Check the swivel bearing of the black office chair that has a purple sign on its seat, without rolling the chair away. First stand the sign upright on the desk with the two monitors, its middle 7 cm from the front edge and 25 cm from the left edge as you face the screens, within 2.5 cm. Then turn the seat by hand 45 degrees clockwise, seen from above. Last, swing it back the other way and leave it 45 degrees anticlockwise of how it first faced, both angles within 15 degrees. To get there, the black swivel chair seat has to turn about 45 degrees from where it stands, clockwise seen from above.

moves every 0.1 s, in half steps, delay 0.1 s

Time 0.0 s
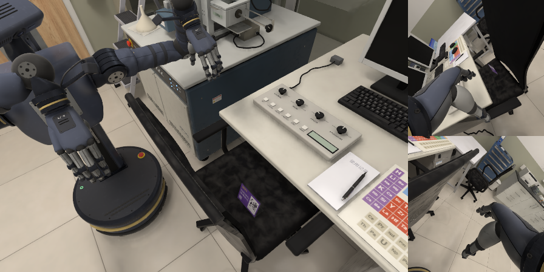C550 R426611331500600500555500417096t515488623i521606624m504606625r487607622l472604602e343578312 L489617423500600500444500583096t515512623i521394624m504394625r487393622l472396602e466632490

hold
R500494500 L500494500
R500482500e500482500 L500482500e500482500
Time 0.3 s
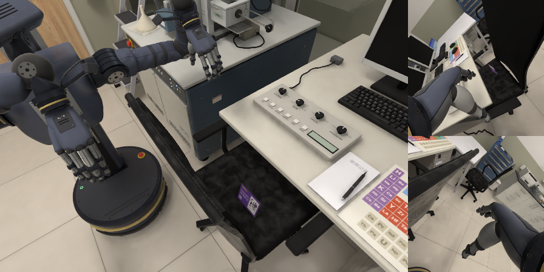C550 R426611331500600500555500417096t515488623i521606624m504606625r487607622l472604602e343578312 L489616423500600500444500583096t515512623i521394624m504394625r487393622l472396602e466631489

R500466500e500466500 L500466500e498466501
R498454501e500456500 L498454501e502456499
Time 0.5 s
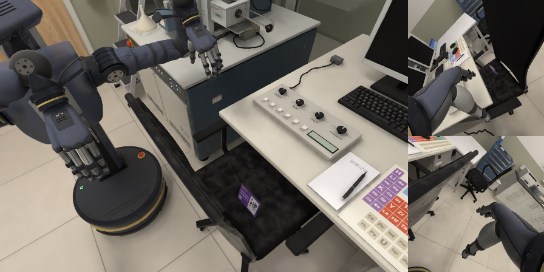C550 R426608331500600500555500417096t515488623i521606624m504606625r487607622l472604602e343577312 L489614423500600500444500583096t515512623i521394624m504394625r487393622l472396602e466630489

R498450501e499454503 L498450501e504452498
R500454500e501458502 L500454500e502456499
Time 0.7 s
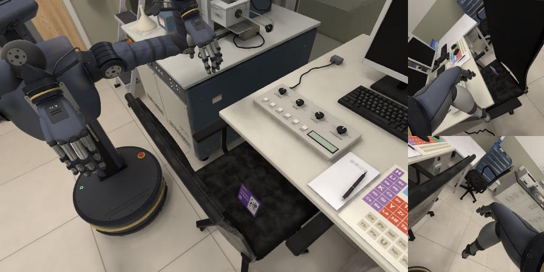C550 R426603331500600500555500417096t515488623i521606624m504606625r487607622l472604602e343572312 L489608423500600500444500583096t515512623i521394624m504394625r487393622l472396602e467625489

R500460500e500462500 L500460500e500460500
R500464500e500462500 L500462500e500462500
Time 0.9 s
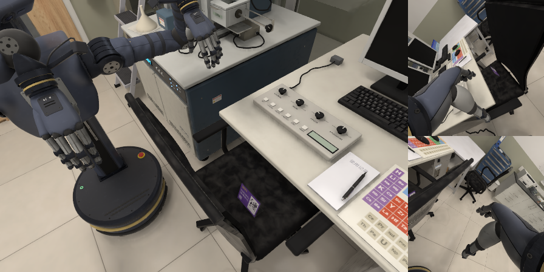C550 R426598331500600500555500417096t515488623i521606624m504606625r487607622l472604602e343567313 L489603423500600500444500583096t515512623i521394624m504394625r487393622l472396602e467620489

R500464500e499462498 L499464498e500464500
R500472500e500466496 L499472498e495470502
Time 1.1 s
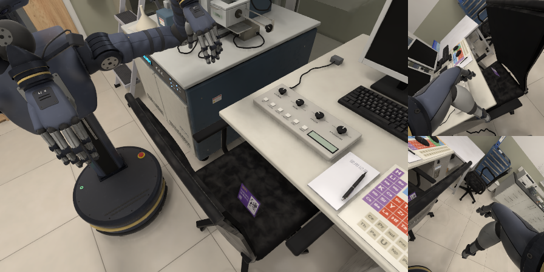C550 R426594331500600500555500417096t515488623i521606624m504606625r487607622l472604602e343563313 L489599423500600500444500583096t515512623i521394624m504394625r487393622l472396602e467616489

L500488500
hold
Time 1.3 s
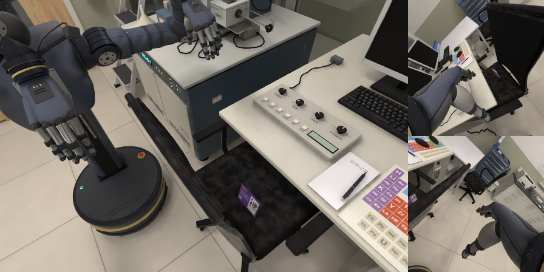C550 R426591331500600500555500417096t515488623i521606624m504606625r487607622l472604602e343559312 L489596423500600500444500583096t515512623i521394624m504394625r487393622l472396602e466612489

R499500498
hold
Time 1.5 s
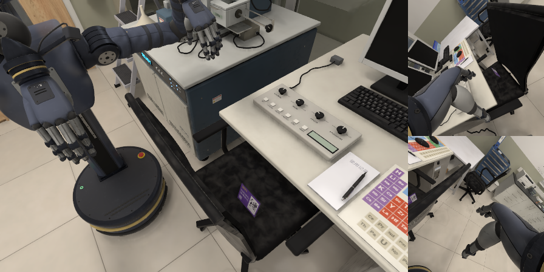C550 R426592331500600500555500417096t515488623i521606624m504606625r487607622l472604602e343559312 L489597423500600500444500583096t515512623i521394624m504394625r487393622l472396602e466612490

R498498501
L499500498t500496501i500504501m500504500r500504500l500503502
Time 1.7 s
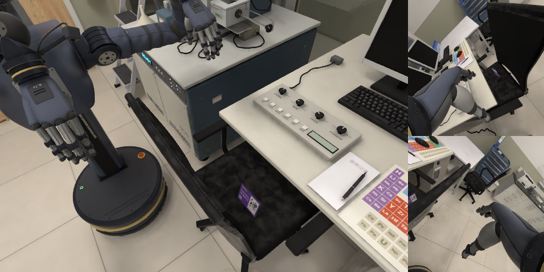C550 R426591331500600500555500417096t515488623i521606624m504606625r487607622l472604602e343558312 L489597423500600500444500583096t515512623i521394624m504394625r487393622l472396602e466612490

L502514490499496503500t500489501i500512501m500512500r500512500l500509505
L507530481497492508500i500513501m500512500r500512500
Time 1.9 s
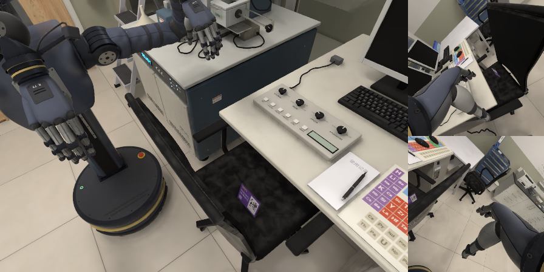C550 R426591331500600500555500417096t515488623i521606624m504606625r487607622l472604602e343558312 L489597422500600500444500583096t515510624i521397625m504396625r487396622l472397603e466612490

L505544473494488516500t500487500i500512500m500512500r500512500l501509504
L501554469491482519500t500488500i500511500m500512500r500512500l501510503
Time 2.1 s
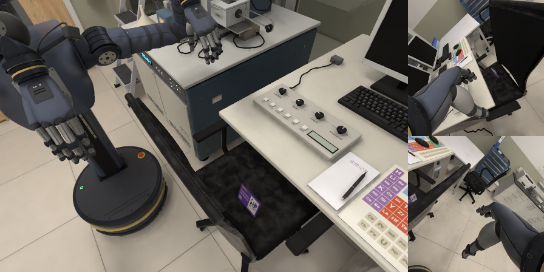C550 R426591331500600500555500417096t515488623i521606624m504606625r487607622l472604602e343558312 L490601420496600498441499581080t515502624i521407626m504405625r487405622l472404607e466613490

L499566459488476523500t500487500i500511500m500512500r500512500l501510502
L497578449486472526500t500486500i500511500m500512500r500512500l500512501
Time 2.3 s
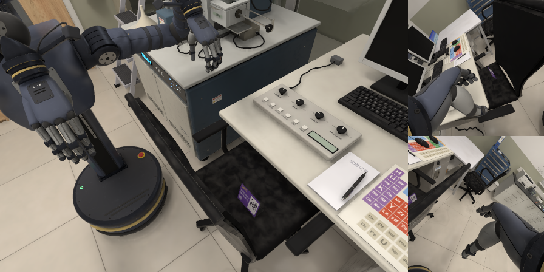C550 R426591331500600500555500417096t515488623i521606624m504606625r487607622l472604602e343558312 L490608416488599494435496576066t515494624i521414626m504412625r488412622l473411609e464615491

L498588442482468528500t500493500
L499594439479464527500t500492500m500502500r500505500l500505500e474526516
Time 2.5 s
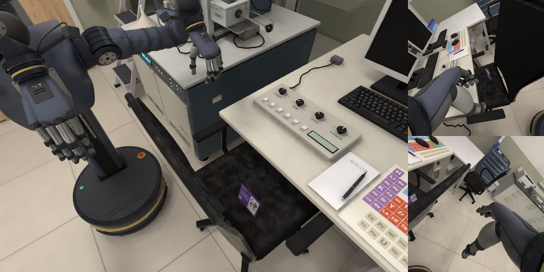C550 R426591331500600500555500417096t515488623i521606624m504606625r487607622l472604602e343558312 L489617409478597487427493568051t515486624i521420626m504420625r488419622l473418609e463618492

L501598440478462525500t500499500i500503500m500503500r500503500l500502500
L504600441478458523500t500497500i500504500m500505500r500504500l500503500
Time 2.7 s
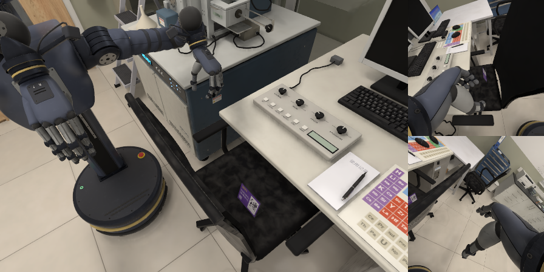C550 R426591331500600500555500417096t515488623i521606624m504606625r487607622l472604602e343558312 L489628402471593476420489558046t515483624i521422626m504421625r488422622l473420609e460621493

L506602440478456519500t500493499i500506499m500503499
L508602439478454514500t501478495i500512497m500506498l500502500
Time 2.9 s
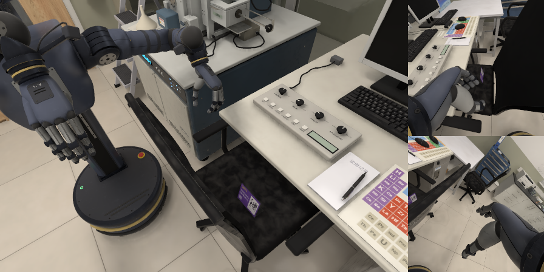C550 R426591331500600500555500417096t515488623i521606624m504606625r487607622l472604602e343558312 L489639395468587464412486546042t515482624i521425626m504424625r488424622l473422609e458624494

L510602440480452509500t500497500i500502500m500501500
L515600441484452503500t500506501i500496501
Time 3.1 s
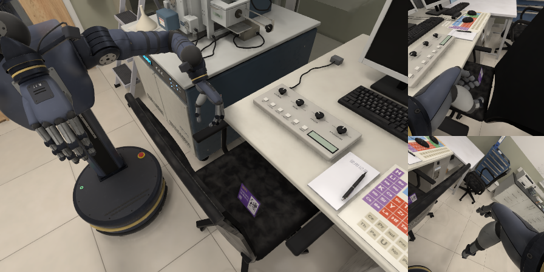C550 R426591331500600500555500417096t515488623i521606624m504606625r487607622l472604602e343558312 L490650388470583452406484531025t516470622i521432624m504427624r488425622l473423609e457626494

L522596446489454500500
L531592453493454499500
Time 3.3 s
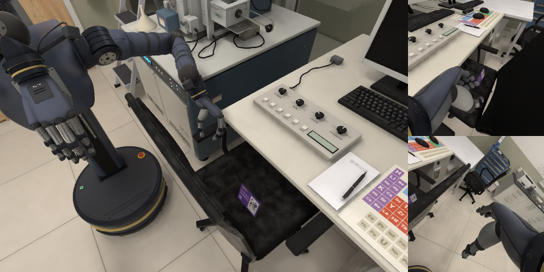C550 R426591331500600500555500417096t515488623i521606624m504606625r487607622l472604602e343558312 L492661382478580444402484515035t515477624i521428625m504426625r488425622l473423609e458627492

L546592455498452496500
L554592455505452496500
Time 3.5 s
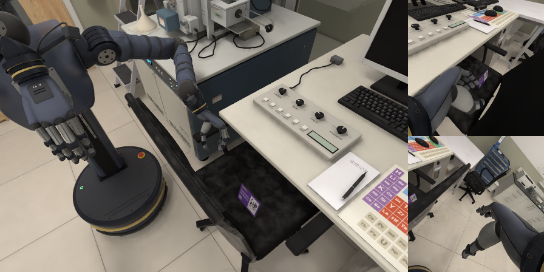C550 R426591331500600500555500417096t515488623i521606624m504606625r487607622l472604602e343558312 L497671376489579439401484498039t515480624i521426625m504426625r488425622l473423609e460632487

L557586456511458495500
L557578461514462496500
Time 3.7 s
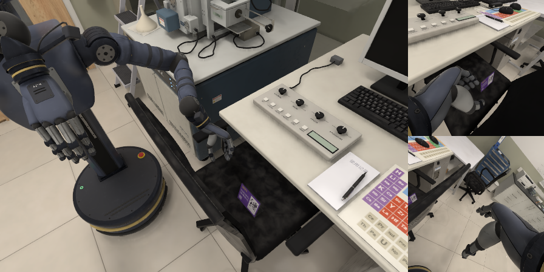C550 R426591331500600500555500417096t515488623i521606624m504606625r487607622l472604602e343558312 L503682372500580440403486481039t515480624i521426625m504426625r488425622l473423609e460643477

L558566467514466498500
L556556473514472498500
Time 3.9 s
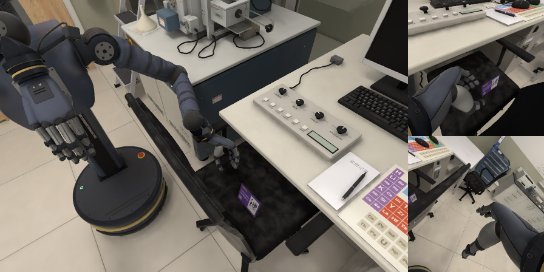C550 R426591331500600500555500417096t515488623i521606624m504606625r487607622l472604602e343558312 L509690368508583445406488467039t515480624i521426625m504426625r488425622l473423609e458652466

L552548479511480500500
L547540483506488499500
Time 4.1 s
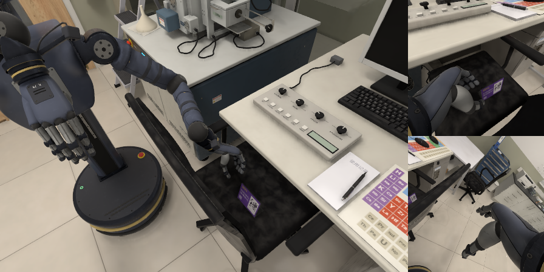C550 R426591331500600500555500417096t515488623i521606624m504606625r487607622l472604602e343558312 L516696365513586450410490458039t515480624i521426625m504426625r488425622l473423609e458656456

L537532485
L527526488502498499500
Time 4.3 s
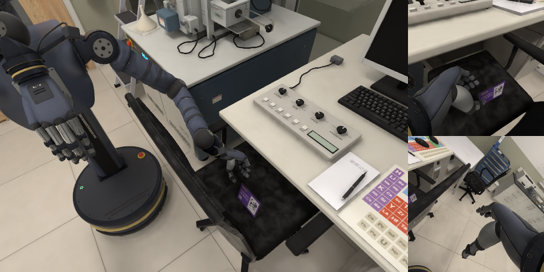C550 R426591331500600500555500417096t515488623i521606624m504606625r487607622l472604602e343558312 L520700363515586452411490455039t515480624i521426625m504426625r488425622l473423609e458657450

L516514493
hold
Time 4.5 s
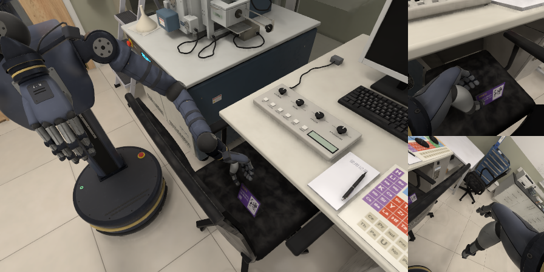C550 R426591331500600500555500417096t515488623i521606624m504606625r487607622l472604602e343558312 L523703362515587452411491455039t515480624i521426625m504426625r488425622l473423609e458658447

L500500500
hold
L500502500t500497500i500503500m500502500r500503500l500502500
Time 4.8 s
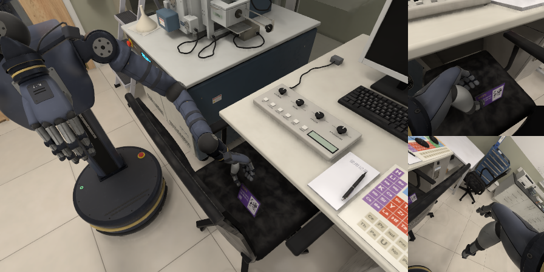C550 R426591331500600500555500417096t515488623i521606624m504606625r487607622l472604602e343558312 L523703362515587453411491455039t515480624i521426625m504426625r488425622l473423609e458658446

L507514490t500495500i500505500m500505500r500505500l500505500
L515530480i500505500r500505500
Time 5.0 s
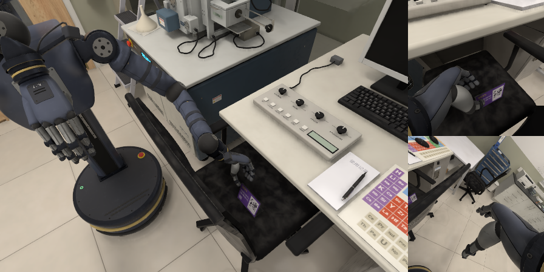C550 R426591331500600500555500417096t515488623i521606624m504606625r487607622l472604602e343558312 L524704361515587453411491455037t515479624i521427625m504427625r488427622l472424609e458658446

L517540475t500496500i500505500m500505500r500505500l500505500
L516544477t500496500i500505500m500505500r500505500l500505500
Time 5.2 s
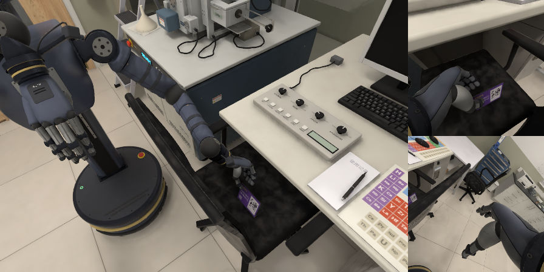C550 R426591331500600500555500417096t515488623i521606624m504606625r487607622l472604602e343558312 L526709358515587453411491455029t515476624i521431625m504431625r488431622l472428609e457659440

L511538480i500505500m500505500r500505500l500505500
L503528483t500496500i500505500m500505500r500505500l500505500e499500474
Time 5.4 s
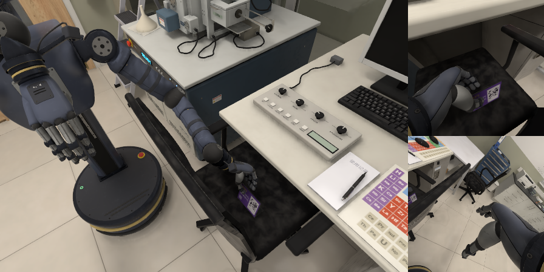C550 R426591331500600500555500417096t515488623i521606624m504606625r487607622l472604602e343558312 L527713356515587453411491455025t515474624i521434626m504434625r488433622l472431609e457659438

L501518488t500496500i500505500m500505500r500505500l500505500e501498482
L501512493t500496500i500506500m500505500r500505500l500505500e499500487
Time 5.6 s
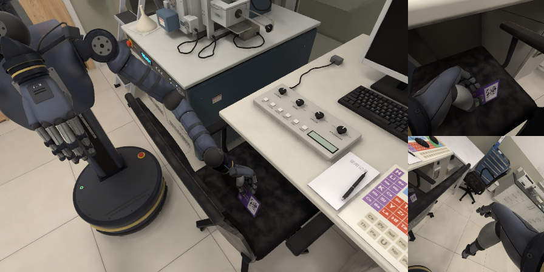C550 R426591331500600500555500417096t515488623i521606624m504606625r487607622l472604602e343558312 L527716355515587453411491455020t515472624i521437626m504437625r488436622l472434609e456659435

L500508496t500496500i500506500m500505500r500505500l500505500e499502494
L499502498t499496500i500506500m500505500r500505500l500505500
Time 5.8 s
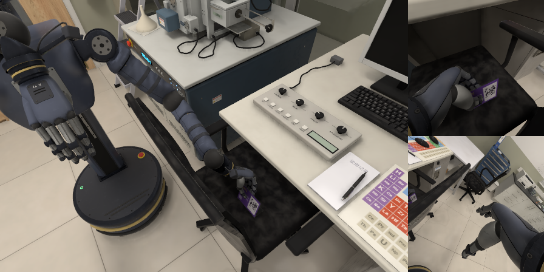C550 R426591331500600500555500417096t515488623i521606624m504606625r487607622l472604602e343558312 L528717354515587453411491455013t516469624i521441626m504440625r488440622l472438609e456659433

Lt499496500i500506500m500505500r500505500l500505500
Lt500496500i500506500m500505500r500505500l500505500
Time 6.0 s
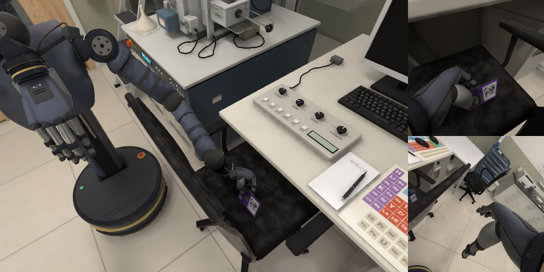C550 R426591331500600500555500417096t515488623i521606624m504606625r487607622l472604602e343558312 L527717354515587453411491455009t515467624i521444626m504443625r488443622l472440609e456659433

Lt500495500i500505500m500505500r500505500l500505500
Lt500495500m500505500r500504500l501505500
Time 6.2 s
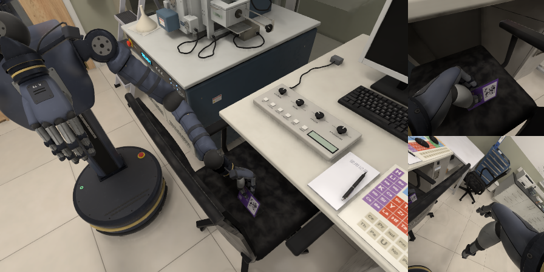C550 R426591331500600500555500417096t515488623i521606624m504606625r487607622l472604602e343558312 L527717354515587453411491455003t515465624i521447626m504446625r488446622l472443609e456659433

Lt500497499i500504498m500501499r500505500l501506500
Lt502484494i499511495m500503498r500505500l500506500
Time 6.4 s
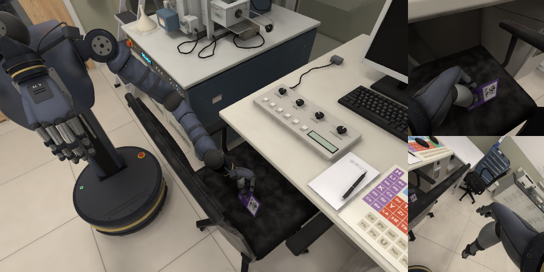C550 R426591331500600500555500417096t515488623i521606624m504606625r487607622l472604602e343558312 L527717354515587453411491455001t515463625i521447626m504449626r488448622l472446609e456659433

Lt503472487i498517492m500505496
Lt505467483i498519491m501507496r501506497
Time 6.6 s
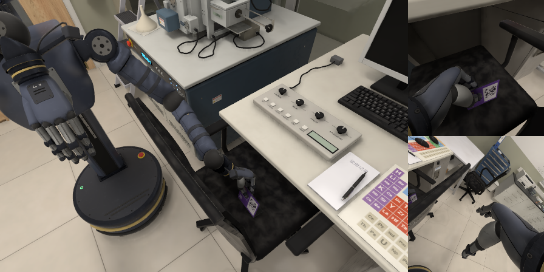C550 R426591331500600500555500417096t515488623i521606624m504606625r487607622l472604602e343558312 L527717354515587453411491455000t515462624i521449625m504449625r487451622l472450609e456659433

Lr501507497
Lt503468484i495520491m501507497l501502499
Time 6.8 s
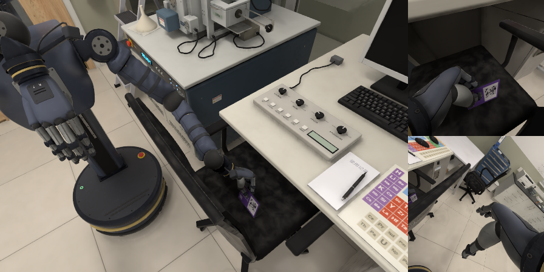C550 R426591331500600500555500417096t515488623i521606624m504606625r487607622l472604602e343558312 L527717354515587453411491455000t516461623i522448626m505449624r487452622l472451609e456659433

Li497522490l501501499
R500496500 L501496502
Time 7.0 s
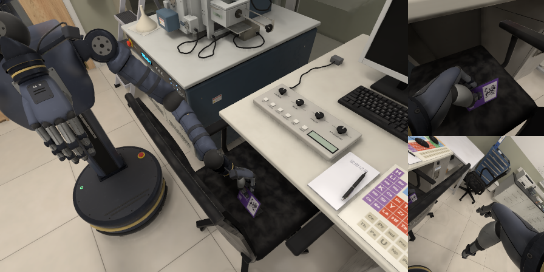C550 R426591331500600500555500417096t515488623i521606624m504606625r487607622l472604602e343558312 L527717354515587452411491455000t516461624i521448626m505450624r487452622l473452609e456659433

R500486500e500486500 L501486502e499486498
R500474500e500472500 L500474500e499472498
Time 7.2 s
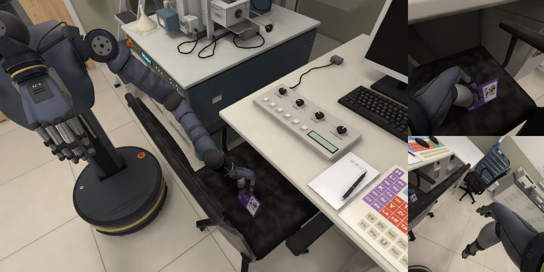C550 R426591331500600500555500417096t515488623i521606624m504606625r487607622l472604602e343558312 L528716354515587453411491455000t516461624i520448626m505450624r487453622l473452608e456659433

R498464501e500462500 L497464499e501462497
R498456501e500458500 L498456501e502458499
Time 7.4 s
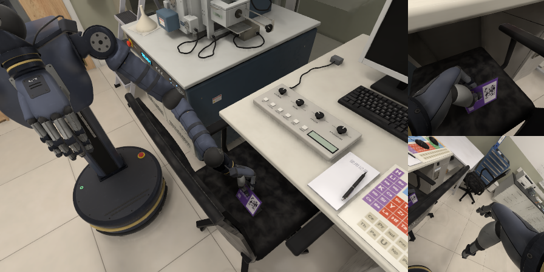C550 R426587331500600500555500417096t515488623i521606624m504606625r487607622l472604602e343555312 L528713354515587453411491455000t516461624i520448626m505450624r487454622l473452608e456656433

R500448500e499452503 L500446500e503456501
R500450500e499454503 L500448500e503458501
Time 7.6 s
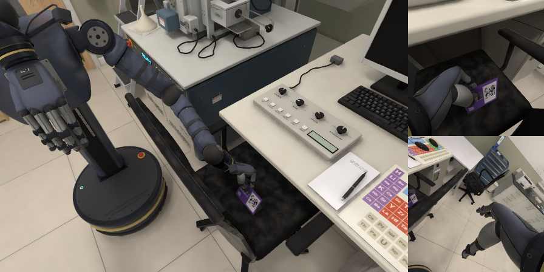C550 R426580331500600500555500417096t515488623i521606624m504606625r487607622l472604602e343548312 L527706354515587453411491455000t516461624i520448626m505450624r487454622l473452608e456649434

R500456500e500460500 L500456500e500460500
R500458500e500460500 L500460500e500460500
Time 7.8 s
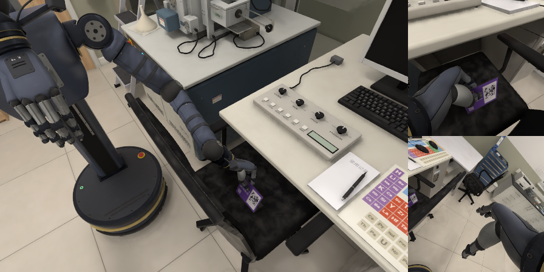C550 R426575331500600500555500417096t515488623i521606624m504606625r487607622l472604602e343543313 L528701354515587453411491455000t516461624i520448626m505450624r487454622l473452608e456645434

R500458500e500460500 L500460500e500460500
R498462501e499460498 L500460500e500460500
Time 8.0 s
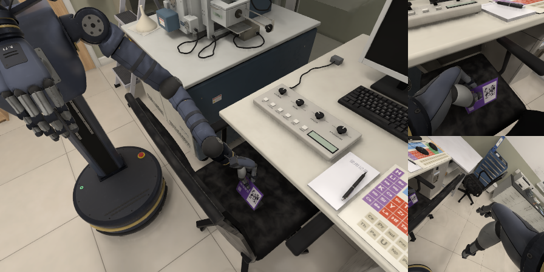C550 R426572331500600500555500417096t515488623i521606624m504606625r487607622l472604602e343541313 L528697354515587453411491455000t516461624i520448626m505450624r487454622l473452608e456643434

R498462501e499460498 L498460501e500460500
R499458498e500460500 L498458501e500458500
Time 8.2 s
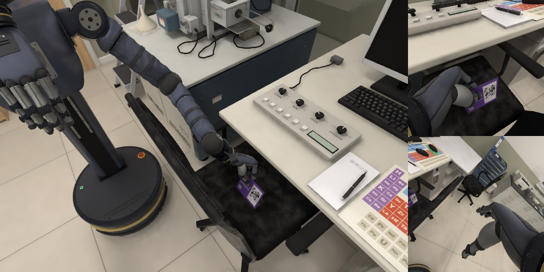C550 R426568331500600500555500417096t515488623i521606624m504606625r487607622l472604602e343536313 L528693354515587453411491455000t516461624i520448626m505450624r487454622l473452608e456638434

R499458498e500458500 L500458500t502469484i498522489e500458500
R500460500e500458500 L500458500e501458497
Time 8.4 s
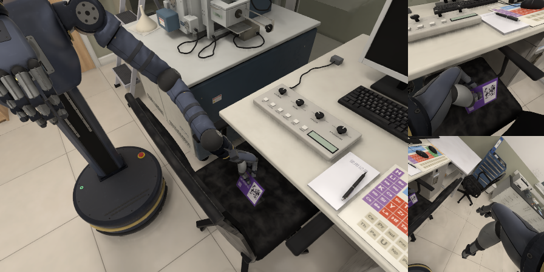C550 R426563331500600500555500417096t515488623i521606624m504606625r487607622l472604602e343532313 L527688354515587453411491455000t516461624i520448626m505450624r487454622l473452608e456633434

R500456500e500458500 L500458500e500458500
R498458501e500460500 L500460500e500458500
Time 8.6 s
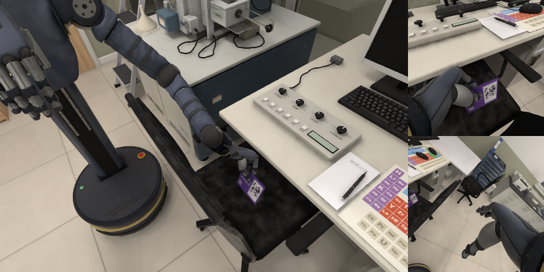C550 R426558331500600500555500417096t515488623i521606624m504606625r487607622l472604602e342527313 L528683354515587453411491455000t516461624i522448626m505450624r487453622l473452608e456629434

R498462501e500460500 L500460500e500460500
R500462500e500460500 L500458500e500460500
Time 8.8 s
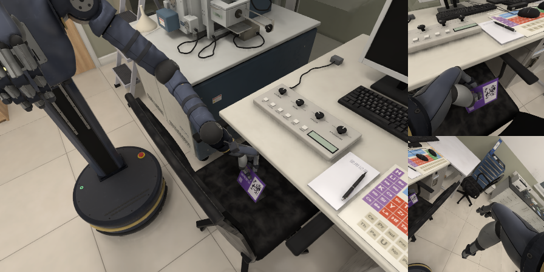C550 R426554331500600500555500417096t515488623i521606624m504606625r487607622l472604602e342523313 L528679354515587453411491455000t516461624i522448626m505450624r487453622l473452608e456624434

R500460500e500460500 L498460501e500460500
R500462500e500460500 L498464501e499460498
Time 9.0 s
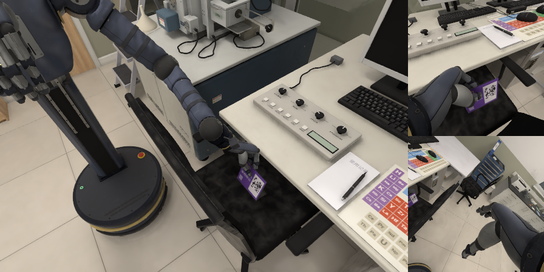C550 R426549331500600500555500417096t515488623i521606624m504606625r487607622l472604602e342518313 L528674354515587453411491455000t516461624i522448626m505450624r487453622l473452608e456620434

R498470501e501464497 L500470500r502505497e498460496
R498480501e501476497 L500480500e498472496
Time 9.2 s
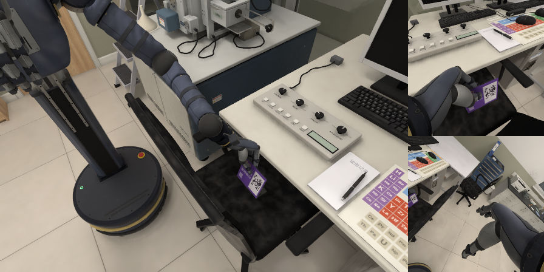C550 R426545331500600500555500417096t515488623i521606624m504606625r487607622l472604602e342514312 L527671354515587453411491455000t516461624i522448626m505450624r487453622l473452608e456615434

hold
L500498500
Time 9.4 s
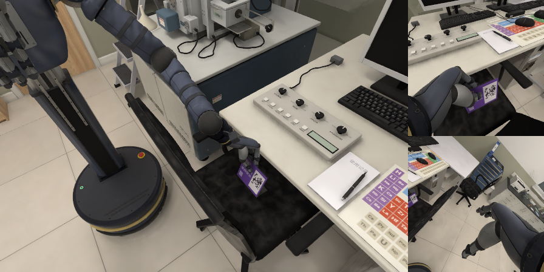C550 R426544331500600500555500417096t515488623i521606624m504606625r487607622l472604602e343511312 L527669354515587453411491455000t516461624i522448626m505450624r488453621l473452608e456612433

hold
hold
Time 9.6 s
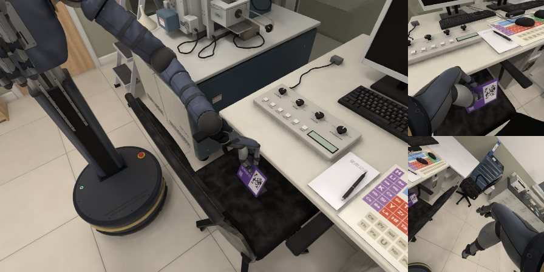C550 R426544331500600500555500417096t515488623i521606624m504606625r487607622l472604602e343511312 L527669354515587453411491455000t516461624i522448626m505450624r488453621l473452608e456612433

hold
L498480501
L501460502
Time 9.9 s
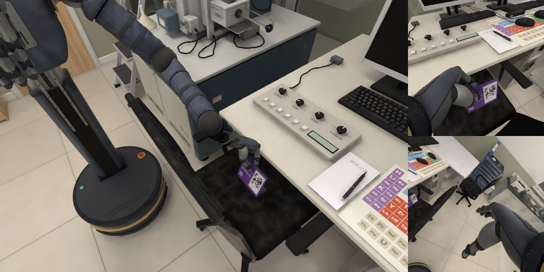C550 R426544331500600500555500417096t515488623i521606624m504606625r487607622l472604602e343511312 L528669354515587453411491455000t516461624i522448626m505450624r488453621l473452608e456612433

L502448504
L502440505499500498500
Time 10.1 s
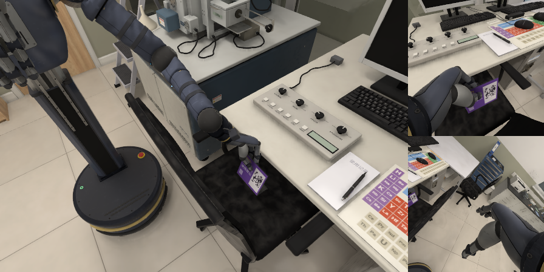C550 R426544331500600500555500417096t515488623i521606624m504606625r487607622l472604602e343511312 L528664354515587453411491455000t516461624i522448626m505450624r488453621l473452608e457611435

L509430516498500496500
L516424526498500495500e522478538
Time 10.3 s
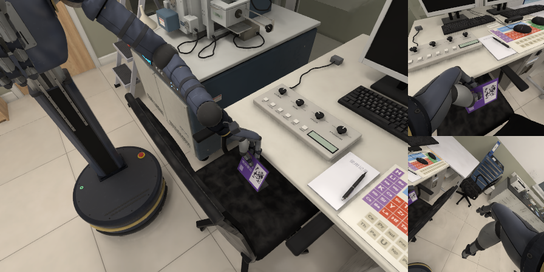C550 R426544331500600500555500417096t515488623i521606624m504606625r487607622l472604602e343511312 L528659354516586452411491455000t516461624i522448626m505450624r488453621l473452608e458610437

L524430544497500493500
L528444562499500492500
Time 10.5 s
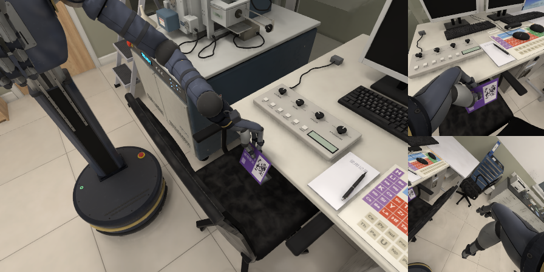C550 R426544331500600500555500417096t515488623i521606624m504606625r487607622l472604602e343511312 L530650357518586452411493455000t516461624i522448626m505450624r488453621l473452608e460608441

L533462573503500492500
L538478575506498493500
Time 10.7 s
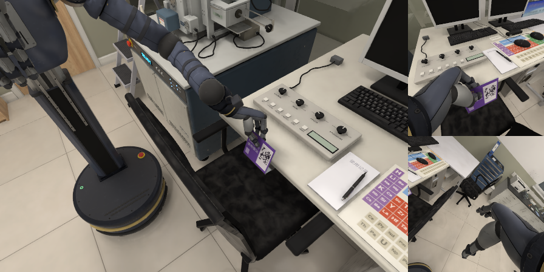C550 R426544331500600500555500417096t515488623i521606624m504606625r487607622l472604602e343511312 L533644364521585451411495455000t516461624i522448626m505450624r488453621l473452608e462606447

L540492568504498494500t501469484i497522489
L536502560504498494500
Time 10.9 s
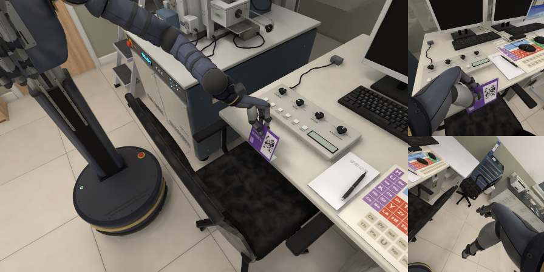C550 R426544331500600500555500417096t515488623i521606624m504606625r487607622l472604602e343511312 L537641372523585453411499454000t516461624i522448626m505450624r488453621l473452608e463603454

L528514553e504484533
L523522542
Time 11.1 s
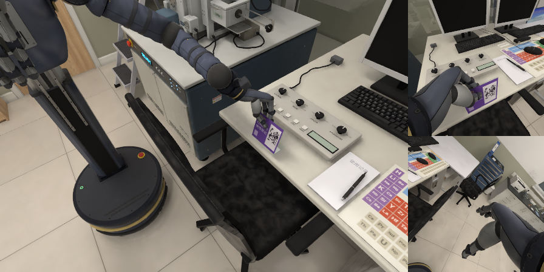C550 R426544331500600500555500417096t515488623i521606624m504606625r487607622l472604602e342511312 L542642381526585455412502453000t516461624i521448626m505450624r488454621l473452608e464600460

L515528528
L507530516
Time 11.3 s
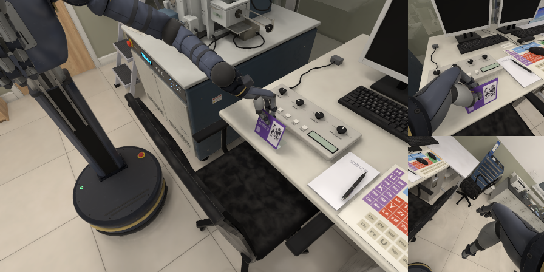C550 R426544331500600500555500417096t515488623i521606624m504606625r487607622l472604602e342511312 L544644384526585455412502453000t516461624i521448626m505450624r488454621l473452608e464600461

L503526507
L501520502
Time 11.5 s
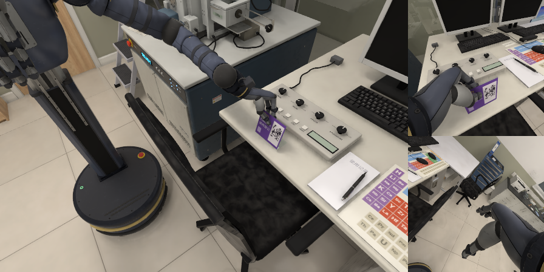C550 R426544331500600500555500417096t515488623i521606624m504606625r487607622l472604602e342511312 L545647386526585455412502453000t516461624i521448626m505450624r488454621l473452608e463601461

L500512500
hold
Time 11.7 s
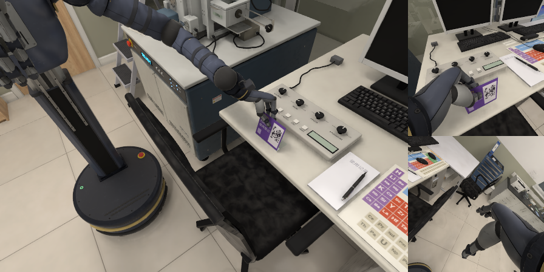C550 R426544331500600500555500417096t515488623i521606624m504606625r487607622l472604602e342511312 L546650386526585455412502453000t516461624i521448626m505450624r488454621l473452608e463601461

hold
R500500500
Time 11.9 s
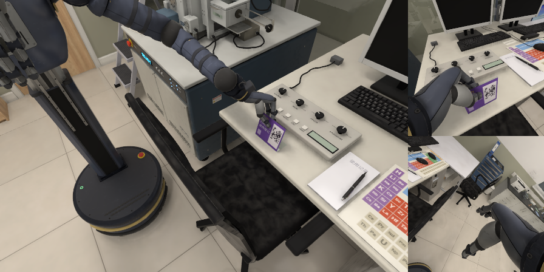C550 R426544331500600500555500417096t515488623i521606624m504606625r487607622l472604602e343511312 L546650386526585455412502453000t516461624i521448626m505450624r488454621l473452608e463602461

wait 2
Lt500484494i499512495m500503499r500502499
Lt500501500i500501500m500501500r500501500
Lt500502500i500499500m500498500r500498500l500498500
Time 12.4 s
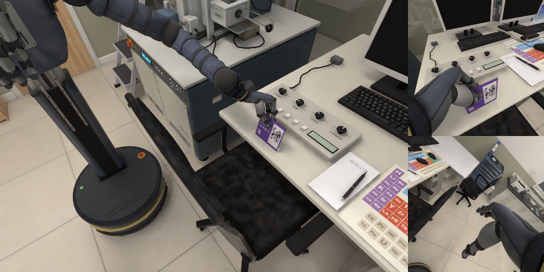C550 R426544331500600500555500417096t515488623i521606624m504606625r487607622l472604602e343511312 L546650386526585455412502453000t516461624i521448626m505450624r488454621l473452608e463602461

Lt500502500i500497500m500497500r500497500l500497500
Lt500502500i500496500m500496500r500495500l499496500
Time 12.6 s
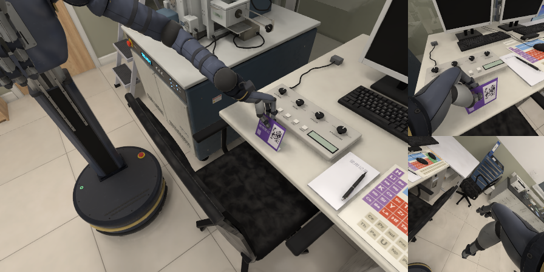C550 R426544331500600500555500417096t515488623i521606624m504606625r487607622l472604602e343511312 L546650386526585455412502453000t516464624i521447626m505450625r488454621l473452608e463602461

Lt500506499i500488500m500491500r500486501l499487501
Lt499516500i500478499m500488500r500478500l499478501
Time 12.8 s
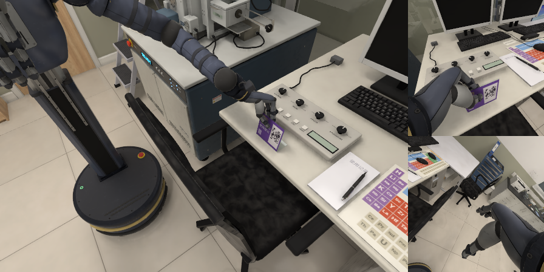C550 R426544331500600500555500417096t515488623i521606624m504606625r487607622l472604602e343511312 L546650386526585455412502453002t516465624i521448626m505447624r488451621l473450608e463602461

Lt499523500i500476498m500478501r500476501l500478501
Lt499526501i500475499m499476502r500476500l499475501
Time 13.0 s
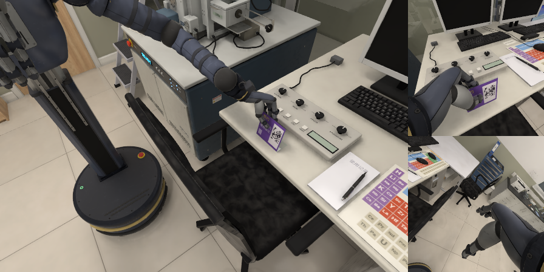C550 R426544331500600500555500417096t515488623i521606624m504606625r487607622l472604602e343511312 L546650386526585455412502453016t516471624i521439626m505441624r488440622l472439609e463602461

Lt500516500i500482500m499482501l500482500
Lm499486500r500487499l501489499
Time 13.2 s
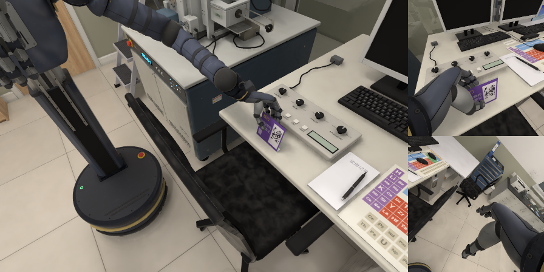C550 R426544331500600500555500417096t515488623i521606624m504606625r487607622l472604602e343511312 L546650386526585455412502453048t515487625i521422625m505426626r488424622l472423611e463602461

Ll501494498
hold
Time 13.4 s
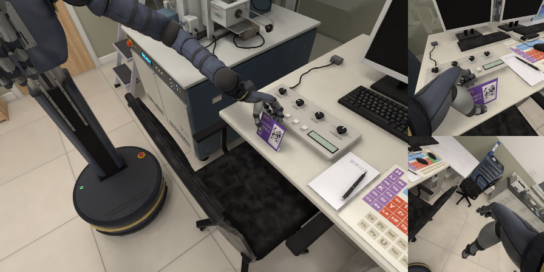C550 R426544331500600500555500417096t515488623i521606624m504606625r487607622l472604602e343511312 L546650386526585455412502453065t515494624i521412625m504415626r488414622l473414610e463602461

hold
L498492501
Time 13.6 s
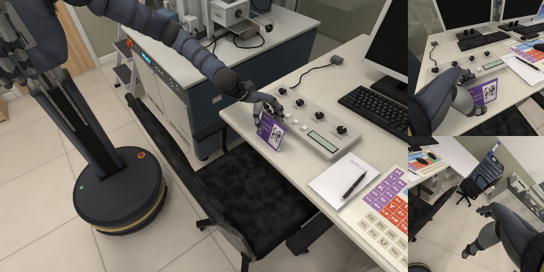C550 R426544331500600500555500417096t515488623i521606624m504606625r487607622l472604602e343511312 L546650386526585455412502453067t515494624i521412625m504412626r488412621l473412610e463602461

L498480501
L495466494
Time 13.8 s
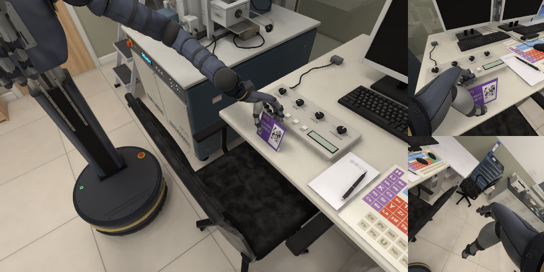C550 R426544331500600500555500417096t515488623i521606624m504606625r487607622l472604602e343511312 L546649386526585455412502453068t515495624i521412625m504412625r488412621l473412609e463601461

L491454484
L485446472504506500500
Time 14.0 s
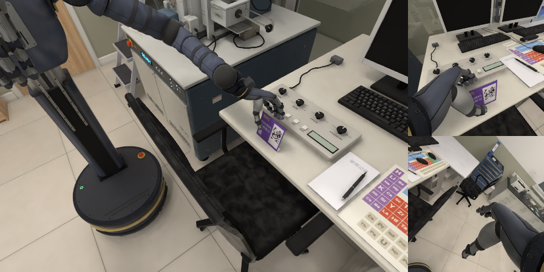C550 R426544331500600500555500417096t515488623i521606624m504606625r487607622l472604602e343511312 L545646386526585455412502453068t515495624i521412625m504412625r488411621l473411609e463601462

L478444462510518498500e521476497
L473446455515530495500
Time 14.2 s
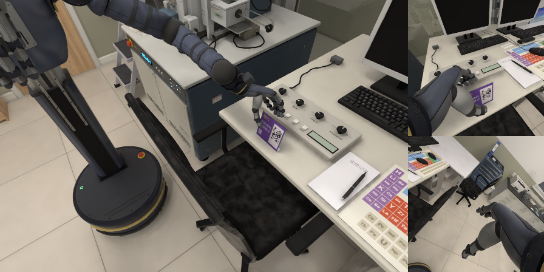C550 R426544331500600500555500417096t515488623i521606624m504606625r487607622l472604602e343511312 L544640383525586455411503455068t515495624i521412625m504412625r488411621l473411609e464599461

L472444453518540496500
L470446452519544494500
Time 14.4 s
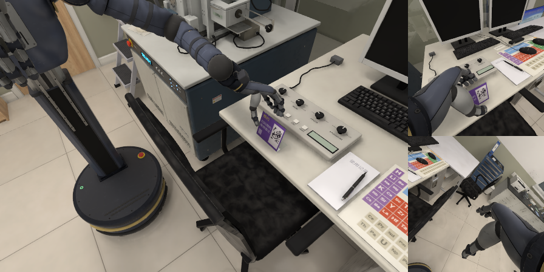C550 R426544331500600500555500417096t515488623i521606624m504606625r487607622l472604602e343511312 L540633377521589459405508469068t515495624i521412625m504412625r488411621l473411609e468594461

L467450451520546491500
L465452448518546492500
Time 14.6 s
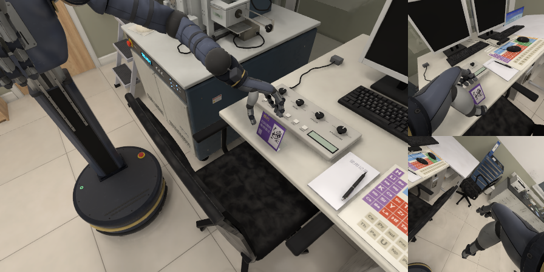C550 R426544331500600500555500417096t515488623i521606624m504606625r487607622l472604602e343511312 L537628373518590461402511482068t515495624i521412625m504412625r488411621l473411609e469593461

L467452447517546490500
L467454447517546490500
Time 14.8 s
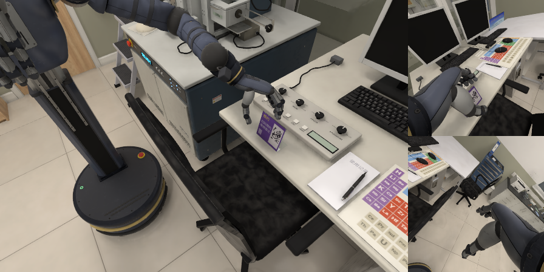C550 R426544331500600500555500417096t515488623i521606624m504606625r487607622l472604602e343511312 L533623367514593465401515500068t515495624i521412625m504412625r488411621l473411609e471590459

L465456448515548489500
L463456449513548490500
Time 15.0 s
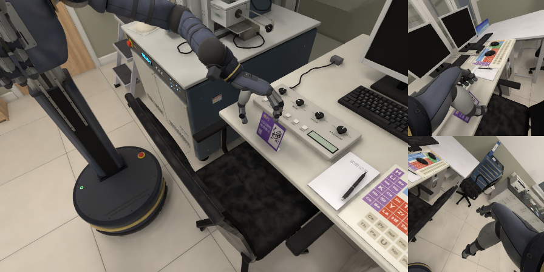C550 R426544331500600500555500417096t515488623i521606624m504606625r487607622l472604602e343511312 L529618362512594469404519519068t515495624i521412625m504412625r488411621l473411609e473588457

L463456453512546488500
L460458456512548488500
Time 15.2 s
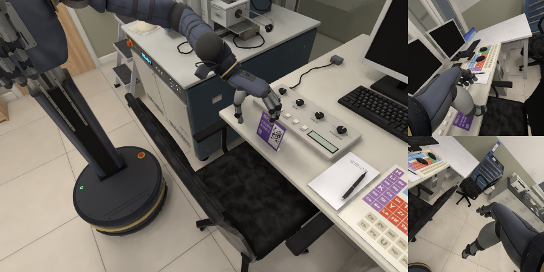C550 R426544331500600500555500417096t515488623i521606624m504606625r487607622l472604602e343511312 L524612355511596473412522541068t515495624i521412625m504412625r488411621l473411609e475585455

L459460459510548489500
L459462459508548488500
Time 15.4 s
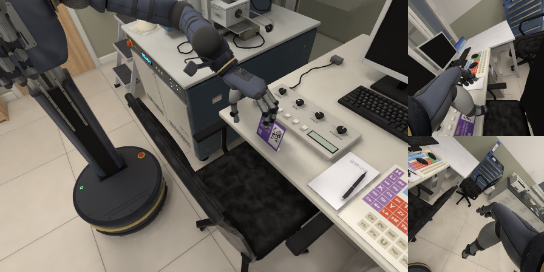C550 R426544331500600500555500417096t515488623i521606624m504606625r487607622l472604602e343511312 L521609351511596475419523554068t515495624i521412625m504412625r488411621l473411609e476584454

L458466460508548488500e511478486
L458468462508548488500
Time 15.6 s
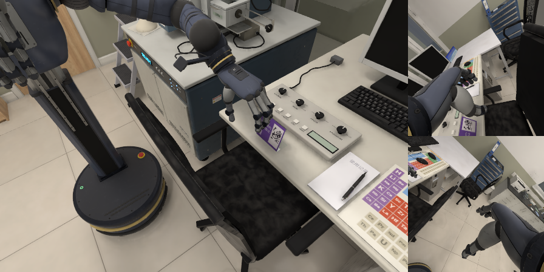C550 R426544331500600500555500417096t515488623i521606624m504606625r487607622l472604602e343511312 L516605347511597476432524569068t515495624i521412625m504412625r488411621l473411609e477582452

L457468464506548489500
L456468465504550489500
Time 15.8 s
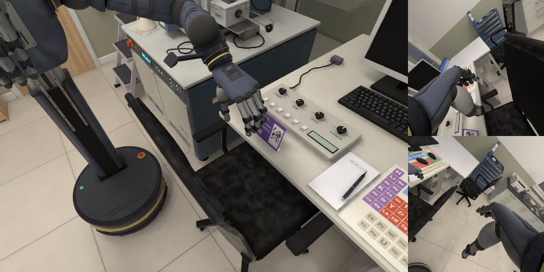C550 R426544331500600500555500417096t515488623i521606624m504606625r487607622l472604602e343511312 L512601342511597478447525581068t515495624i521412625m504412625r488411621l473411609e478579450

L455468468504550489500
L454470472504548489500
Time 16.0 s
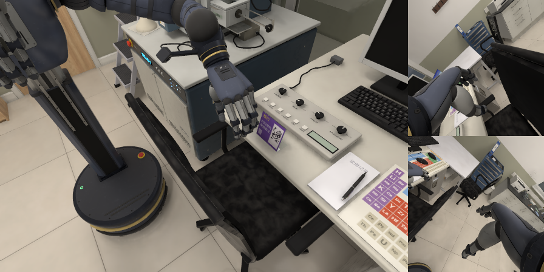C550 R426544331500600500555500417096t515488623i521606624m504606625r487607622l472604602e343511312 L507598338511597477464525590068t515495624i521412625m504412625r488411621l473411609e479578448

L453476478505548491500
L452478482505550491500
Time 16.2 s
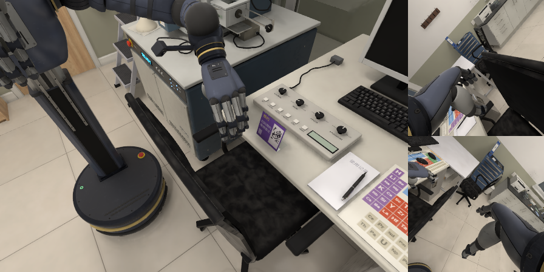C550 R426544331500600500555500417096t515488623i521606624m504606625r487607622l472604602e343511312 L502594335511597477482525595068t515495624i521412625m504412625r488411621l473411609e480577445

L452478487505550491500
L451478489506550493500
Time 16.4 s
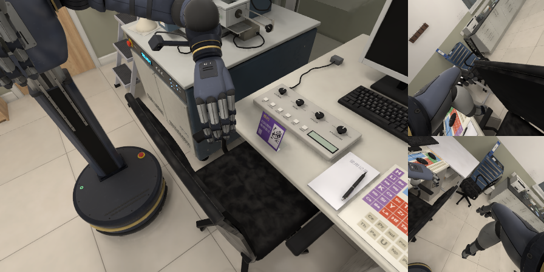C550 R426544331500600500555500417096t515488623i521606624m504606625r487607622l472604602e343511312 L496592333510597477502523597068t515495624i521412625m504412625r488411621l473411609e480576442

L451480489506550493500
L447482495506550495500
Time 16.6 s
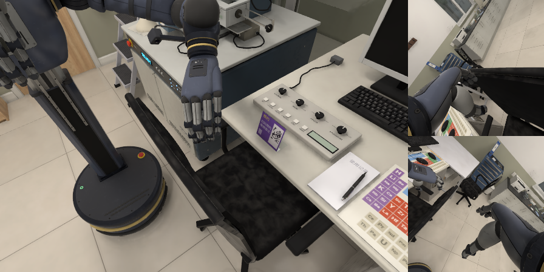C550 R426544331500600500555500417096t515488623i521606624m504606625r487607622l472604602e343511312 L491590332508597477521521596068t515495624i521412625m504412625r488411621l473411609e481576438

L444486503506550495500
L445492510508548494500
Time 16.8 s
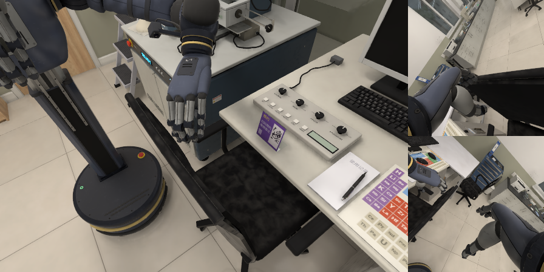C550 R426544331500600500555500417096t515488623i521606624m504606625r487607622l472604602e343511312 L483587332506597478544517588068t515495624i521412625m504412625r488411621l473411609e481575433

L445498514510546493500
L447504518512542492500
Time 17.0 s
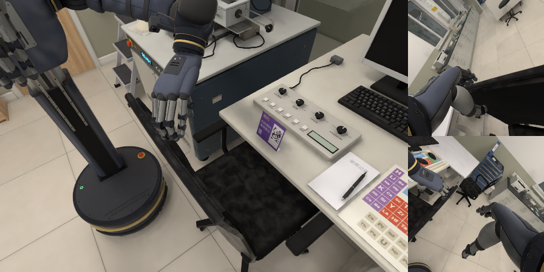C550 R426544331500600500555500417096t515488623i521606624m504606625r487607622l472604602e343511312 L479587333505598480556514582068t515495624i521412625m504412625r488411621l473411609e480575431

L451514522512538492500
L458526523510534493500
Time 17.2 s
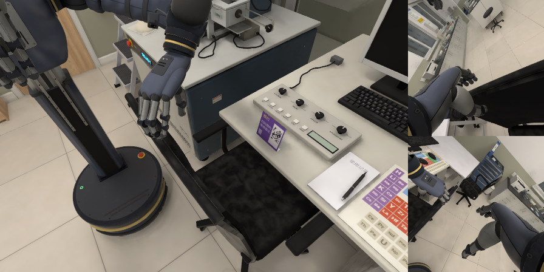C550 R426544331500600500555500417096t515488623i521606624m504606625r487607622l472604602e343511312 L473587335505598483569509572068t515495624i521412625m504412625r488411621l473411609e480574429

L462540524510528493500
L471546522508520494500
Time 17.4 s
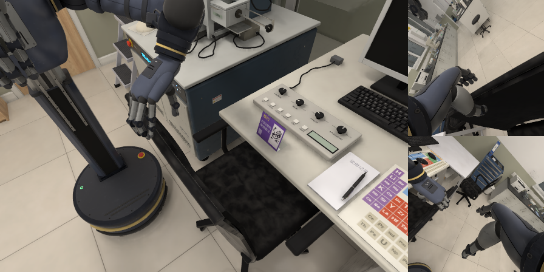C550 R426544331500600500555500417096t515488623i521606624m504606625r487607622l472604602e343511312 L468590337506599486578504562068t515495624i521412625m504412625r488411621l473411609e480575428

L480548518
L488544512
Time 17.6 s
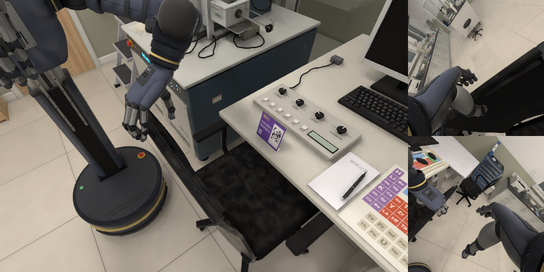C550 R426544331500600500555500417096t515488623i521606624m504606625r487607622l472604602e343511312 L465595340507599489583500555068t515495624i521412625m504412625r488411621l473411609e479576428

L493536508
L497522503
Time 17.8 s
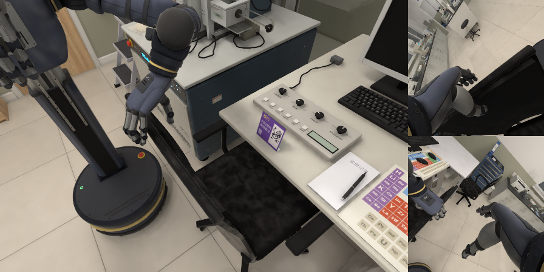C550 R426544331500600500555500417096t515488623i521606624m504606625r487607622l472604602e343511312 L463600341507599489584500555068t515495624i521412625m504412625r488411621l473411609e479579431

L500510500
L500502500
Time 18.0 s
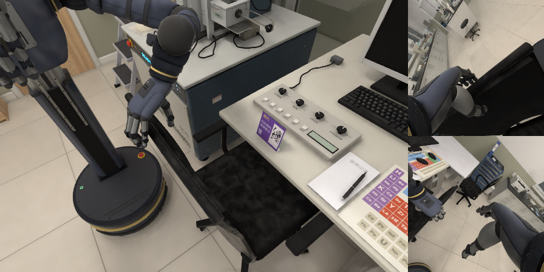C550 R426544331500600500555500417096t515488623i521606624m504606625r487607622l472604602e343511312 L463603342507599489584500555068t515495624i521412625m504412625r488411621l473411609e479580432

hold
hold
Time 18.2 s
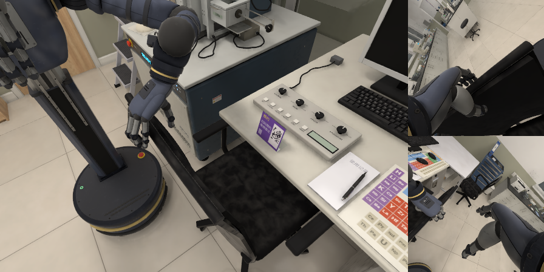C550 R426544331500600500555500417096t515488623i521606624m504606625r487607622l472604602e343511312 L463603342507599489584500555068t515495624i521412625m504412625r488411621l473411609e479580432

Lt500490500i500508500m500508500r500509500l500506500
Lt500486500i500512500m500512500r500512500l500510500
Lt500487500i500511500m500512500r500512500
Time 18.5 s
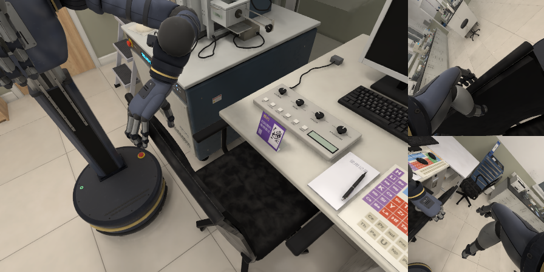C550 R426544331500600500555500417096t515488623i521606624m504606625r487607622l472604602e343511312 L463603342507599489584500555065t515493624i521413626m504413626r488413621l473412610e479580432

Lt500489500i500512500m500512500r500512500l499509499
Lt500491500i500512500m500513500r500512500l499510500
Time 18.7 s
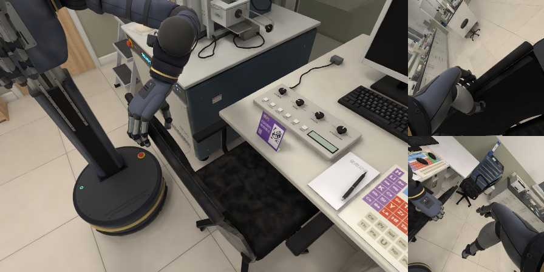C550 R426544331500600500555500417096t515488623i521606624m504606625r487607622l472604602e343511312 L463603342507599489584500555045t515483624i521422626m504423626r488422621l473421610e479580432

Lt500491500i500513500m500513500r500512500l500511500
Lt500491500i500512500m500512500r500511500l500512500
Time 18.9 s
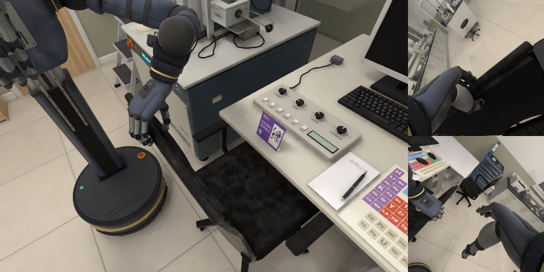C550 R426544331500600500555500417096t515488623i521606624m504606625r487607622l472604602e343511312 L463603342507599489584500555033t515478624i521429626m504430626r488430621l472426609e479580432

Lt500502500i500506500m500501500r500499500l500502500
L501500506500502500500t501493498i500503499m500502498r500502499l500501500
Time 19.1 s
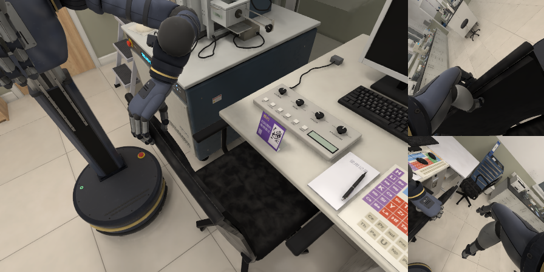C550 R426544331500600500555500417096t515488623i521606624m504606625r487607622l472604602e343511312 L463603342507599489584500555025t515476625i521436626m504436626r487435622l472432610e479580432

L497502517500506500500t502478493i500508496m500504497r500503499l501502499
L491502528500510500500t503466488i500515494m500509496r500504499
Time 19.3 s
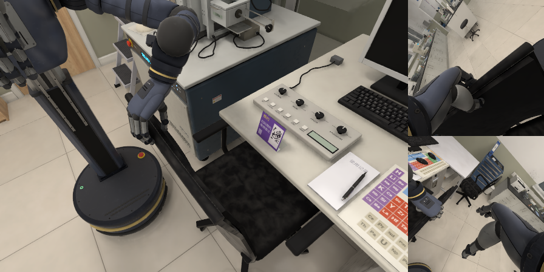C550 R426544331500600500555500417096t515488623i521606624m504606625r487607622l472604602e343511312 L462603342507599489584500554025t515476625i521437626m504436626r488434622l472432610e479580432

L485500540500514500500t504465486i499517493m500510496r501505499
L482500552500516500500i499518494m501511496r501506498l501502500e506490541
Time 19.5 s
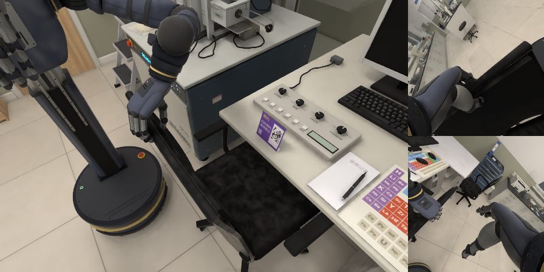C550 R426544331500600500555500417096t515488623i521606624m504606625r487607622l472604602e343511312 L462603345507599489586500551022t515474624i521436625m504436625r487435622l472432609e479580434

L480498562500520500500
L479498575501524502500
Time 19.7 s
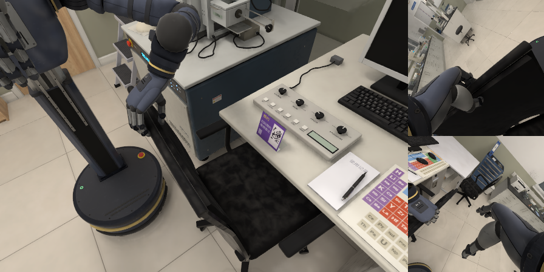C550 R426544331500600500555500417096t515488623i521606624m504606625r487607622l472604602e343511312 L460603350507599488589499545022t515473624i520436625m504436625r488435622l472432609e479579438

L483498589501528502500i500519493
L487498598501530502500
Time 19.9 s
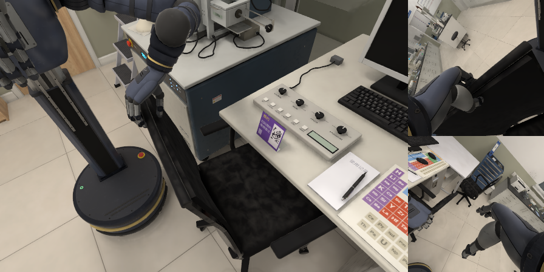C550 R426544331500600500555500417096t515488623i521606624m504606625r487607622l472604602e343511312 L458603358506599488593499537022t515473624i521437626m504436626r488435622l472432609e480578444

L492500603501532502500
L497502600501532502500
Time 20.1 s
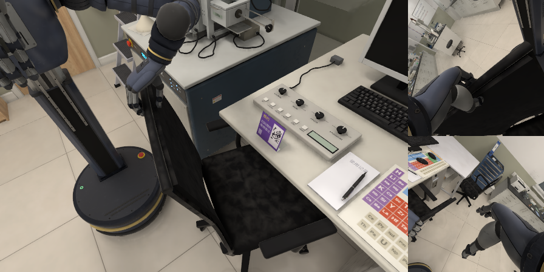C550 R426544331500600500555500417096t515488623i521606624m504606625r487607622l472604602e343511312 L456603368504599487597499525022t515473624i522437626m504436626r488435622l472432610e480575452

L504502591501530502500
L510502581501526502500
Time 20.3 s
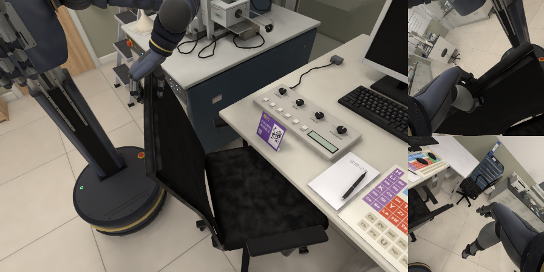C550 R426544331500600500555500417096t515488623i521606624m504606625r487607622l472604602e343511312 L456603379502599487599499513022t515473624i522437626m505436626r488435622l473432610e479571461

L515500572501524502500
L518500564501522502500
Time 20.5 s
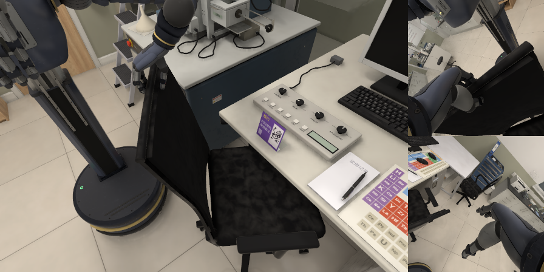C550 R426544331500600500555500417096t515488623i521606624m504606625r487607622l472604602e343511312 L457603388501599486600499502021t515473624i522437626m505436626r488435622l473432610e478566468

L518500558501518502500
L519500551500514500500
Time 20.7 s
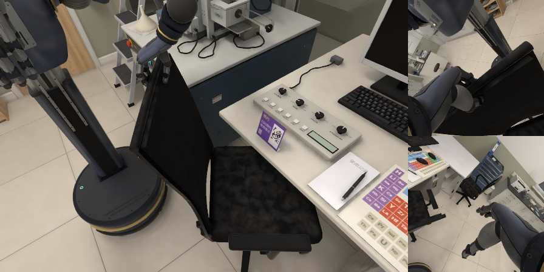C550 R426544331500600500555500417096t515488623i521606624m504606625r487607622l472604602e343511312 L458603395499599486600500493021t515473624i522437626m505436626r488435622l473432610e477561473

L516500541500512500500
L516500530501510502500
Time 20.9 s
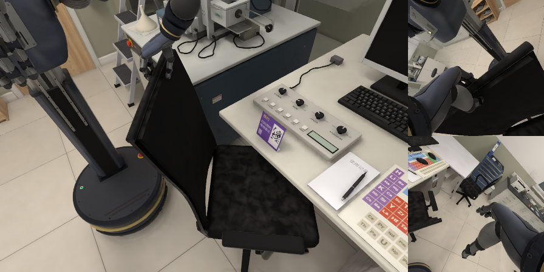C550 R426544331500600500555500417096t515488623i521606624m504606625r487607622l472604602e343511312 L460603402499599486599499485021t515473624i522437626m505436626r488435622l473431610e475554479

L514500520501508502500
L510500513
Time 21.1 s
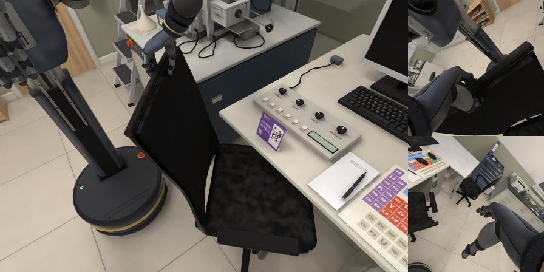C550 R426544331500600500555500417096t515488623i521606624m504606625r487607622l472604602e343511312 L461603406497599487598500480021t515473624i522437626m505436626r488435622l473431610e474552480

L507500506500500500500
hold
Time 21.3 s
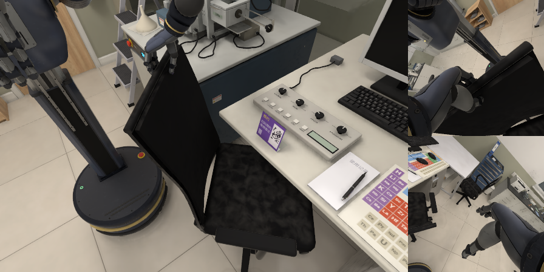C550 R426544331500600500555500417096t515488623i521606624m504606625r487607622l472604602e343511312 L462603407497599487598500479021t515473624i522437626m505436626r488435622l473431610e474551480

hold
hold
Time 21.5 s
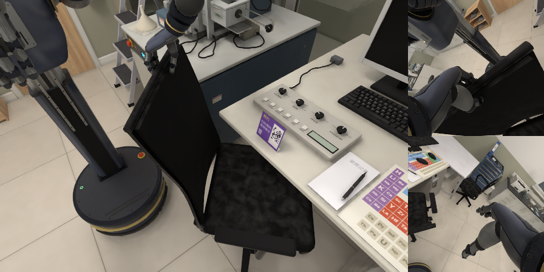C550 R426544331500600500555500417096t515488623i521606624m504606625r487607622l472604602e343511312 L462603407497599487598500478021t515473624i522437626m505436626r488435622l473432610e474551481

L501500487501494502500
L495500474501490502500
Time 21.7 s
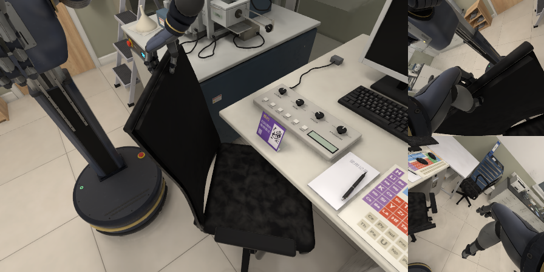C550 R426544331500600500555500417096t515488623i521606624m504606625r487607622l472604602e343511312 L462603407498599487598500479021t515473624i522437626m505436626r488435622l473431610e474551480

L491500460500486500500
L490500450500480500500
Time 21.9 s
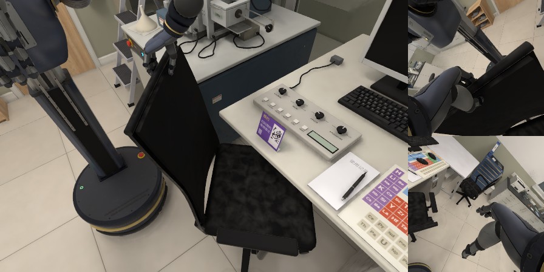C550 R426544331500600500555500417096t515488623i521606624m504606625r487607622l472604602e343511312 L461603404498599487598500482021t516473624i522437626m505436626r488435622l473431610e475554479

L486500436498476501500
L486502425498472501500
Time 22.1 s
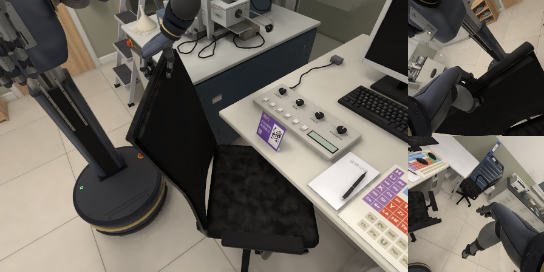C550 R426544331500600500555500417096t515488623i521606624m504606625r487607622l472604602e343511312 L459603399499599487599500489021t516473624i522437626m505436626r488434622l473431610e476558476

L485502410500468500500e515556436
L489500398500466500500
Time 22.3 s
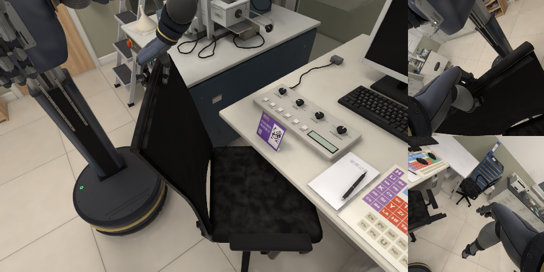C550 R426543331500600500555500417096t515488623i521606624m504606625r487607622l472604602e343511312 L457603391500599487600500499021t516473624i522437626m505436626r488435622l473431610e477564471

L496500390498464501500
L503500391498462501500
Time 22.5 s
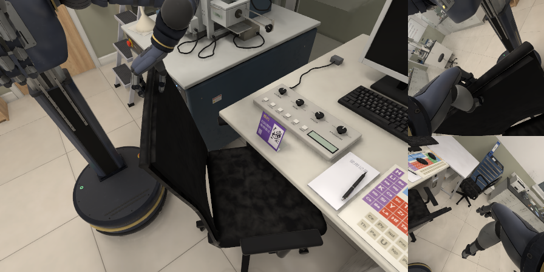C550 R426544331500600500555500417096t515488623i521606624m504606625r487607622l472604602e343511312 L456603376503599487599499515021t516473624i522437626m505436626r488435622l473432610e479573458

L512498396498462501500
L520496399498462501500
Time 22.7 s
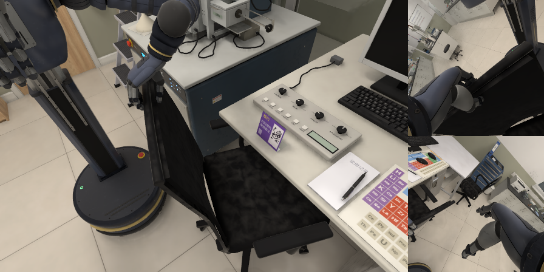C550 R426544331500600500555500417096t515488623i521606624m504606625r487607622l472604602e343511312 L456603368504599488597499525021t516473624i522437626m505436626r488435622l473432610e479575453

L527496400498462501500
L533496399498462501500
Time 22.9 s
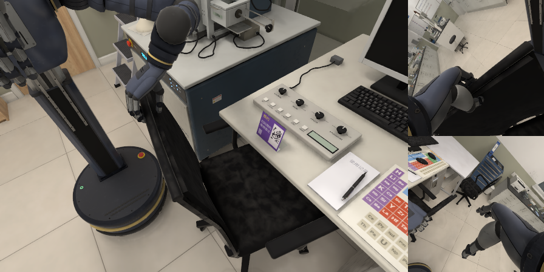C550 R426544331500600500555500417096t515488623i521606624m504606625r487607622l472604602e343511312 L458603357505599489593499538021t516473624i522437626m505436626r488435622l473432610e479578444

L540496399497462499500
L545494401497462499500
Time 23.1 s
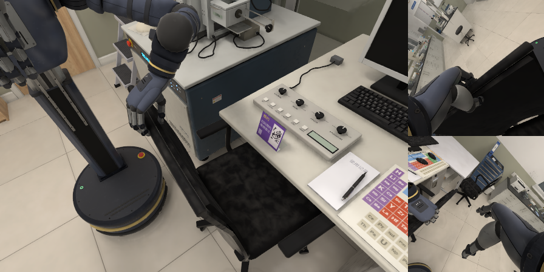C550 R426544331500600500555500417096t515488623i521606624m504606625r487607622l472604602e343511312 L461603346506599490587500550021t516473624i522437626m505436626r488435622l473432610e479580436

L550494407497464499500t504468487l501503499
L555492413497464499500
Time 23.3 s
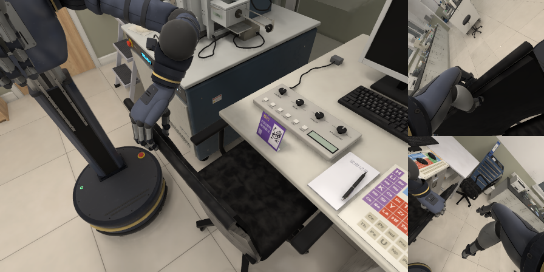C550 R426544331500600500555500417096t515488623i521606624m504606625r487607622l472604602e343511312 L468603333508599491577499564021t516473624i522437626m505436626r488435622l473432609e477580424

L559492418497462499500e493480442
L561494422496464500500
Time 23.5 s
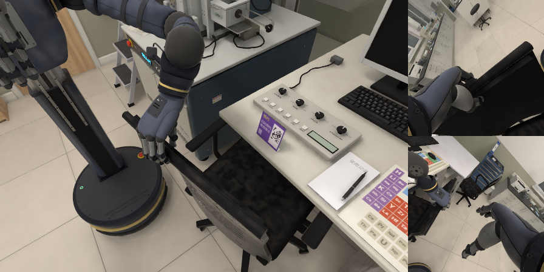C550 R426544331500600500555500417096t515488623i521606624m504606625r487607622l472604602e343511312 L472603326509599492570499571021t516473624i522437626m505436626r488435622l474432609e477579420

L560494429496466500500t504467487l500501500
L557494437497468499500
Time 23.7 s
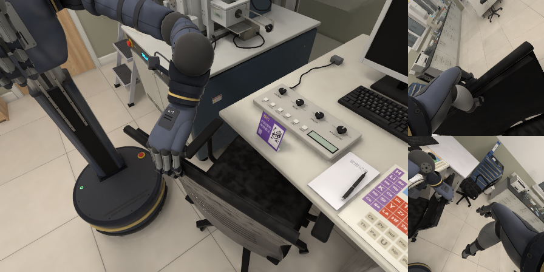C550 R426544331500600500555500417096t515488623i521606624m504606625r487607622l472604602e343511312 L479603317510599493561499580021t516473624i522437626m505436626r488435622l474432609e476577413

L554494445497472499500
L551496453497474499500
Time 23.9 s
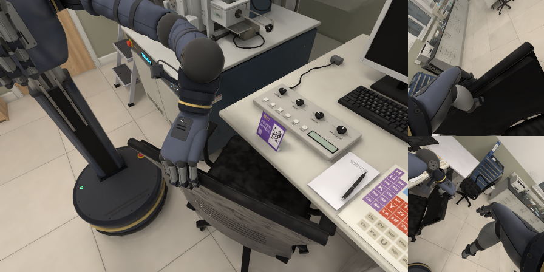C550 R426544331500600500555500417096t515488623i521606624m504606625r487607622l472604602e343511312 L486603311511599495551499586021t516473624i522437626m505436626r488435622l474432609e474574407

L546496461497478499500
L542496466497480499500
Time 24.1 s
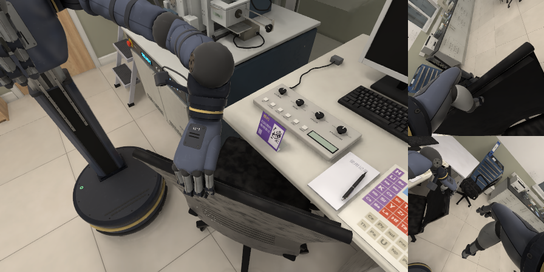C550 R426544331500600500555500417096t515488623i521606624m504606625r487607622l472604602e343511312 L491603307511599496543499590021t516473624i522437626m505436626r488435622l474432609e472572402

L535496471497484497500
L527498477497486497500
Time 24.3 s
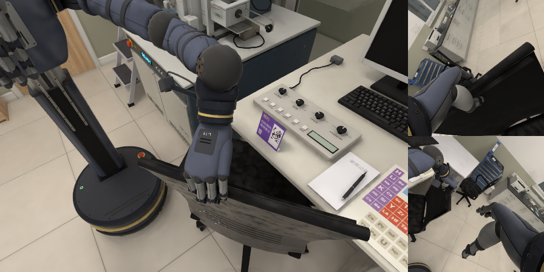C550 R426544331500600500555500417096t515488623i521606624m504606625r487607622l472604602e343511312 L496603304512599497537499593021t516473624i522437626m505437626r488435622l474432609e471569398

L520498482497488499500
L515498484
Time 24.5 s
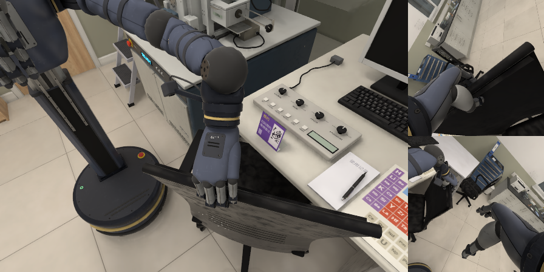C550 R426544331500600500555500417096t515488623i521606624m504606625r487607622l472604602e343511312 L499603302513599497533499594021t516474624i522438625m505437626r488435622l473432609e470568395

L506498489497496499500
hold
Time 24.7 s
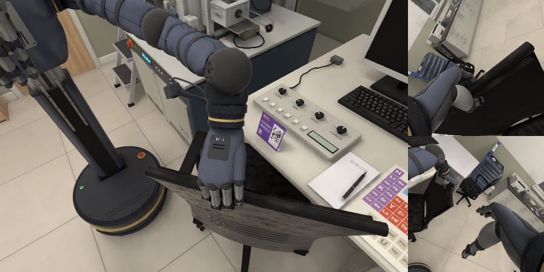C550 R426544331500600500555500417096t515488623i521606624m504606625r487607622l472604602e343511312 L501603301513599497531499595021t516474624i522438625m505437626r488435622l473432609e468566393

hold
hold
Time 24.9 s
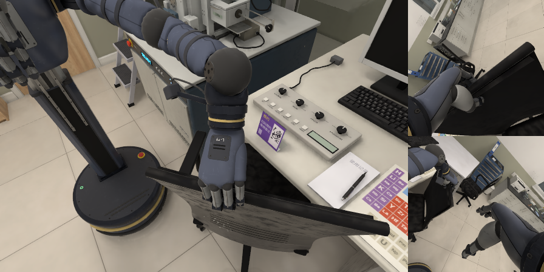C550 R426544331500600500555500417096t515488623i521606624m504606625r487607622l472604602e343511312 L501603301513599497530499595021t516474624i522438625m505437626r488435622l473432609e468566393

L499500498500500500500
hold
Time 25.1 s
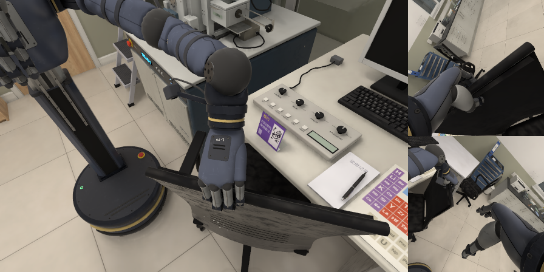C550 R426544331500600500555500417096t515488623i521606624m504606625r487607622l472604602e343511312 L501603301513599497530499595021t516474624i522438625m505437626r488435622l473432609e468566393

hold
hold
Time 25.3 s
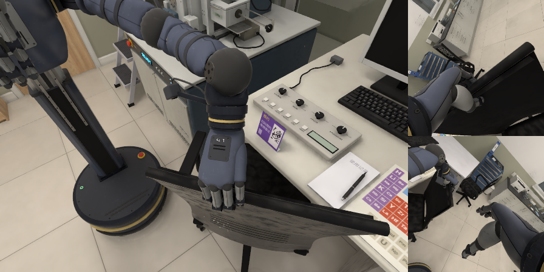C550 R426544331500600500555500417096t515488623i521606624m504606625r487607622l472604602e343511312 L501603301513599498531498595021t516474624i522438625m505437626r488435622l473432609e468565392

Lt504471490i498516494m500508497r500505499l499501500
Lt501487497i499507498m500504499r500502499
Lt500501500i500499500m500499500r500499500l500499500
L499500498t500502500i501498500m500498500r500498500l501498500
Lt500502500i501497500m500496500r500496500l501496500
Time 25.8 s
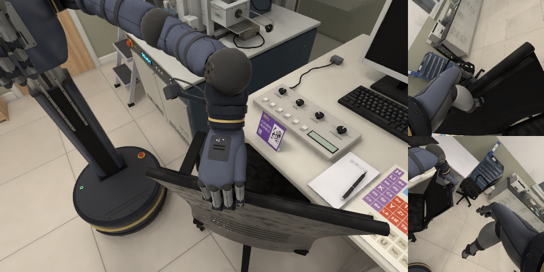C550 R426544331500600500555500417096t515488623i521606624m504606625r487607622l472604602e343511312 L501603301513599498531498595023t516475625i522437626m505437626r488435622l473432609e468566392

Lt500502500i500496500m500496500r500495500l500495500
Lt500508500i500489500m500490500r500490500l500490500
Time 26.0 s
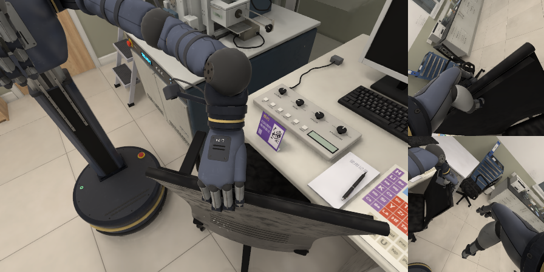C550 R426544331500600500555500417096t515488623i521606624m504606625r487607622l472604602e343511312 L501603301513599497530499595027t515477625i523436625m505435626r488433622l474430609e468566393

Lt500517499i499482500m500483499r500485500l499483500
Lt500518500i499480500m500482500r500486501l499482499
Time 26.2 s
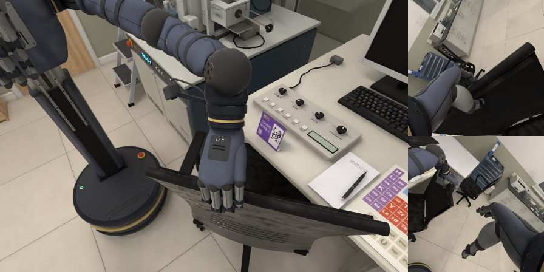C550 R426544331500600500555500417096t515488623i521606624m504606625r487607622l472604602e343511312 L501603300513599497530499595033t515479625i523432626m505431626r488429622l474426609e468566393

Lt500511500m500487500r500487500l499490499
Lt500503500
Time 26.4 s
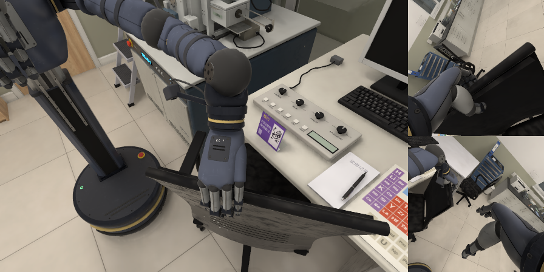C550 R426544331500600500555500417096t515488623i521606624m504606625r487607622l472604602e343511312 L501603300513599497530499595058t515492624i522418626m504418625r488419622l473412609e468566393

hold
L498498501
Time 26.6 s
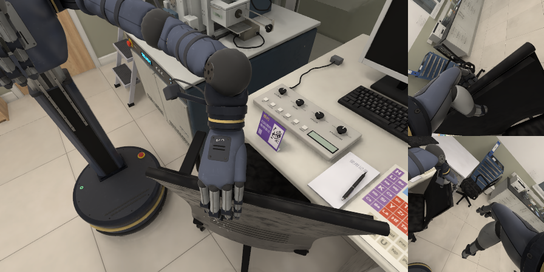C550 R426544331500600500555500417096t515488623i521606624m504606625r487607622l472604602e343511312 L501603300513599497530499595068t515495624i522412626m504413626r488412622l473410609e468566393

L499484498498500501500
L501466497
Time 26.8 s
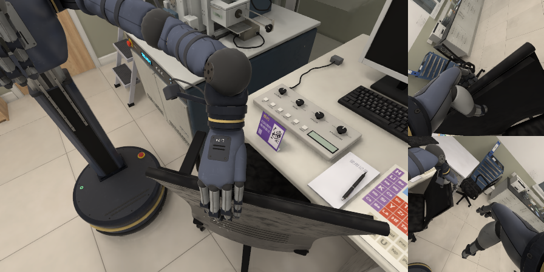C550 R426544331500600500555500417096t515488623i521606624m504606625r487607622l472604602e343511312 L501603301513599497530499595067t515495624i522412626m504412626r488411622l473410609e468566393

L500446500
L501432506
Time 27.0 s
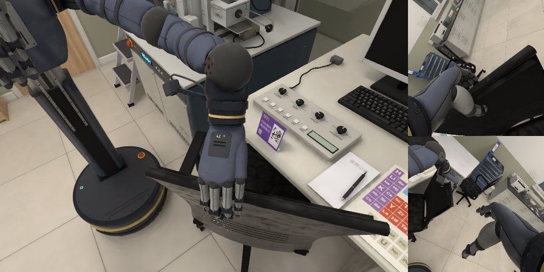C550 R426544331500600500555500417096t515488623i521606624m504606625r487607622l472604602e343511312 L501598300512599496530500595067t515494624i522412626m504412626r488411622l473410609e469563392

L490420518
L476414530
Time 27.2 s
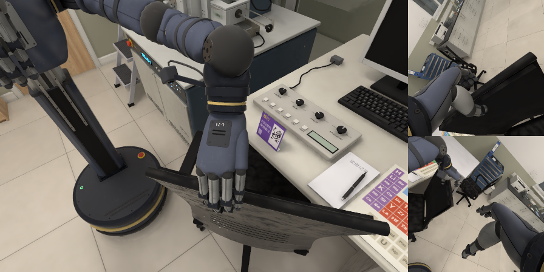C550 R426544331500600500555500417096t515488623i521606624m504606625r487607622l472604602e343511312 L501592301512599496530500595067t515494624i522412626m504412626r488411622l473410609e469561392

L467426544
L462446552
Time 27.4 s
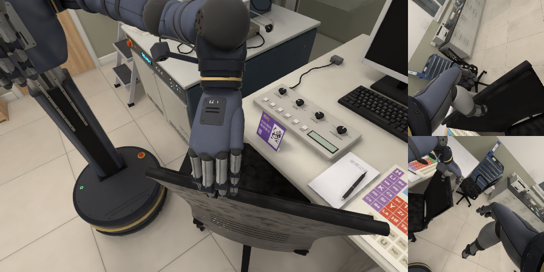C550 R426544331500600500555500417096t515488623i521606624m504606625r487607622l472604602e343511312 L498583304513599496530500595067t515494624i522412626m504412626r488411622l473410609e472559396

L464466551
L468474545e521504546
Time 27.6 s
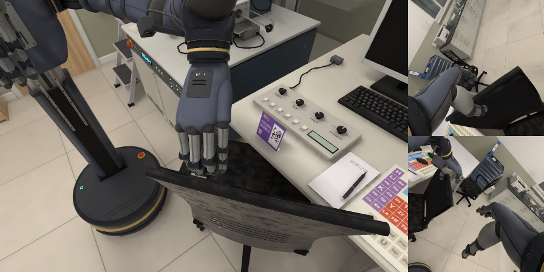C550 R426544331500600500555500417096t515488623i521606624m504606625r487607622l472604602e343511312 L494576309513599496530500595067t515494624i522412626m504412626r488411622l473410609e475560401

L473480537
L476484530
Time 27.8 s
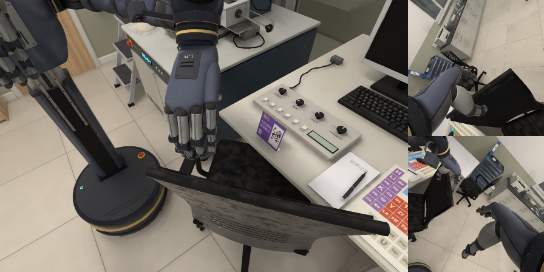C550 R426544331500600500555500417096t515488623i521606624m504606625r487607622l472604602e343511312 L491573315513599496530500595067t515494624i522412626m504412626r488411622l473410609e477561406

L484492518
hold
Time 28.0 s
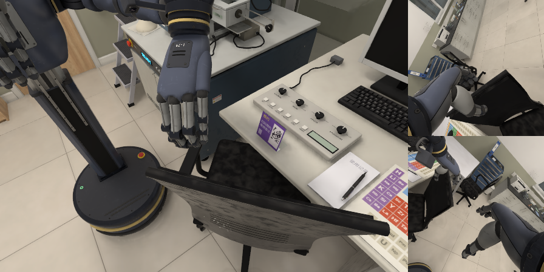C550 R426544331500600500555500417096t515488623i521606624m504606625r487607622l472604602e343511312 L488571318513599496530500595067t515494624i522412626m504412626r488411622l473410609e478561410

hold
hold
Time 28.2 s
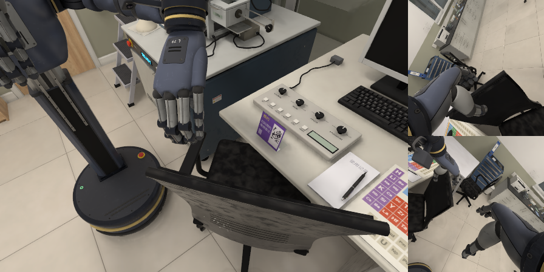C550 R426544331500600500555500417096t515488623i521606624m504606625r487607622l472604602e343511312 L488571319513599496530500595067t515494624i522412626m504412626r488411622l473410609e479561410

hold
hold
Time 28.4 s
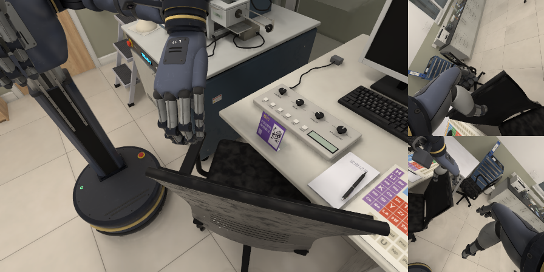C550 R426544331500600500555500417096t515488623i521606624m504606625r487607622l472604602e343511312 L488571319512599496530500595067t515494624i522412626m504412626r488411622l473410609e479561410

hold
hold
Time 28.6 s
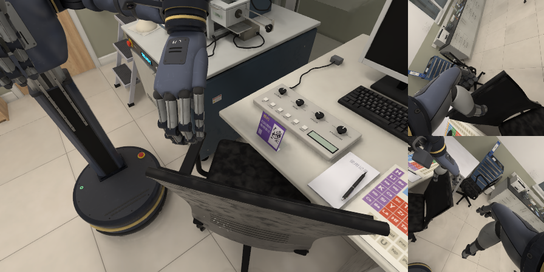C550 R426544331500600500555500417096t515488623i521606624m504606625r487607622l472604602e343511312 L488571319512599496530500595067t515494624i522412626m504412626r488411622l473410609e479561410

hold
hold
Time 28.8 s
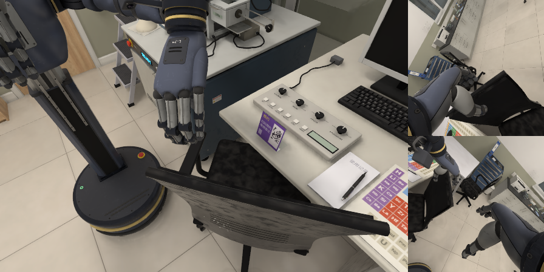C550 R426544331500600500555500417096t515488623i521606624m504606625r487607622l472604602e343511312 L488571319512599496530500595067t515494624i522412626m504412626r488411622l473410609e479561410

hold
hold
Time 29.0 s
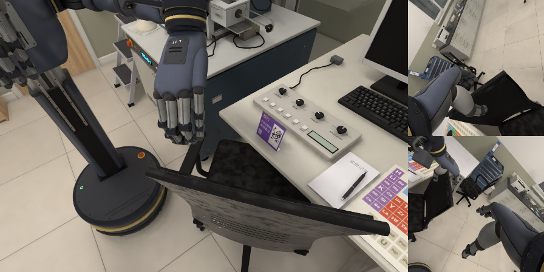C550 R426544331500600500555500417096t515488623i521606624m504606625r487607622l472604602e343511312 L488571319512599496530500595067t515494624i522412626m504412626r488411622l473410609e479561410

hold
hold
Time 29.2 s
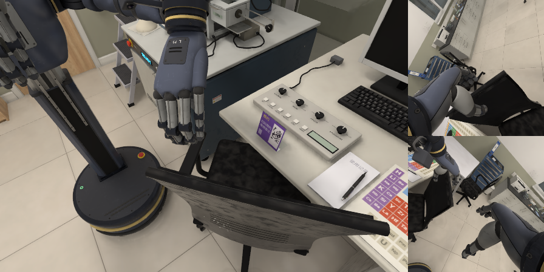C550 R426544331500600500555500417096t515488623i521606624m504606625r487607622l472604602e343511312 L488571319512599496530500595067t515494624i522412626m504412626r488411622l473410609e479561410

done
